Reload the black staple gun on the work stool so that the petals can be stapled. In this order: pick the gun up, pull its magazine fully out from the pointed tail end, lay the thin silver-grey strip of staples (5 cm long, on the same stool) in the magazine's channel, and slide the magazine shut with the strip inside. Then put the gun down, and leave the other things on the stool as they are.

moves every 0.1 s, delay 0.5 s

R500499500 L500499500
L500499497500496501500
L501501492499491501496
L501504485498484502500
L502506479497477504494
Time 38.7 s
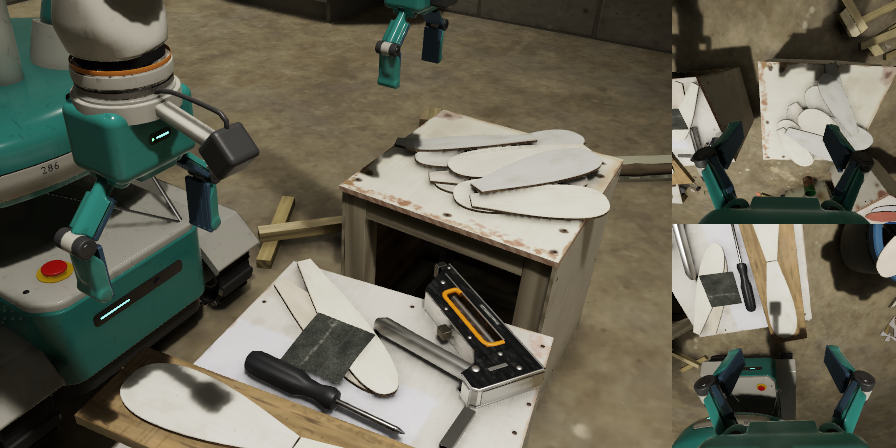C534 R466578354500600500443500418096e404494380 L524579452500600500557500582096e476489496

L503508475496473505500
L503508473496471505497
L503508472496470505500
L504508472495469505500
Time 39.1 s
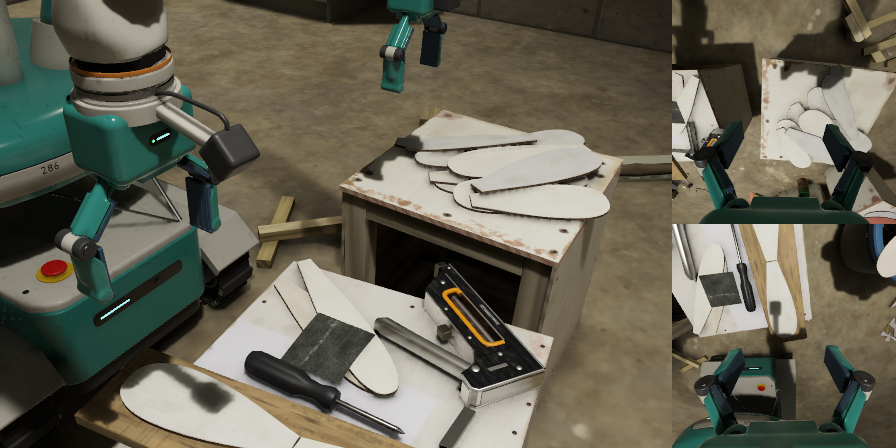C534 R466579354500600500443500418096e404494380 L524580450499600499549501587094e477490495

L504509472495469505500
L504508472496470504495
L503508472496470504500
L504508472495469505496
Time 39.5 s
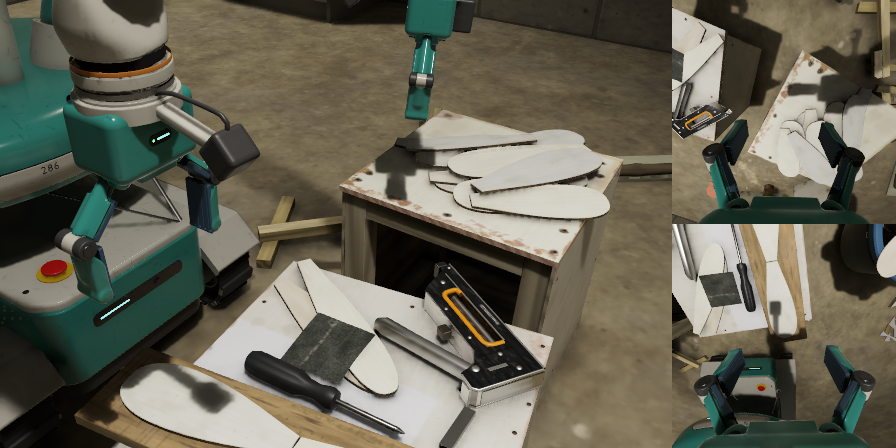C534 R466579354500600500443500418096e404494380 L525584439493599492509508599087e480496489

L504509472495469505500
L504509472496470505500
L504508473496470505500
L504508472495469505495
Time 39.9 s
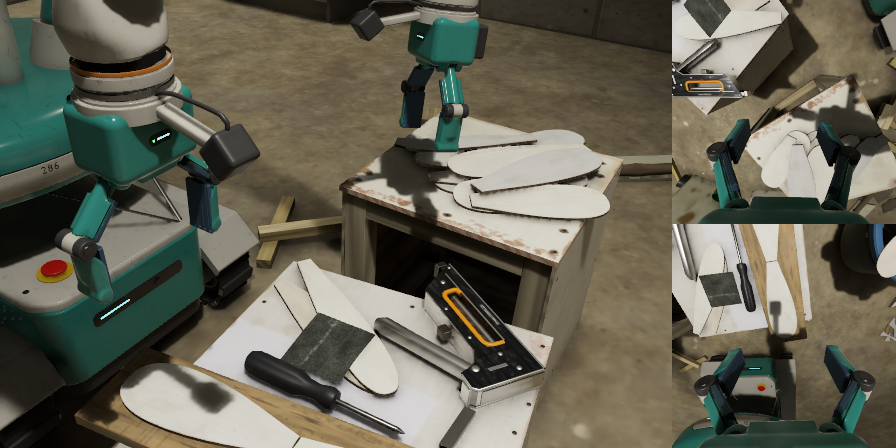C534 R466579354500600500443500418096e404494380 L527588427491598483463513592082e483503483

L504508472495469504500
L504508472496470505497
L504508473496470505500
L504508473496470505497
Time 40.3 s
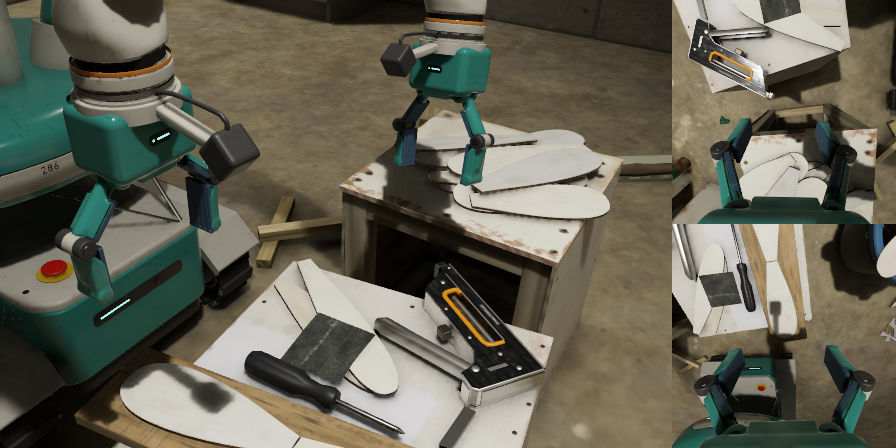C534 R466579354500600500443500418096e404494380 L529593414494596473425513565079e484509477

L504507474496471504500
L504507475496472504500
L503506479496477503500
L502504485497483502500
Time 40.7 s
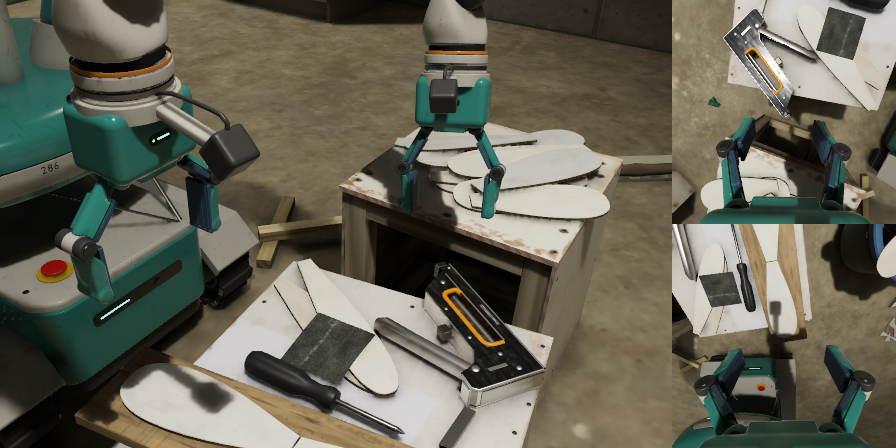C534 R466579354500600500443500418096e404494380 L531597402500594466403509524072e484515471

L501501492499490501500
hold
L500498500500499500500
hold
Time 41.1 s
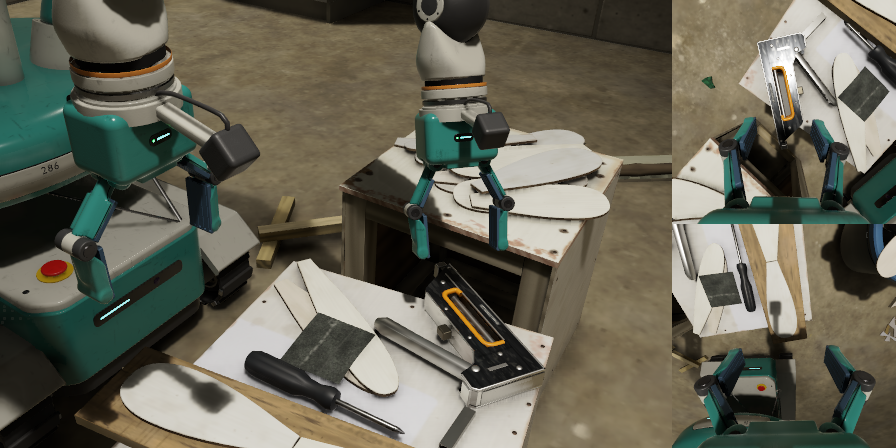C534 R466579354500600500443500418096e404494380 L533601391509593463402502481069e482522464

L500498500
hold
hold
hold
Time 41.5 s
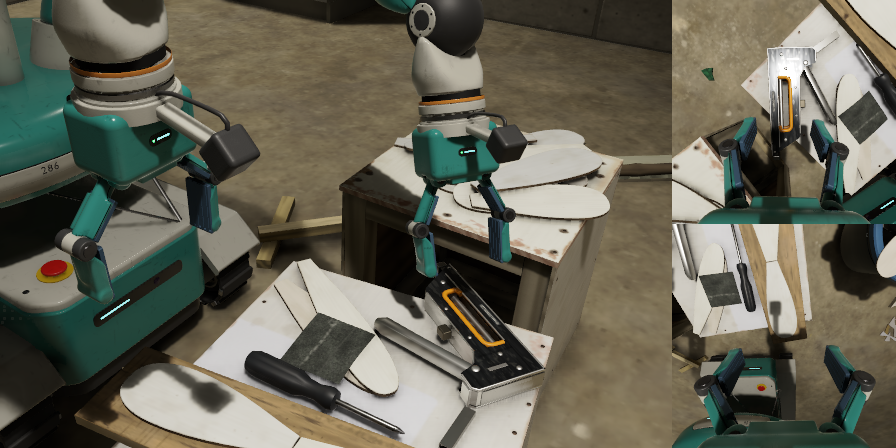C534 R466579354500600500443500418096e404494380 L533603388512592463405500469069e481525461

hold
L500496501
hold
hold
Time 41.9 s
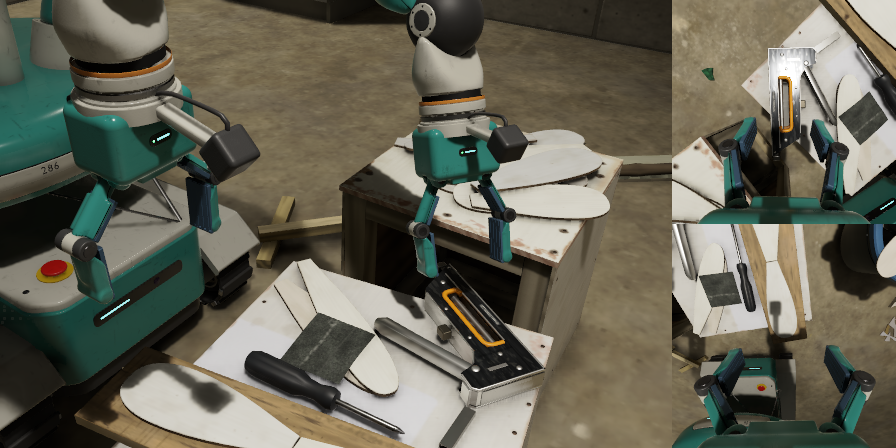C534 R466579354500600500443500418096e405494380 L533603388512592463405500469069e481525461

L499498500
hold
L500499499
L499504495500498500500
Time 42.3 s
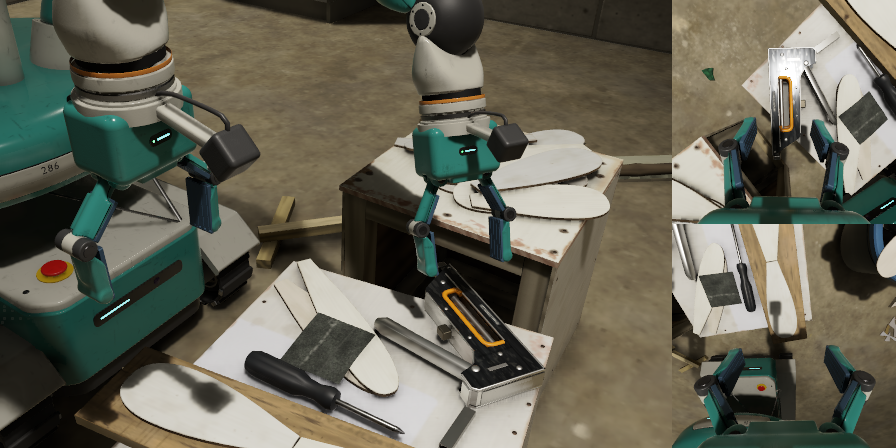C534 R466579354500600500443500418096e405494380 L533602388512592463405500469069e481525461

L497511492500495500500
L498516490499495500500
L500518490499496500500
L501518491
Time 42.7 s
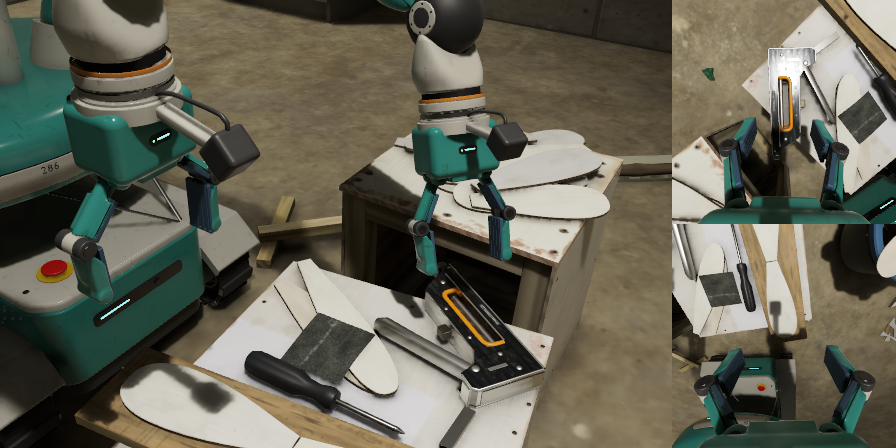C534 R466579354500600500443500418096e405494380 L533602388512592463405500469069e481525461

L502516492
L502512494
L502509496
hold
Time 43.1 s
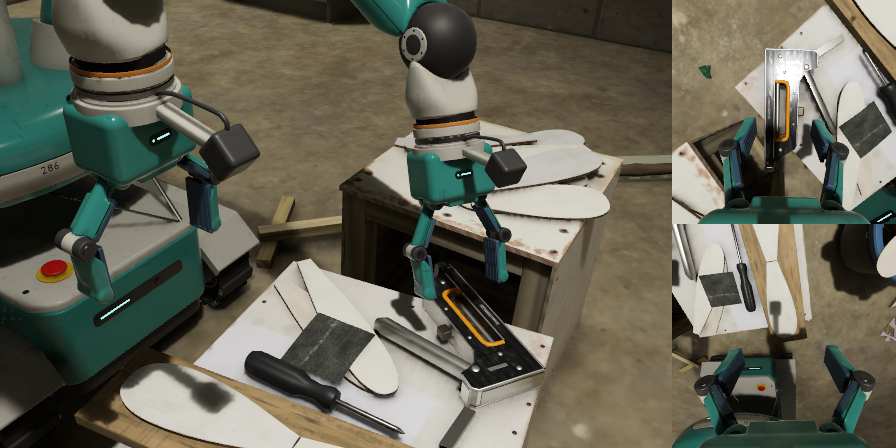C534 R466579354500600500443500418096e404494380 L532608384514592463407500463069e480530458

L500500500
hold
hold
hold
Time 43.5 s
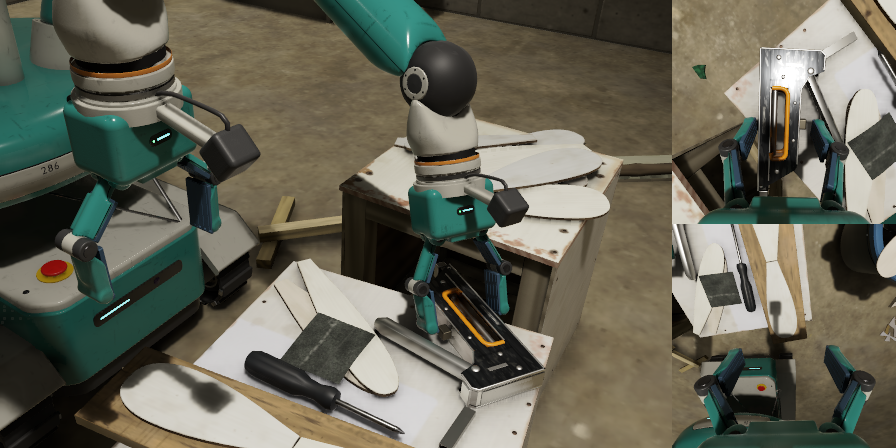C534 R466579354500600500443500418096e404494380 L533615381515592464407500462069e479540454

L500497500500500500460
L500498500500500500460
L500498500500500500460
L500498500500500500460
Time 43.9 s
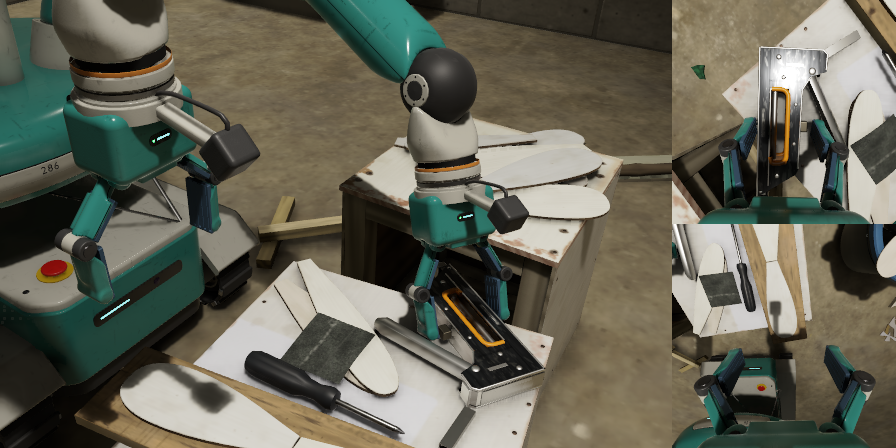C534 R466579354500600500443500418096e404494380 L533616381515592464407500462069e479542454

L499498500500500500460
L499498500500500500490
L499498500500500500490
L499498500500500500490
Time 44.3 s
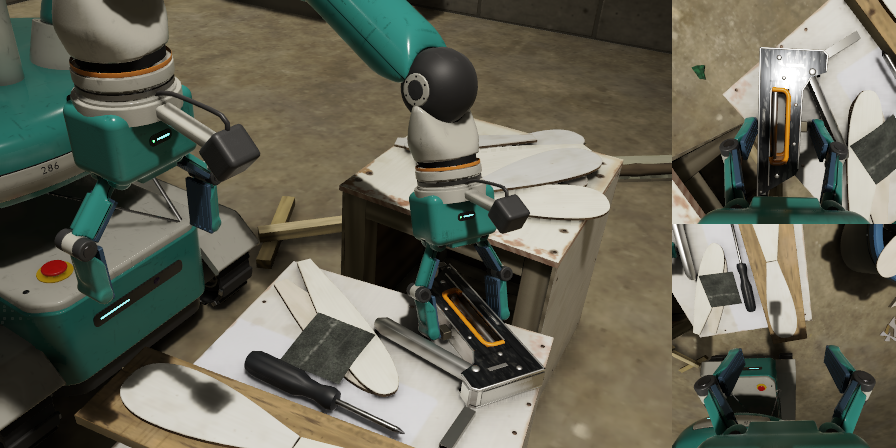C534 R466579354500600500443500418096e405494380 L533616381515592464407500462064e479542454

hold
hold
L500498500
hold
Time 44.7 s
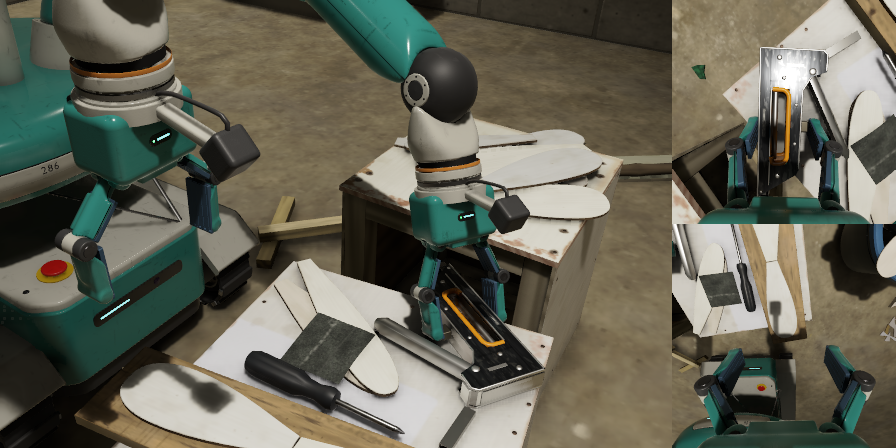C534 R466579354500600500443500418096e405494380 L533616381515592464407500462060e479542454

hold
L499497501499498503500
L497495502498496506500
L496494503497494510500
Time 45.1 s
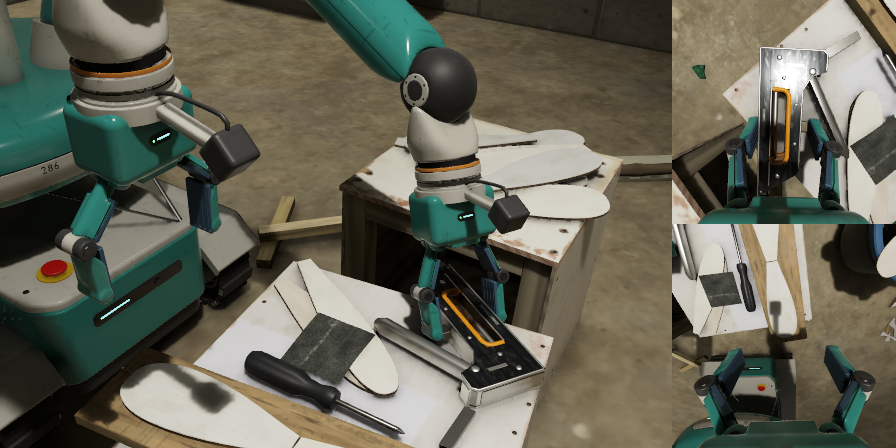C534 R466579354500600500443500418096e405494380 L533616381515592464407500462060e479542454

L495492504497493513500
L494491505496492514500
L494491506496491514500
L495491506495490514500
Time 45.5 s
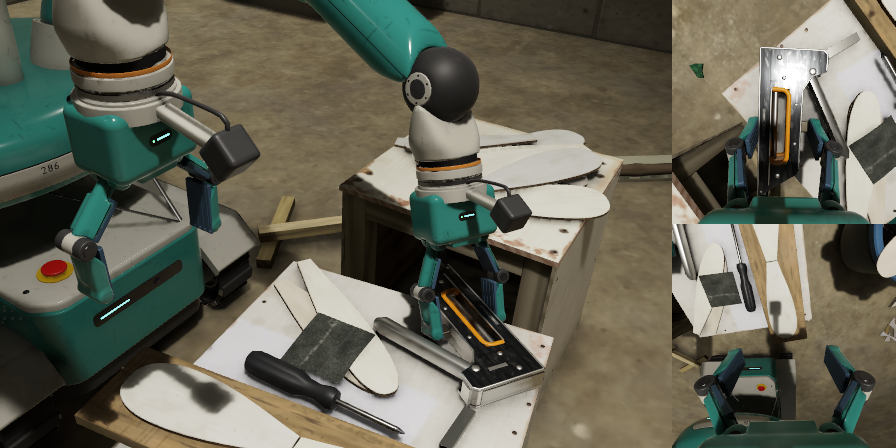C534 R466579354500600500443500418096e405494380 L533616381513592463408497461060e479543454

L495491506494490514500
L495491506493491515500
L496491506493491514500
L496492507492491513500
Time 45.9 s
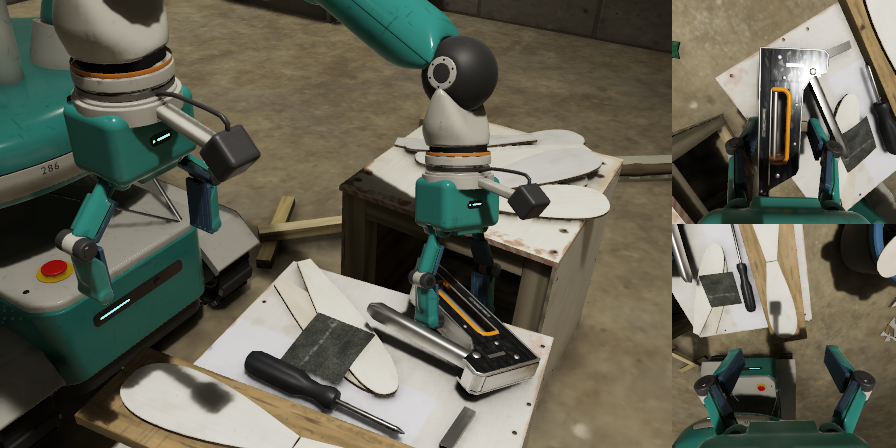C534 R466579354500600500443500418096e405494380 L531614383500591459415478451060e480545455

R500497503500500500493 L496492507492491513500
R503499512499500499500 L497492507491491513500
R507500523499500498482 L496493507491491513500
R511501533498500497500 L496493507491491512500
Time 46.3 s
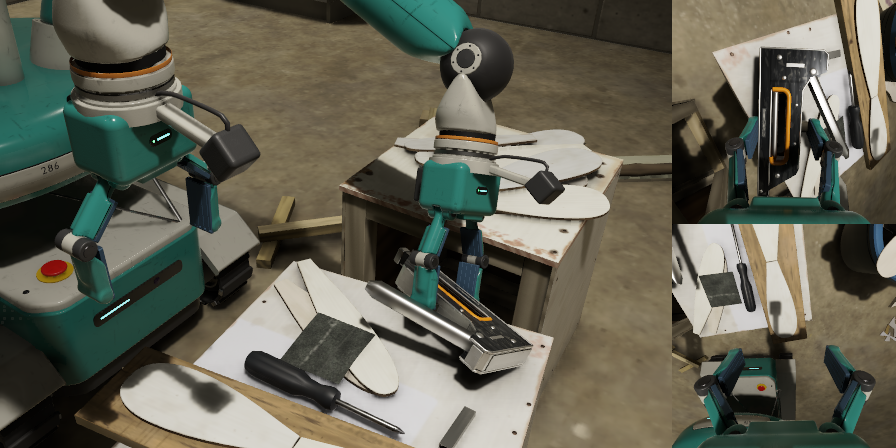C534 R466579354500600500443500418096e405494380 L529612385487586450430457443060e484543460

R514501540498500497486 L496493507490491512500
R515502543498500497500 L496492508488491511500
R514502542498500497484 L494490508487492511500
R514502542498500496500 L487485508483494511500
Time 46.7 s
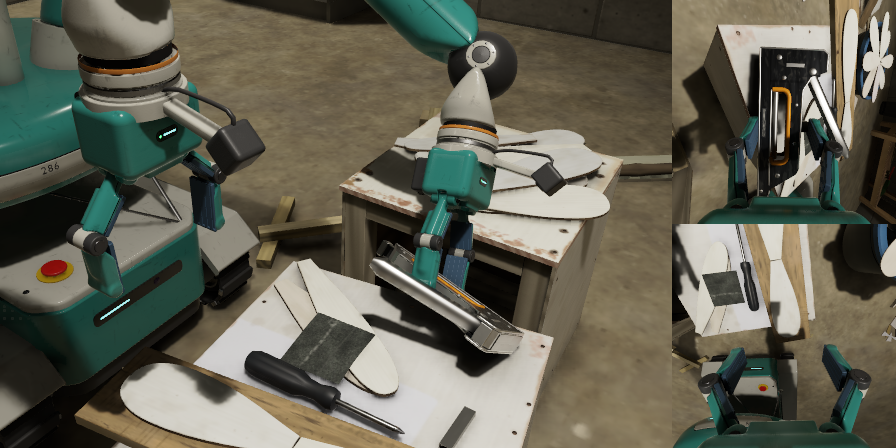C534 R467579357501600499443500418088e405493380 L527610388479576438449438441060e488539466

R514502542498500496484 L482480508479495510500
R514502542498500497500 L479476507477495510500
R514502542498500497484 L478475507477495510500
R514503543499500497500 L480476507478495509500
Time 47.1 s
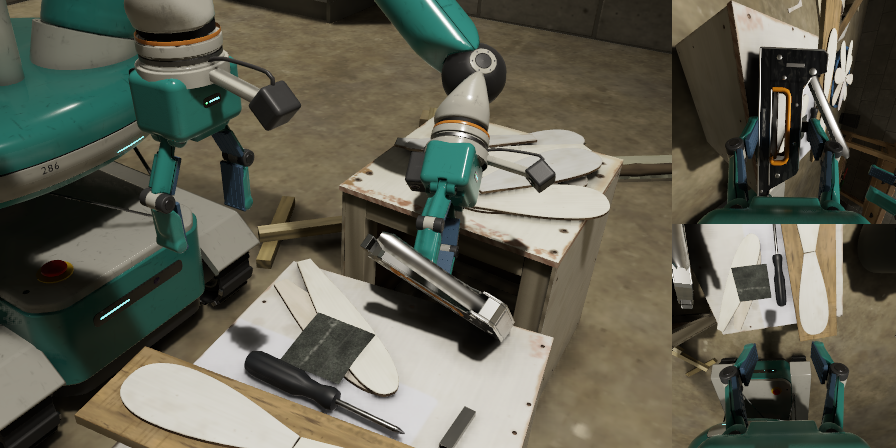C534 R474581374505600496443500418066e407490387 L525608391476561425469422446060e491536473

R514503541499500496489 L482477506479496508500
R512502534499500497500 L486482505483497506500
R508500525499500498500 L490487504488498504500
R504499513 L495492502494499502500
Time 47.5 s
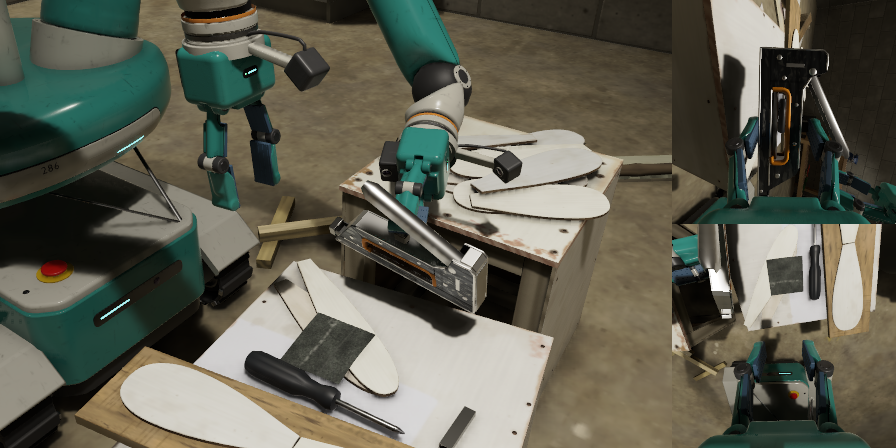C534 R480582392509599493443499418045e412488396 L517601394476532408487405471060e494532482

R501498505
L499497500
hold
hold
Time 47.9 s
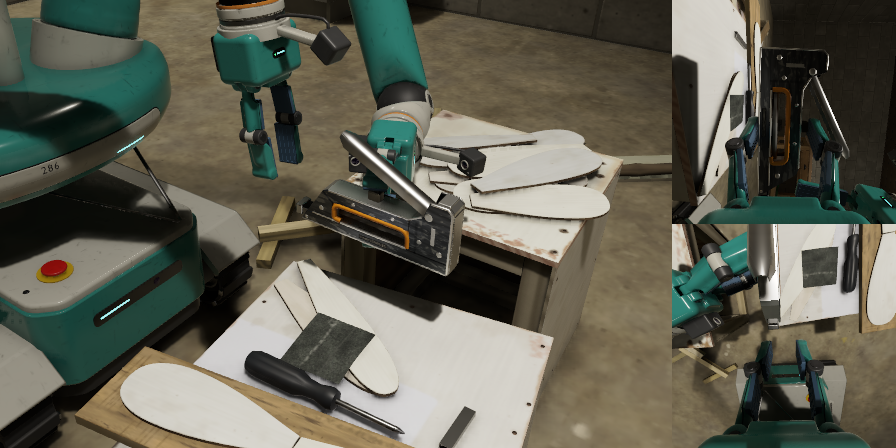C534 R486584408513599491443500418030e417488405 L511593397480504402499400497060e495532485

hold
hold
hold
R499496500
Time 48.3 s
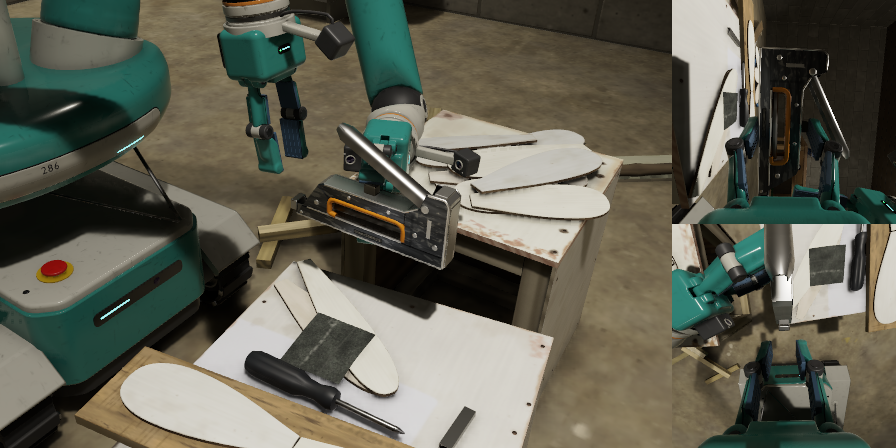C534 R486584411514599490443500418030e418489407 L510593397480501402500400499060e496533486

hold
R500497500
L500497500499500500500
hold
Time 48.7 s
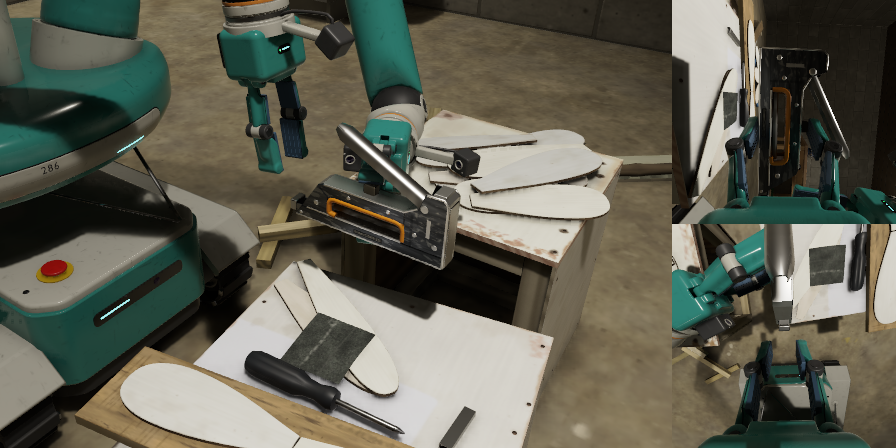C534 R486584411514599491443500418030e418489407 L510593397480501402500400499060e496533486

R500499500
R501510499
R503522498500499500500
R503527498
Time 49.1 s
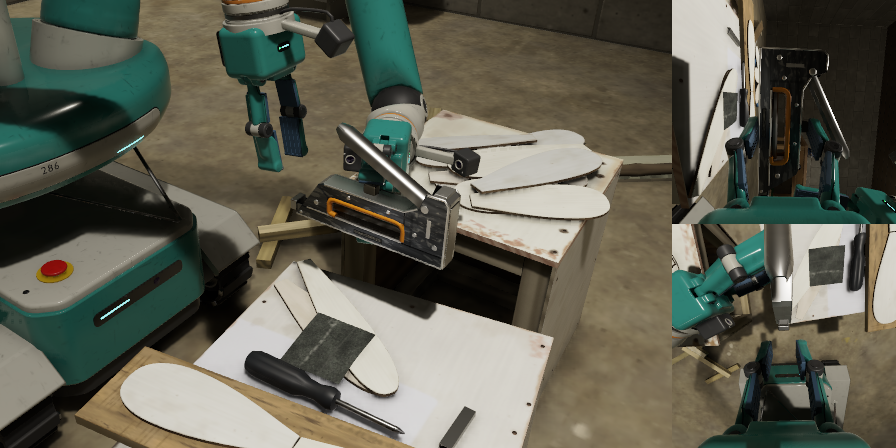C534 R486584410514599491443500418030e418488407 L510593397480501402500400499060e496533486

R503523498
R502513499
hold
R500498500
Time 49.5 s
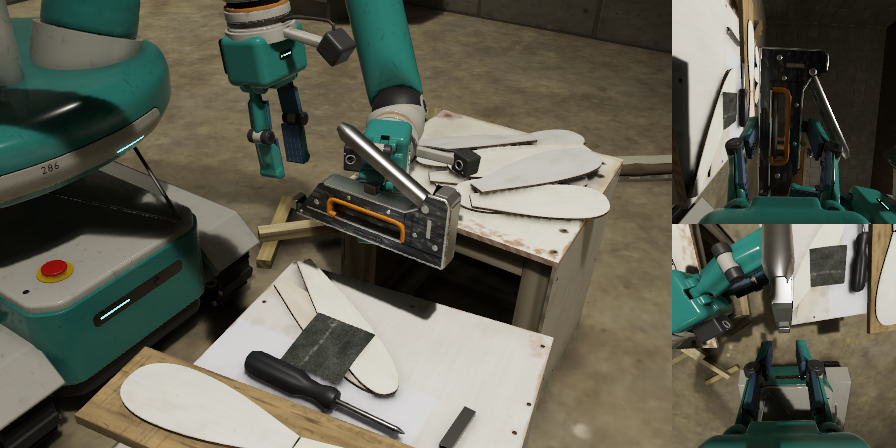C534 R487587410514599491443500418030e419489407 L510593397480500402500400500060e496533486

R499498500500500500470
hold
hold
hold
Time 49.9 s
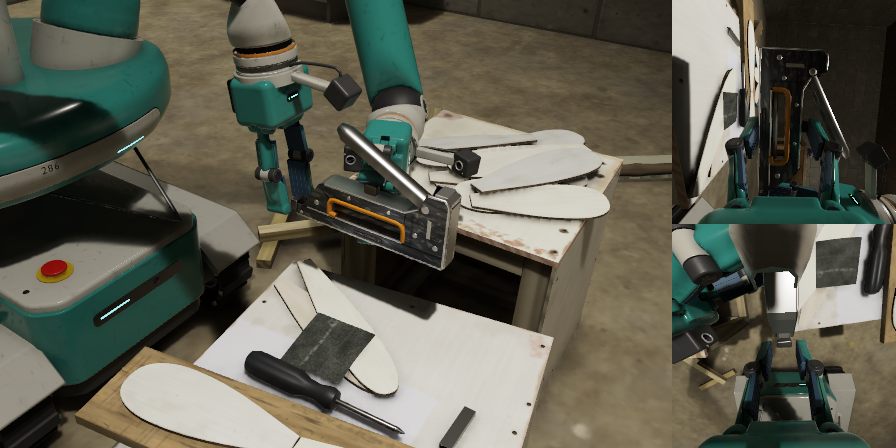C534 R488596409514599491444500417030e423495406 L510593397480500402500400500060e496533486

hold
hold
hold
hold
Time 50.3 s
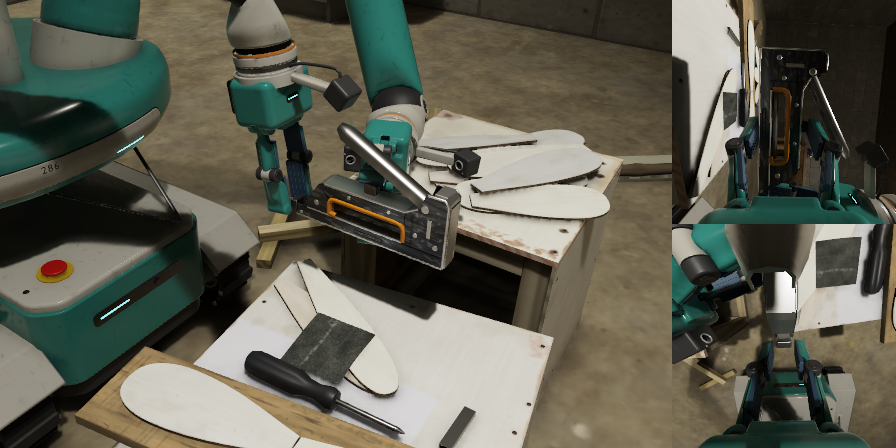C534 R488596409514599491444500417022e423495406 L510593397480500402500400500060e496533486

R493497505
R485497511
R478497516
R475498517
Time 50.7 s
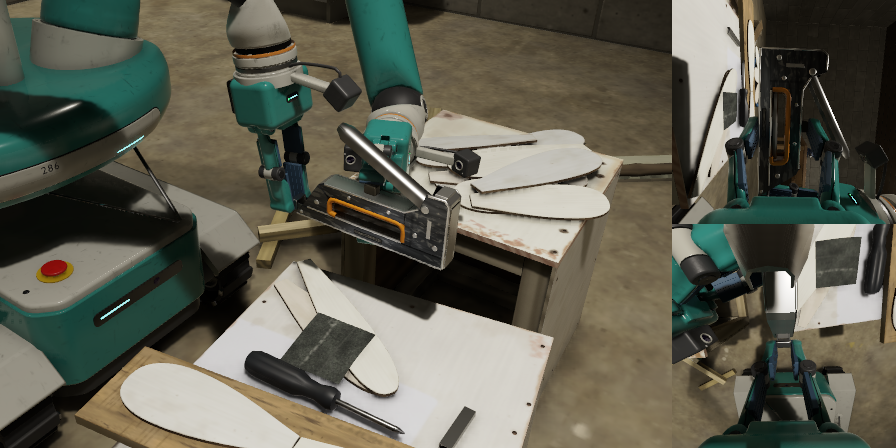C534 R488596409514599491444500417017e423495406 L510593397480500402500400500060e496533486

R474498518
R474498517
R478498515
R484498511
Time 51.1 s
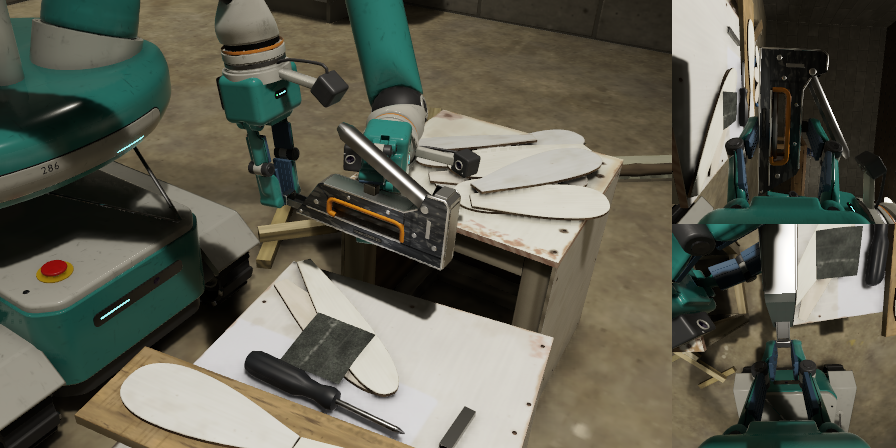C534 R484596412514599491444500417017e422493407 L510593397480500402501400500060e496533486

R491498506
R497498502500500500515
R499498500500500500513
R499498500
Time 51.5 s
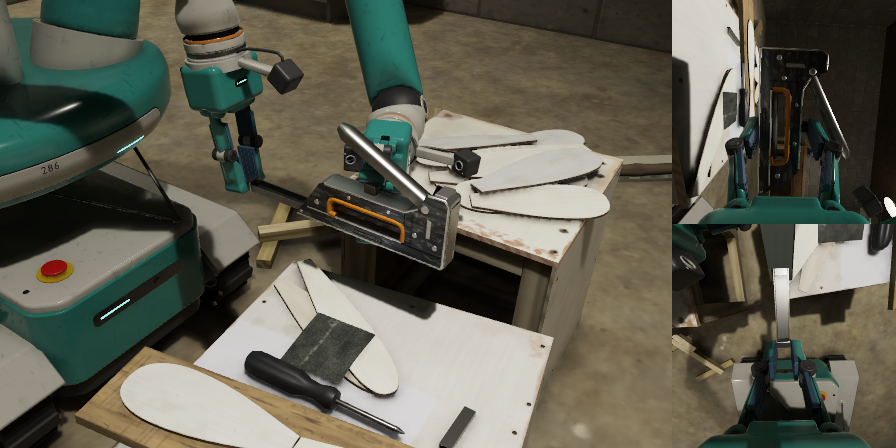C534 R473596419514599491444500417017e417487410 L510593397480500402501400500060e496533486

hold
hold
hold
R500487500
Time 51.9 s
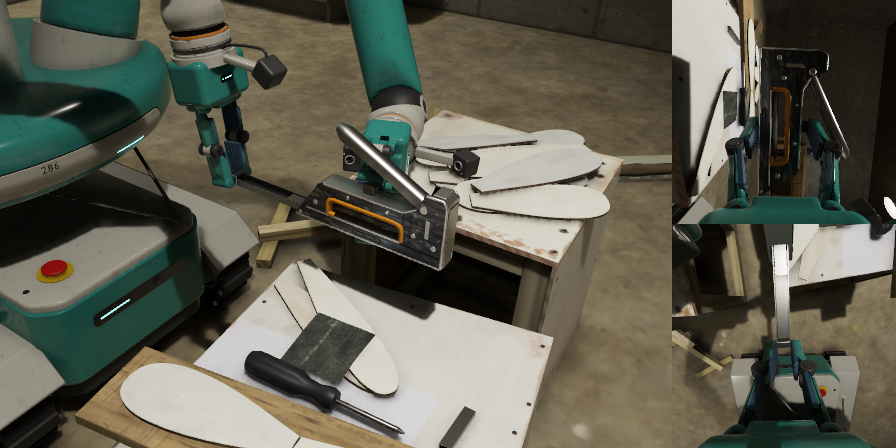C534 R470596422514599491444500417019e416486411 L510593397480500402501400499060e496533486

R501478498
R504479486499500498500
R509487471498500497500
R513496457498500496500
R516502449497500495500
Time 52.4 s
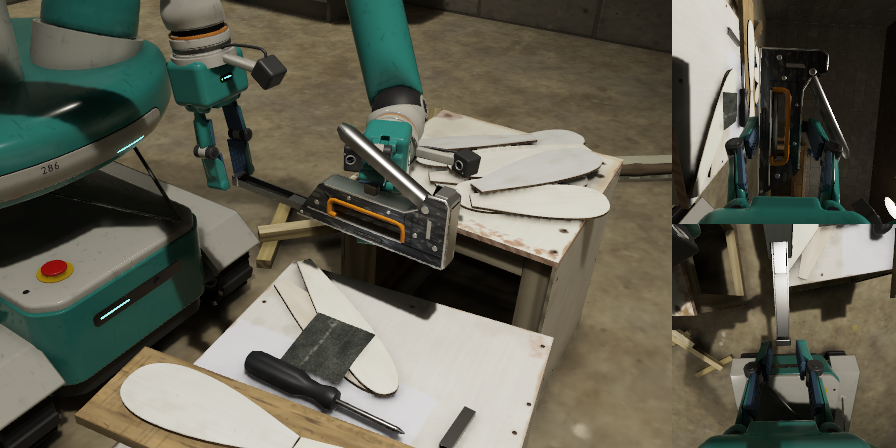C534 R470596422514599491444500417030e416486411 L510593397480500402500400500060e496533486

R517506446496501495500
R517506446495501495500
R518506446495500494500
R519507448496500494505
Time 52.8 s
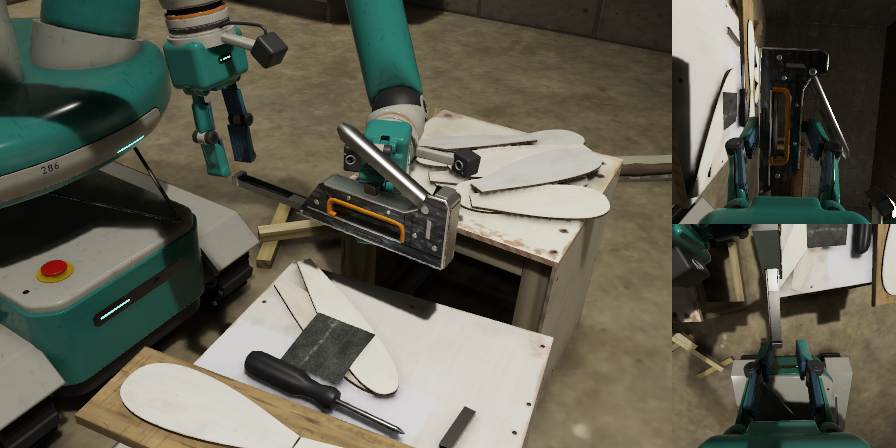C534 R472589415516598489444501417030e411483408 L510593397480500402500400500060e496533486

R524508452496500494500
R529509457495500494510
R536511463495500493500
R543512469495500493508
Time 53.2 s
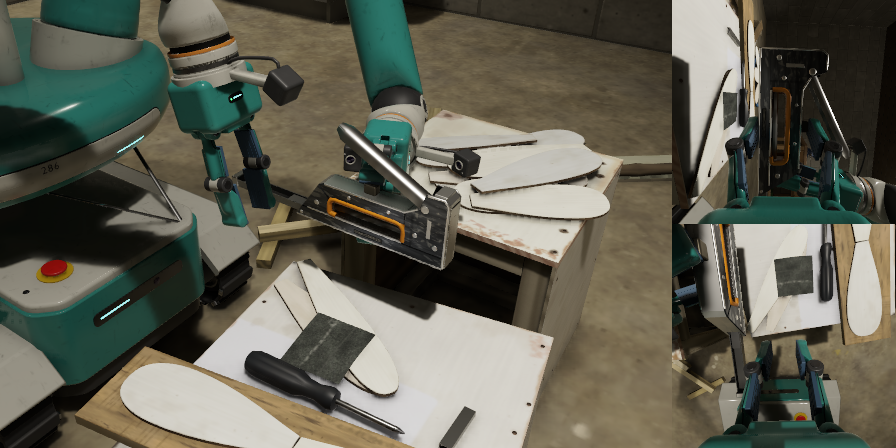C534 R479592392523596485443500418030e412488397 L510593397480500402500400500060e496533486

R548513473495501493500
R549513476494501493509
R547513478495500493500
R544512481495500493505
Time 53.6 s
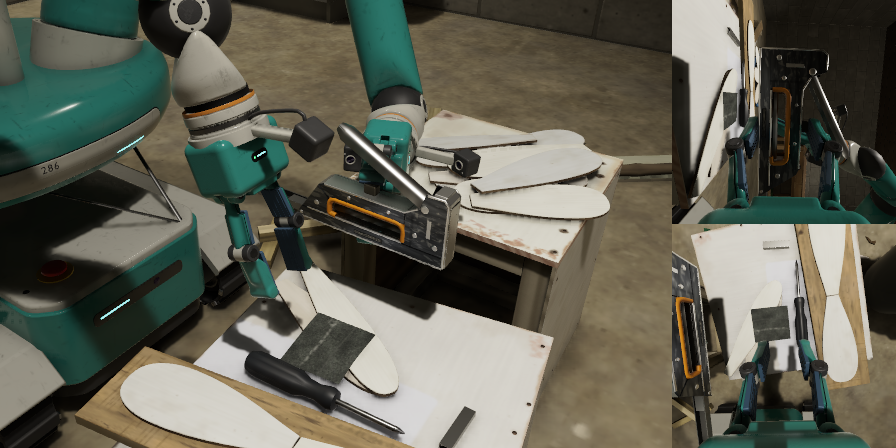C534 R489596371531593479443500418040e415497388 L510593397480500402500400500060e496533486

R534509485496500494500
R524505490497500496500
R513501494498500497500
R505500499
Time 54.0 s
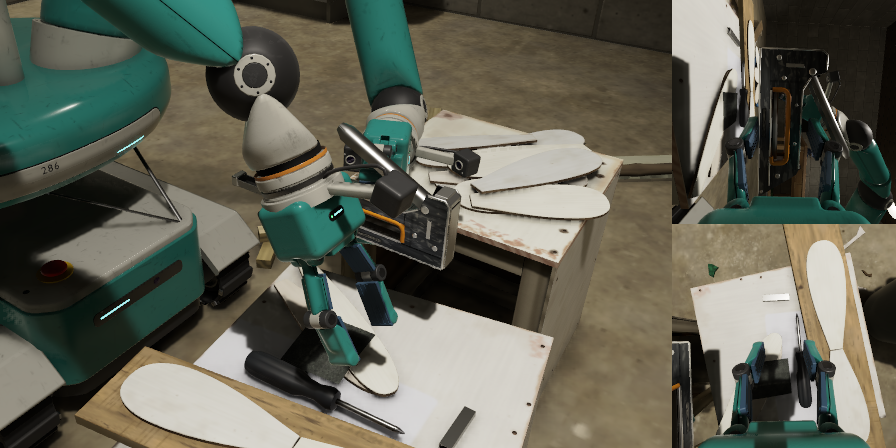C534 R509602359539588473443500418053e426514387 L510593397480500402500400500060e496533486

hold
hold
hold
hold
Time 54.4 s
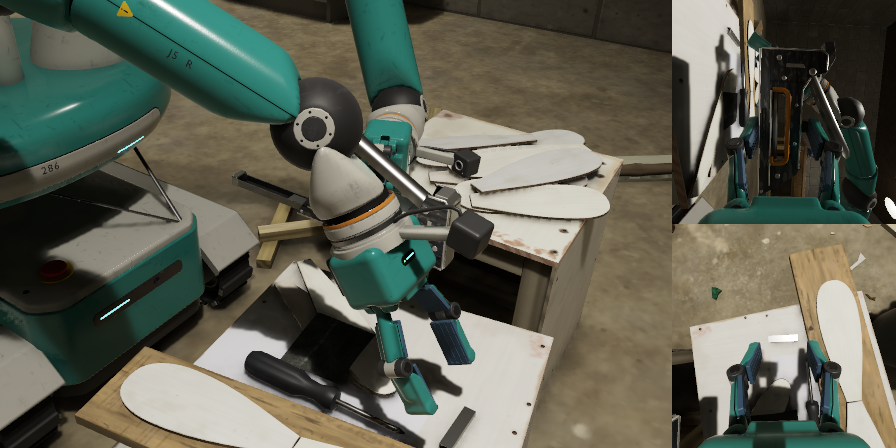C534 R523607351545584469443500418058e433532389 L510593397480500402500400500060e496533486

hold
R504505498
R509512496
R508515497
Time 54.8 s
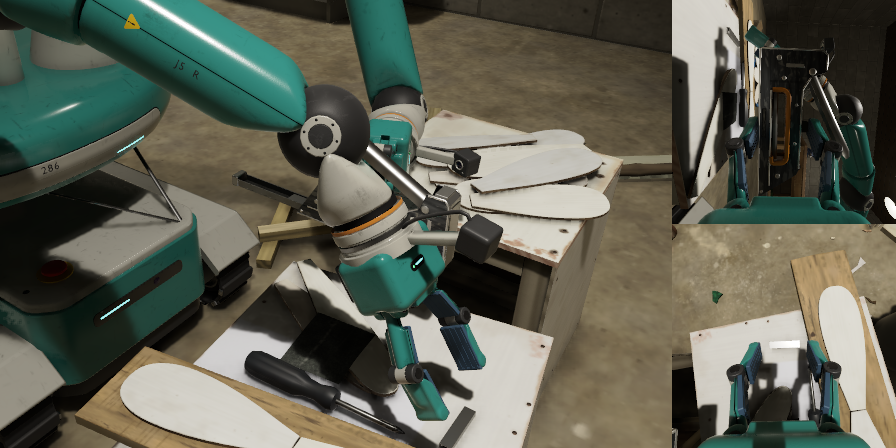C534 R525608351546583468443500418058e434533389 L510593397480500402500400500060e496533486

R505511498
R502510499
R500510500
R500504500
hold
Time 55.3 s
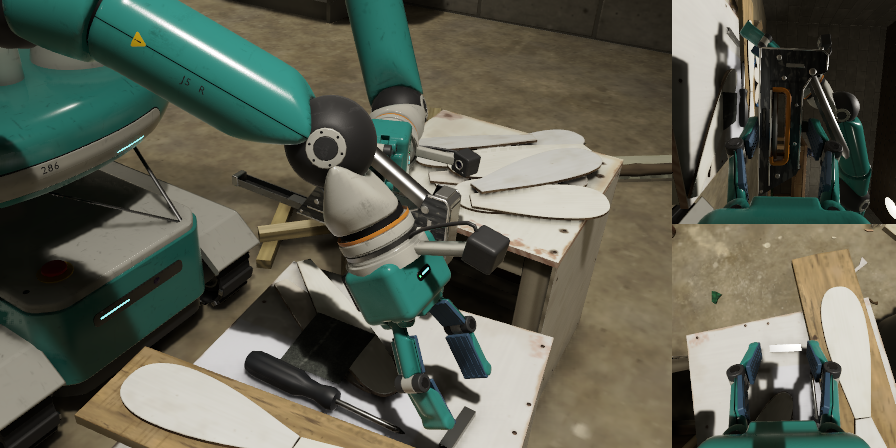C534 R527611350546583468443500418058e435540390 L510593397480500402500400500060e496533486

hold
R499499501500499500460
R499498500500499500460
R500498500500500500460
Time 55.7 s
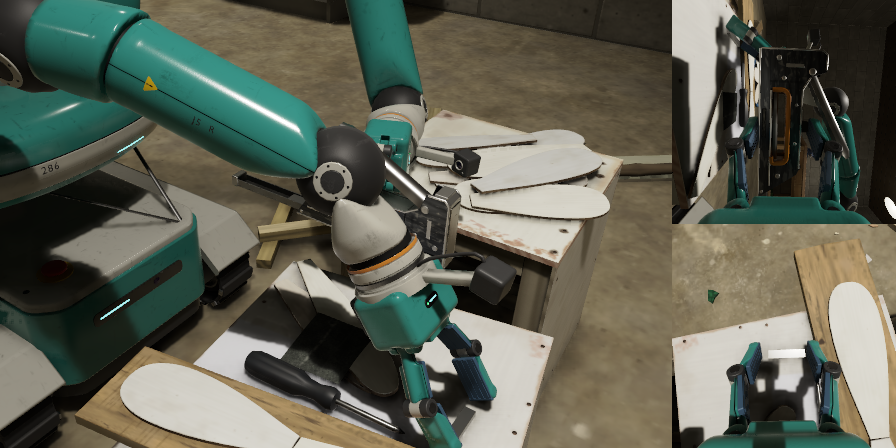C534 R528616350546583468443500418058e436548392 L510593397480500402500400500060e496533486

R500498500500501500460
R500498501500500500490
R499498501500500500490
R499498500500500500490
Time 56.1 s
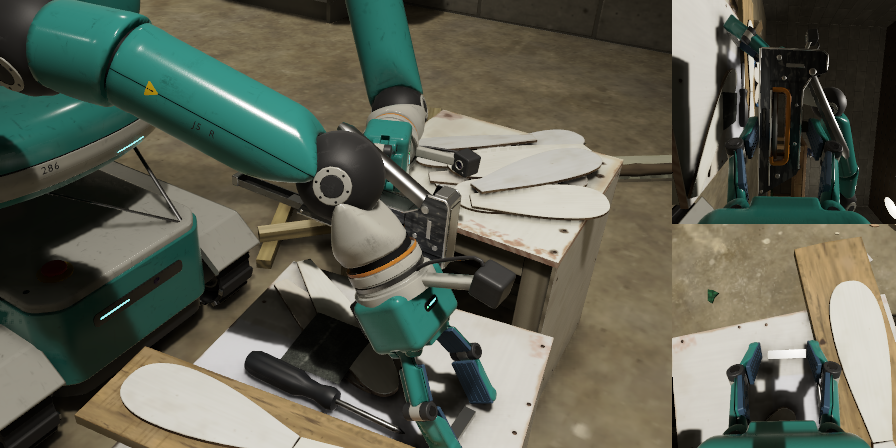C534 R528617350546583468443500418058e436548392 L510593397480500402500400500060e496533486

hold
R500498500
hold
hold
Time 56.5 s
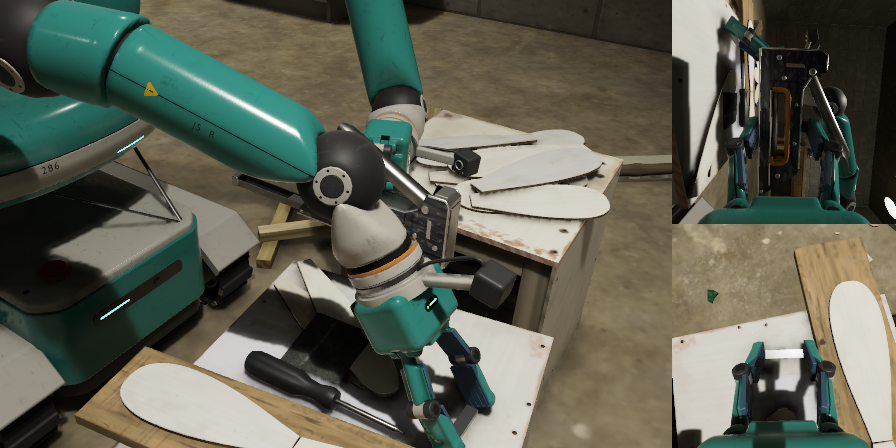C534 R528617350546583468443500418050e436549392 L510593397480500402500400500060e496533486

hold
hold
R498492502
R495485503500499500500
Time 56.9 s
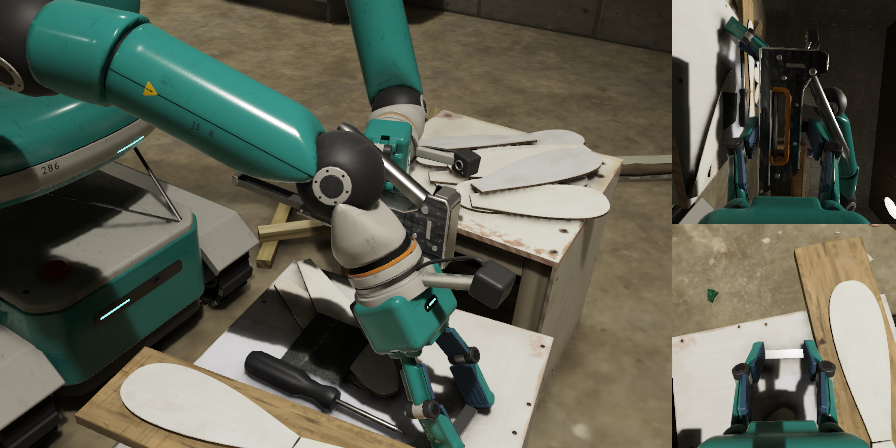C534 R528617350546583468443500418049e436549392 L510593397480500402500400500060e496533486

R488476504500496500500
R480473507501491502500
R467473510501483504500
R456477511502475506500
R450479511502471507500
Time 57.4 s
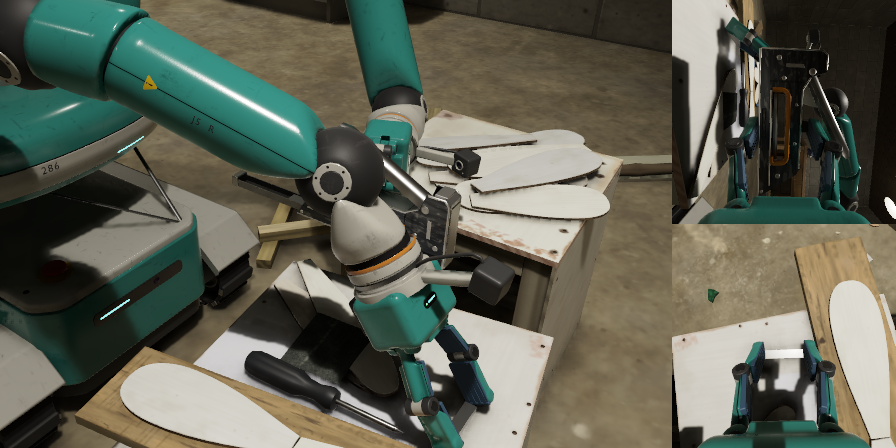C534 R528615350546583468443500418049e436547392 L510593397480500402500400500060e496533486

R449480512502469507500
R452480516502469507500
R456480522503469505500
R465482534503469503500
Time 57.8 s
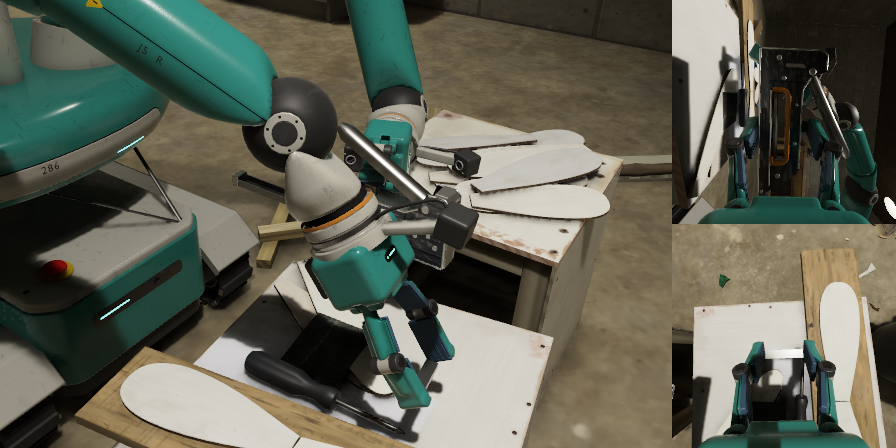C534 R517605353548585477460498409049e429525386 L510593397480500402500400500060e496533486

R475485545503470500500
R484486555503471498500
R490486561504471496500
R493486565504472495500
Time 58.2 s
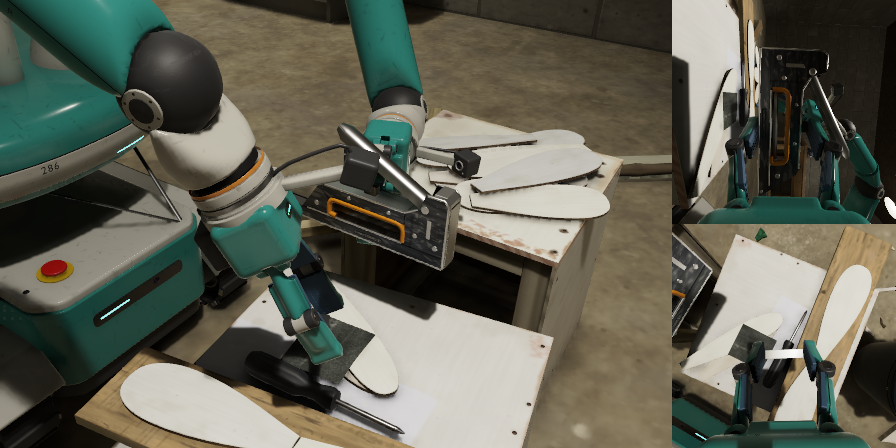C534 R496597360545589500503498400049e414506378 L510593397480500402500400500060e496533486

R493487565505473495500
R493489559504475495500
R494493551504478495500
R497498535503484497500
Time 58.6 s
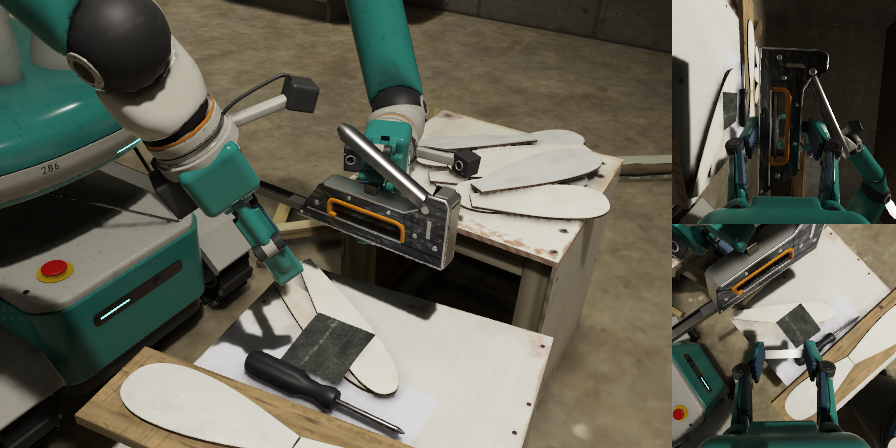C534 R486591380541589522545501411049e407496380 L510593397480500402500400500060e496533486

R499503520502491498500
R500504508
R500503503
R500501500
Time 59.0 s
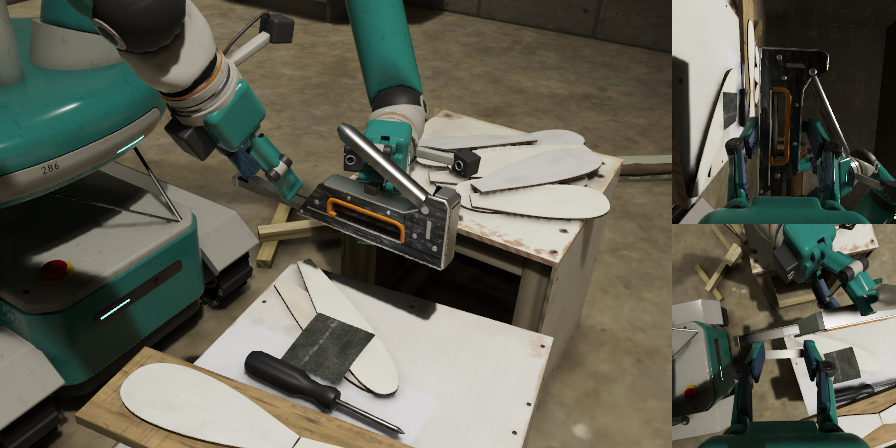C534 R483587406535585541575501434049e408491386 L510593397480500402500400500060e496533486

hold
hold
hold
hold
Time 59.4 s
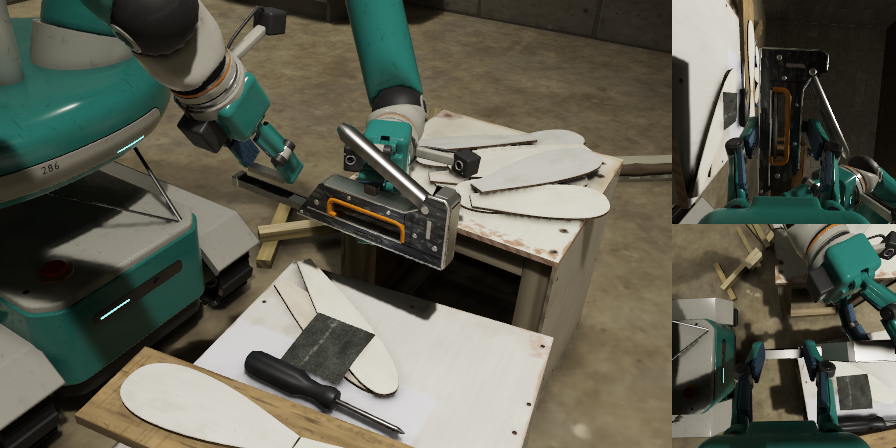C534 R482589413532583546582501443049e410492388 L510593397480500402500400500060e496533486

R500500501500499500500
R500502500
R500504500501500499500
R500504500
R500504500
R500503500
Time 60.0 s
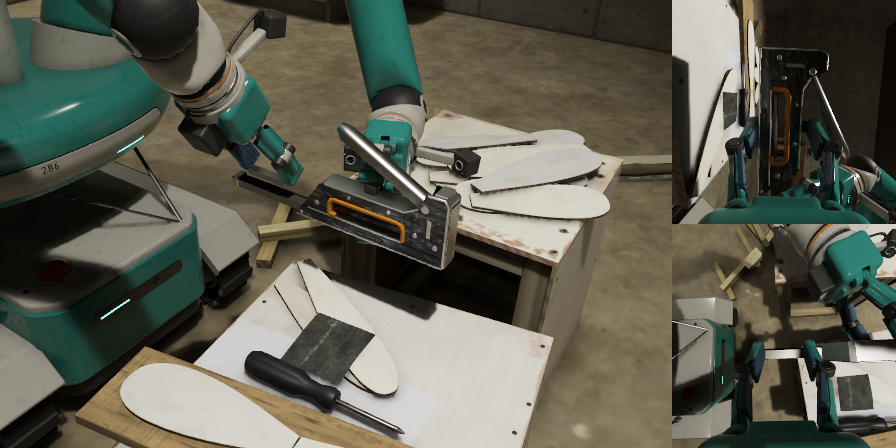C534 R482589413532583546582501443049e411492388 L510593397480500402500400500060e496533486

R499503500
R499502500
hold
hold
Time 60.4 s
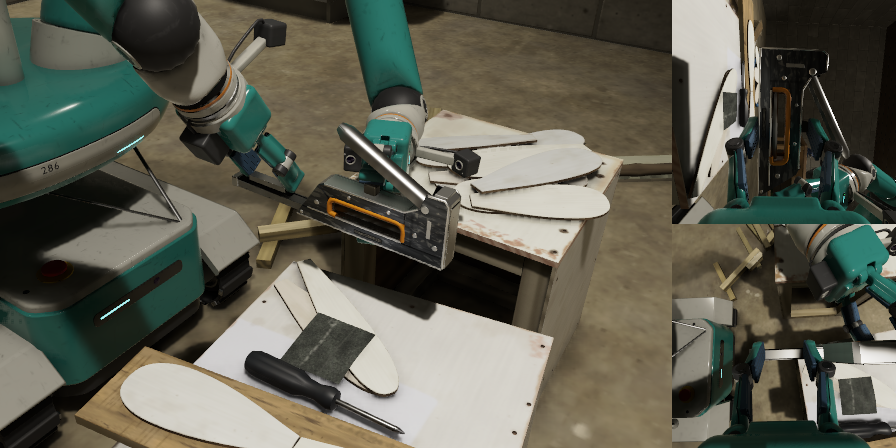C534 R482592413532582547582501443049e412494387 L510593397480500402500400500060e496533486

hold
R500498500500500500515
R500498500500500500505
hold
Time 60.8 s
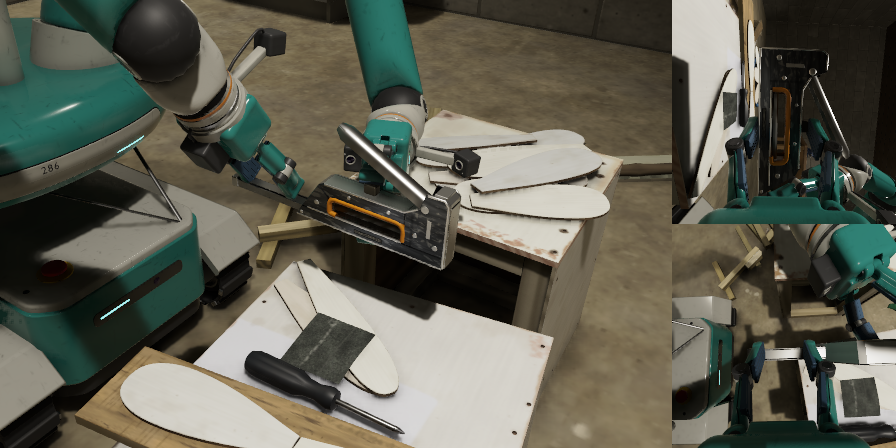C534 R482594413532582547582501443049e413495387 L510593397480500402500400500060e496533486

hold
hold
hold
R499493500
R499486500
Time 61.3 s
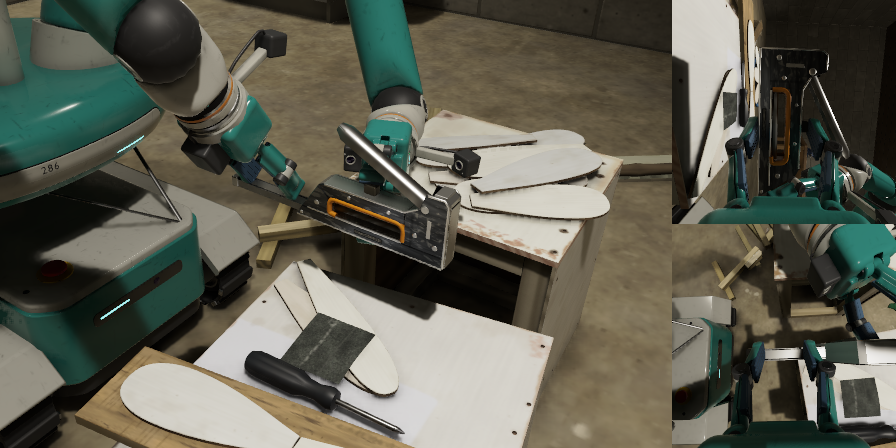C534 R482594413532582547582501443052e413495387 L510593397480500402500400500060e496533486

R495484504500500500483
R487487509
R477491514500500500460
R471496518500500500460
R471503517500500500460
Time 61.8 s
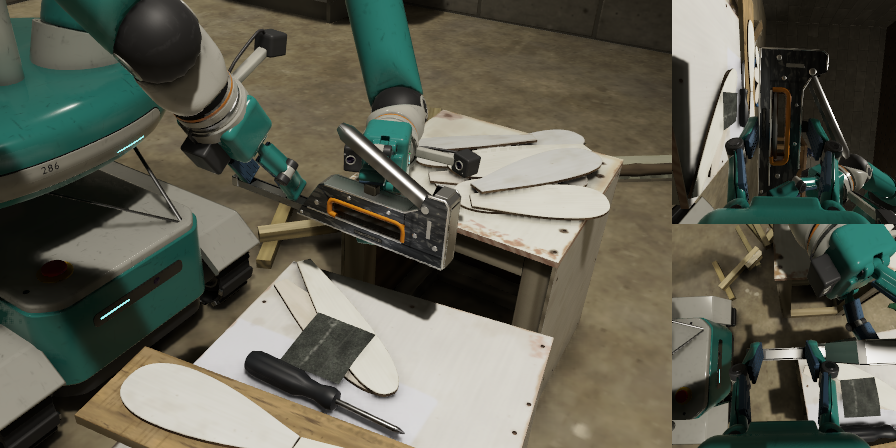C534 R482593413532582547582501443055e412495387 L510593397480500402500400500060e496533486

R478510513500500500465
R486513508
R494514504
R499510501
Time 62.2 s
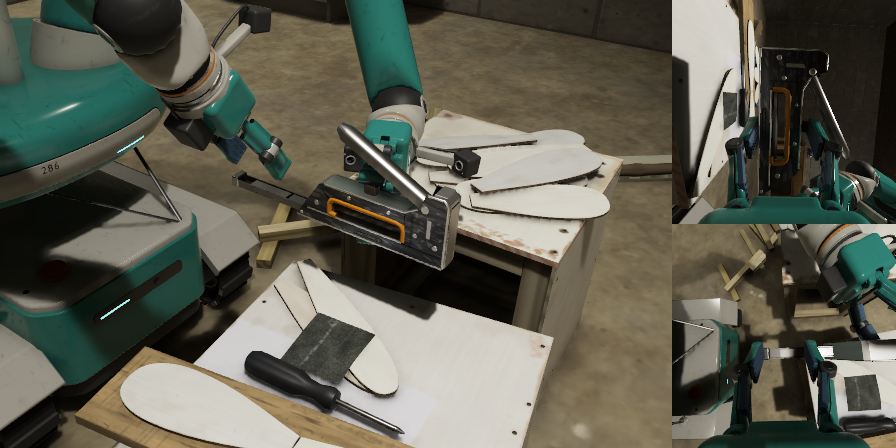C534 R477589416532582547582501443047e408489389 L510593397480500402500400500060e496533486

hold
hold
hold
R506498496
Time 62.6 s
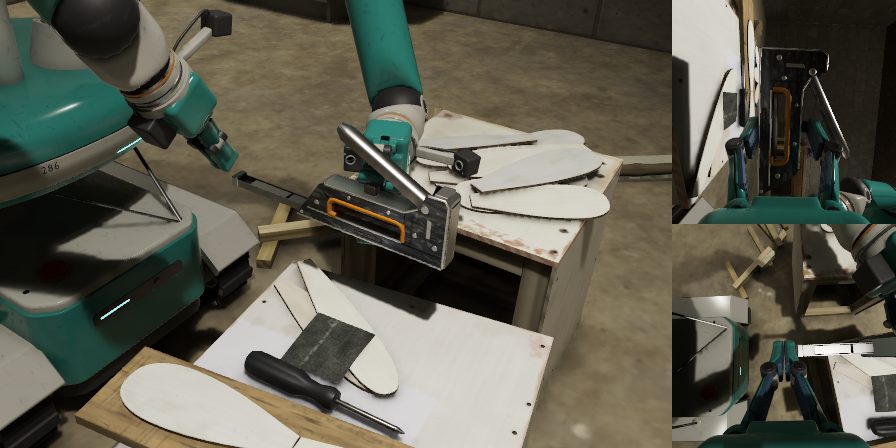C534 R468593422532582547582501443000e406487389 L510593397480500402500400500060e496533486

R514498491
R520499486
R523498484
R525498483
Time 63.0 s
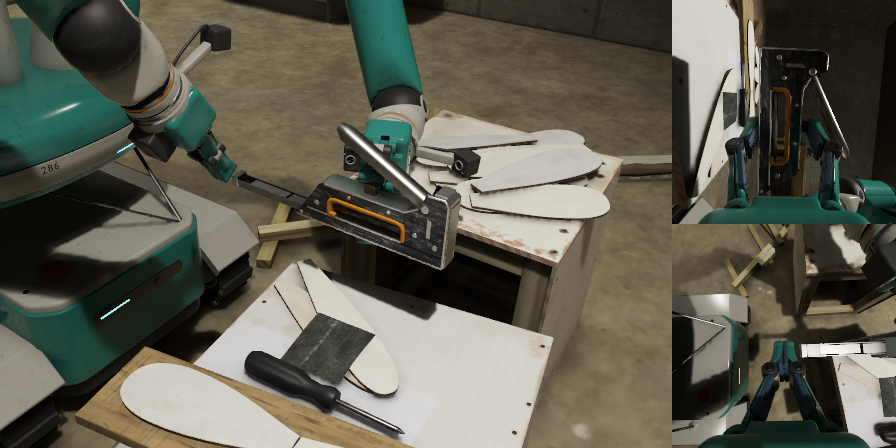C534 R467596422532582547582501443000e407489388 L510593397480500402500400500060e496533486

R525498483
R521499485
R517499488
R513498491
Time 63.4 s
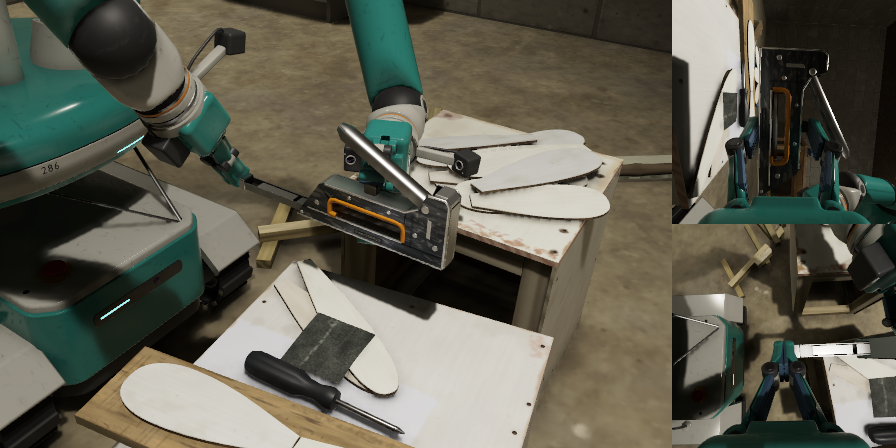C534 R473596419532582548582501443000e409491388 L510593397480500402500400500060e496533486

R509498495
hold
R500498500
hold
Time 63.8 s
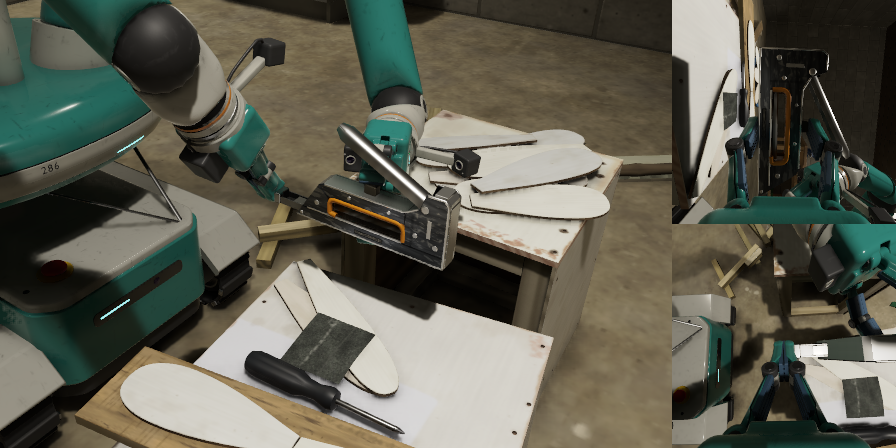C534 R483596412532582548582501443000e414497386 L510593397480500402500400500060e496533486

hold
R491495505
R481492508500500500524 L500497500500500499500
R475488499 L504500499504501497500
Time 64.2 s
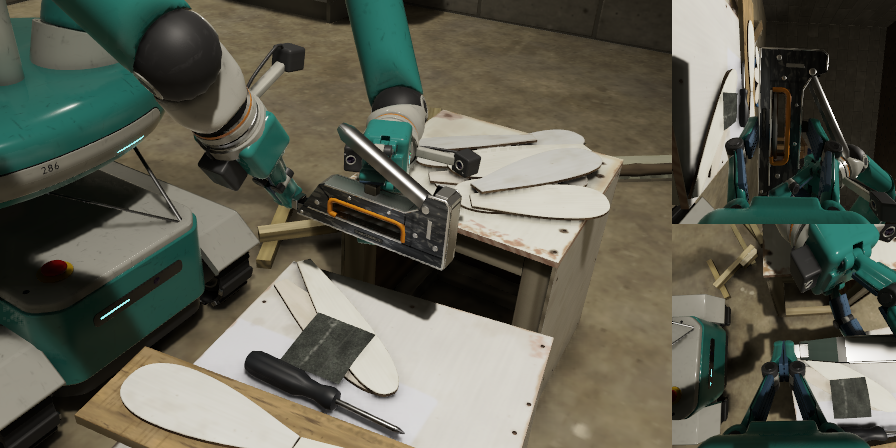C534 R487596409532582548582501443000e415499386 L510593397480500402500400500060e496533486

R473485486500500500540 L508505497509502495500
R473482476500500500540 L513511495514504493500
R473481472500499500540 L518515494519505492500
R474482469500499500540 L522517493522505490500
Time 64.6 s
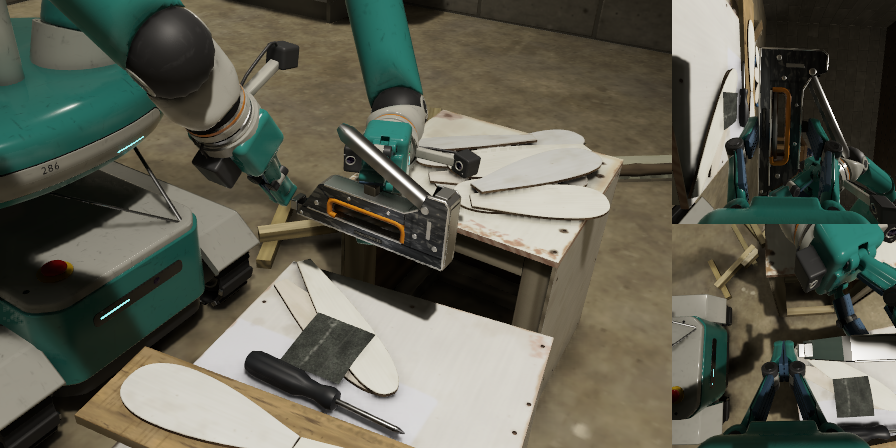C534 R484595410532582548582501443000e415498386 L510593397480500402500400500060e496533486

R475482469500500501540 L523517493523504489500
R479484474500500501540 L521516493521505489500
R484488481500500500527 L519514494519505488500
R491493490 L514509493516506487500
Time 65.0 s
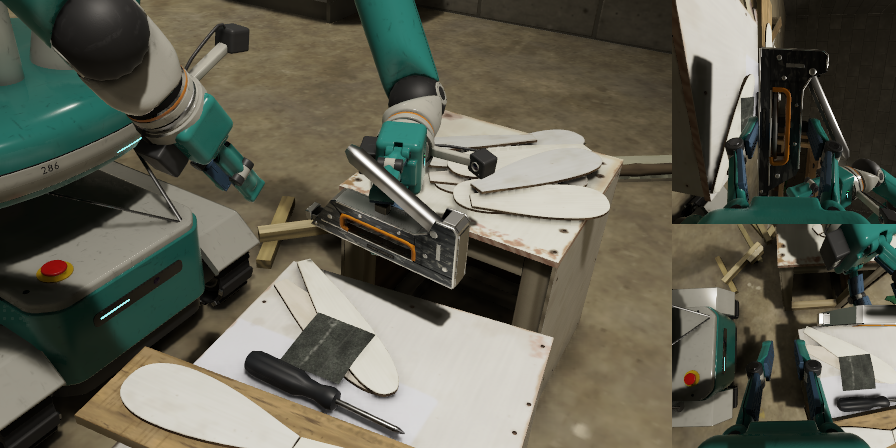C534 R473589403532582547582500443034e405491383 L514597395476519405492402482060e495532485

L509502492512508487500
L505500492510509487500
L503499493509509487500
L504499493508509487500
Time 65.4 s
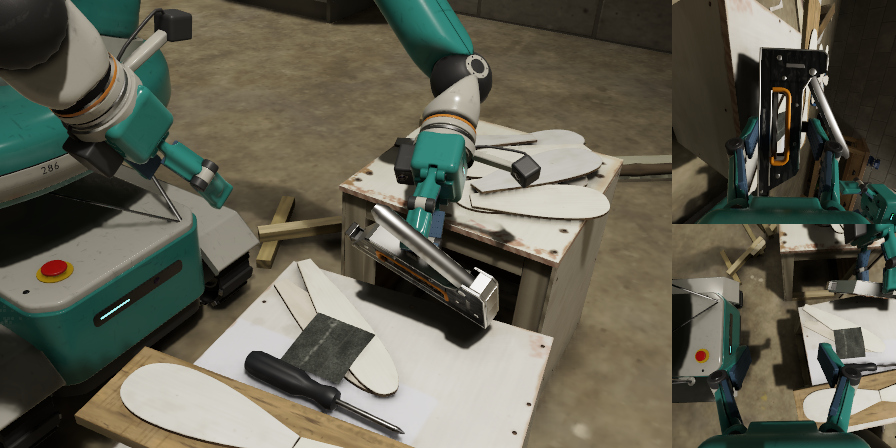C534 R463583391532582548582501443090e394487379 L523606392474553420476416452060e493534478

L504500493507509486500
L504500493507509486500
L504500493507509486500
L504501494506510486500
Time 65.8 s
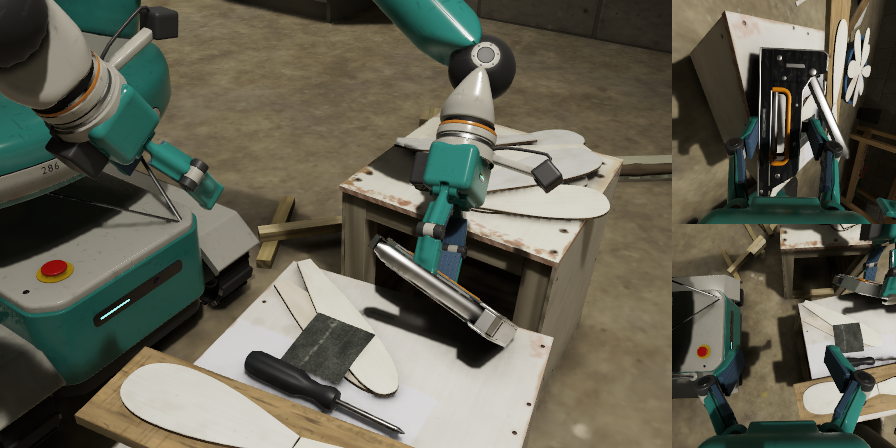C534 R462582390532582548582501443096e392486378 L527609389477573435454433441060e490538470

L504501494506510485500
L506501494505509485500
L506501494505509486500
L505502496504509486500
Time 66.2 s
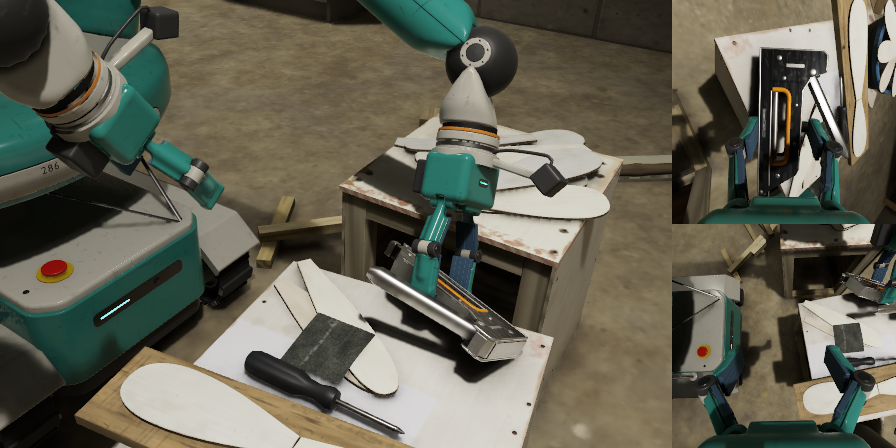C534 R462582390532582548582501443096e392486378 L528611386485584448435452442060e486541463

L505502495503508487500
L505501496502507488500
L505502497502507489500
L503500497502505491500
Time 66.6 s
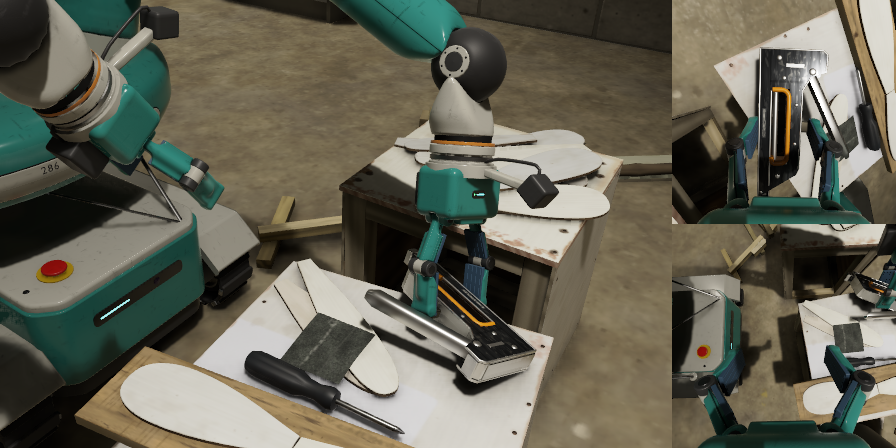C534 R462582390532582547582501443096e392486378 L530613383497591458418473449060e482544457

L502499498501503494500
L501498499500502497500
L501499500500501499514
L500499500500500500508
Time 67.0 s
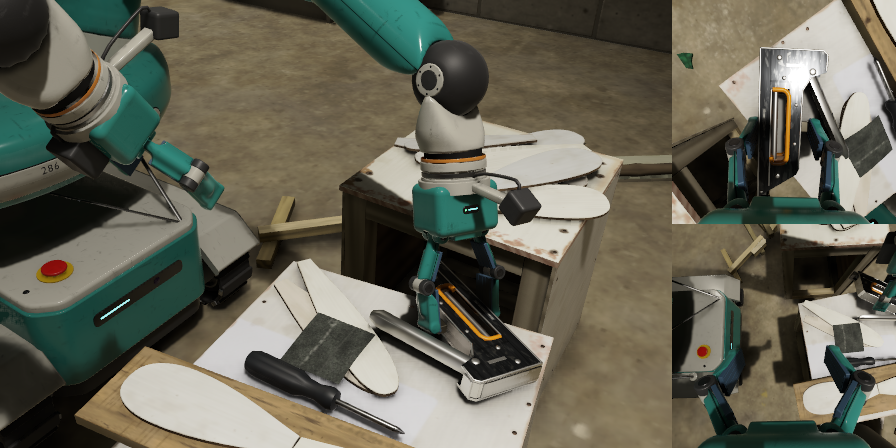C534 R462582390532582548582501443096e392486378 L533615382509592463410492458060e480543455

hold
hold
hold
hold
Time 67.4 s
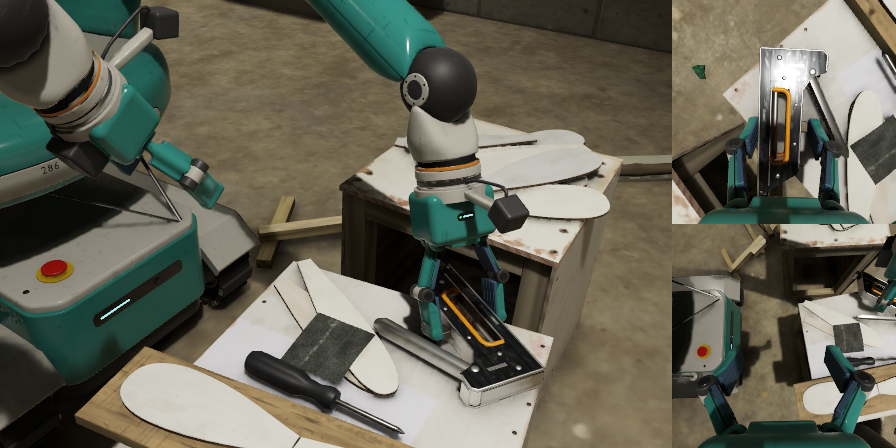C534 R462582390532582548582501443096e392486378 L533616381515592464407500462060e479542454

hold
hold
hold
L499489504
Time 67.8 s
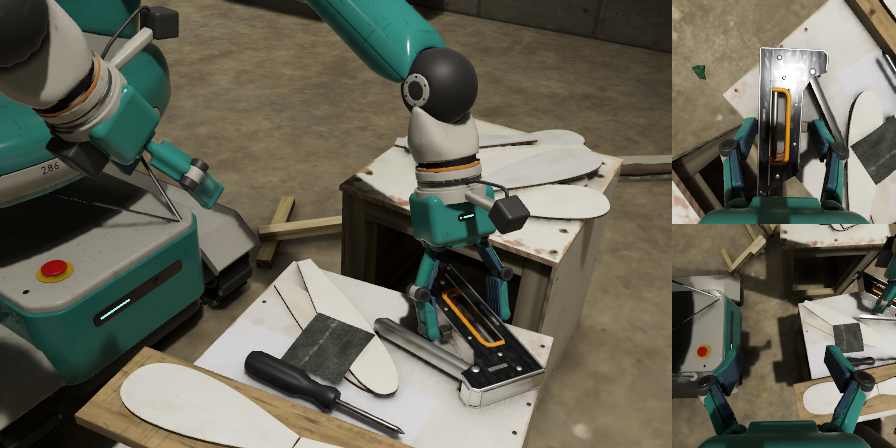C534 R462582390532582547582501443096e392486378 L533616381515592464407500462068e479543454

L497480507500500500504
L496471510
L495467511500500500519
L495460512
L495458511500500500519
L496464509
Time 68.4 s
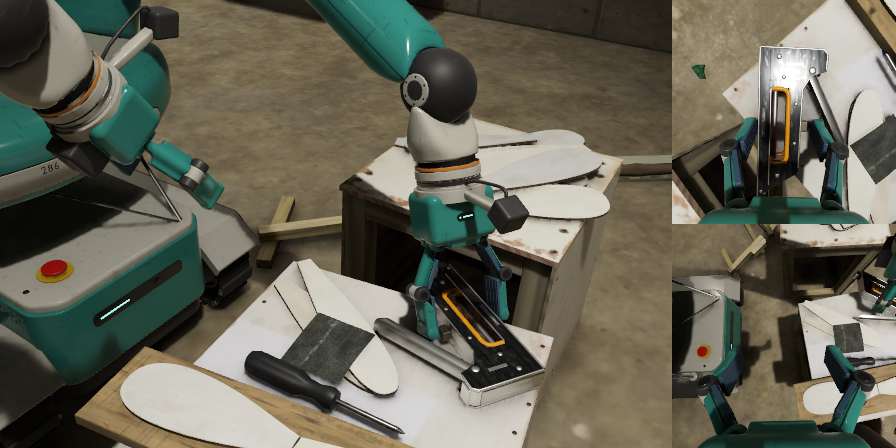C534 R462582390532582548582501443096e392486378 L533615381515592464407500462068e479540454

L496474507
L498485504
hold
L500498500
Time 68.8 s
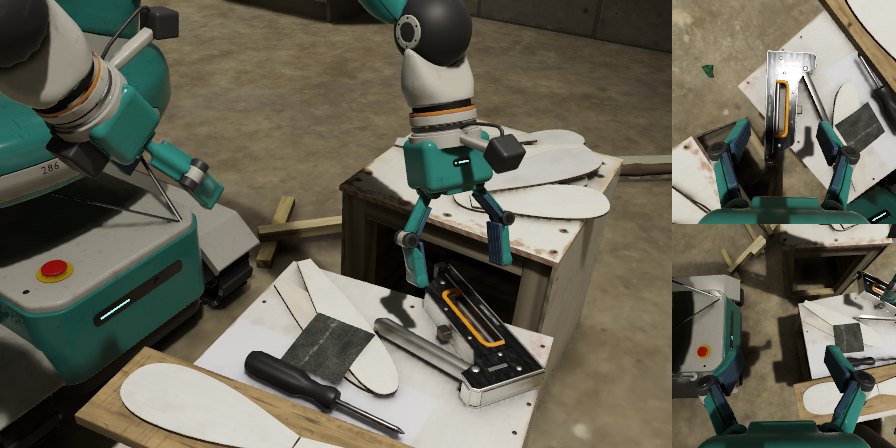C534 R462582390532582548582501443096e392486378 L531602386515592463407500462086e480524460

hold
hold
hold
hold
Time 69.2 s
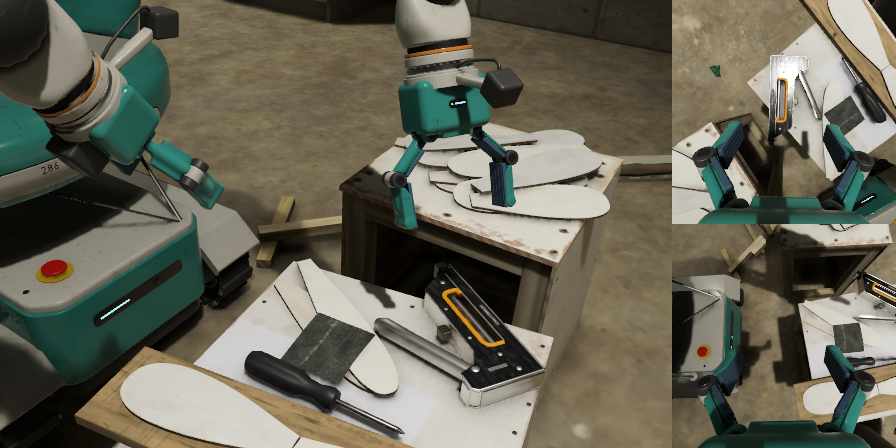C534 R462582390532582548582501443096e392486378 L530591389515592463407500462096e479514464

hold
hold
hold
hold
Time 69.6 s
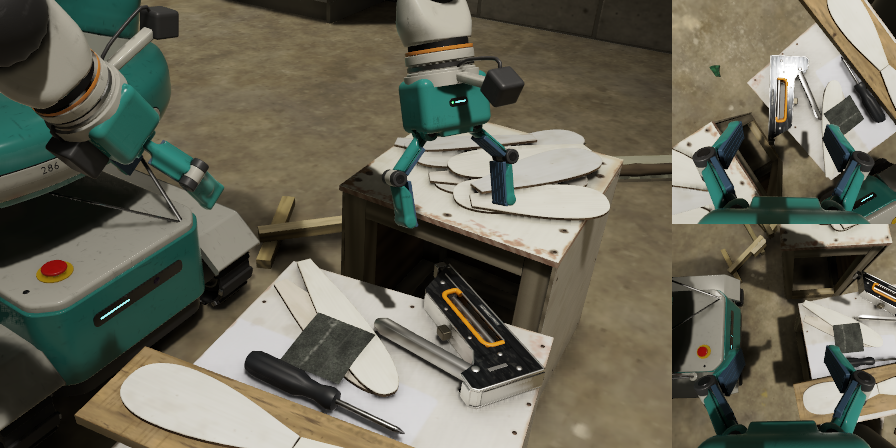C534 R462582390532582547582501443096e392486378 L530591389515592464407500462096e479514464

hold
hold
hold
hold
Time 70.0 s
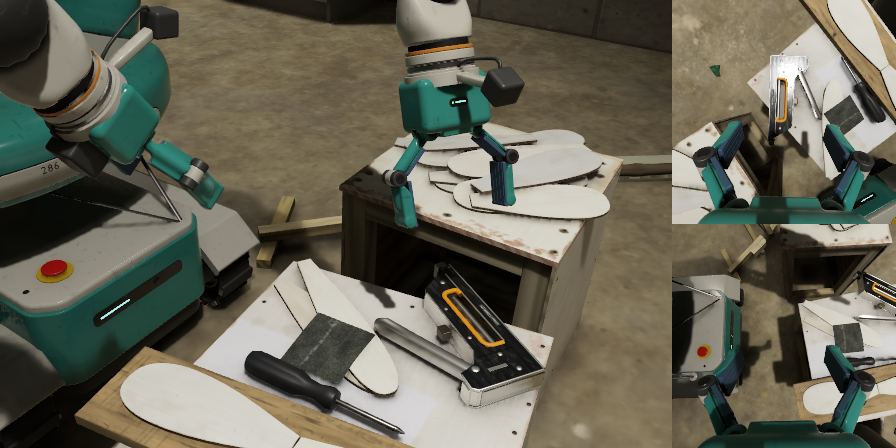C534 R462582390532582547582501443096e392486378 L530591389515592464407500462096e479514464

done
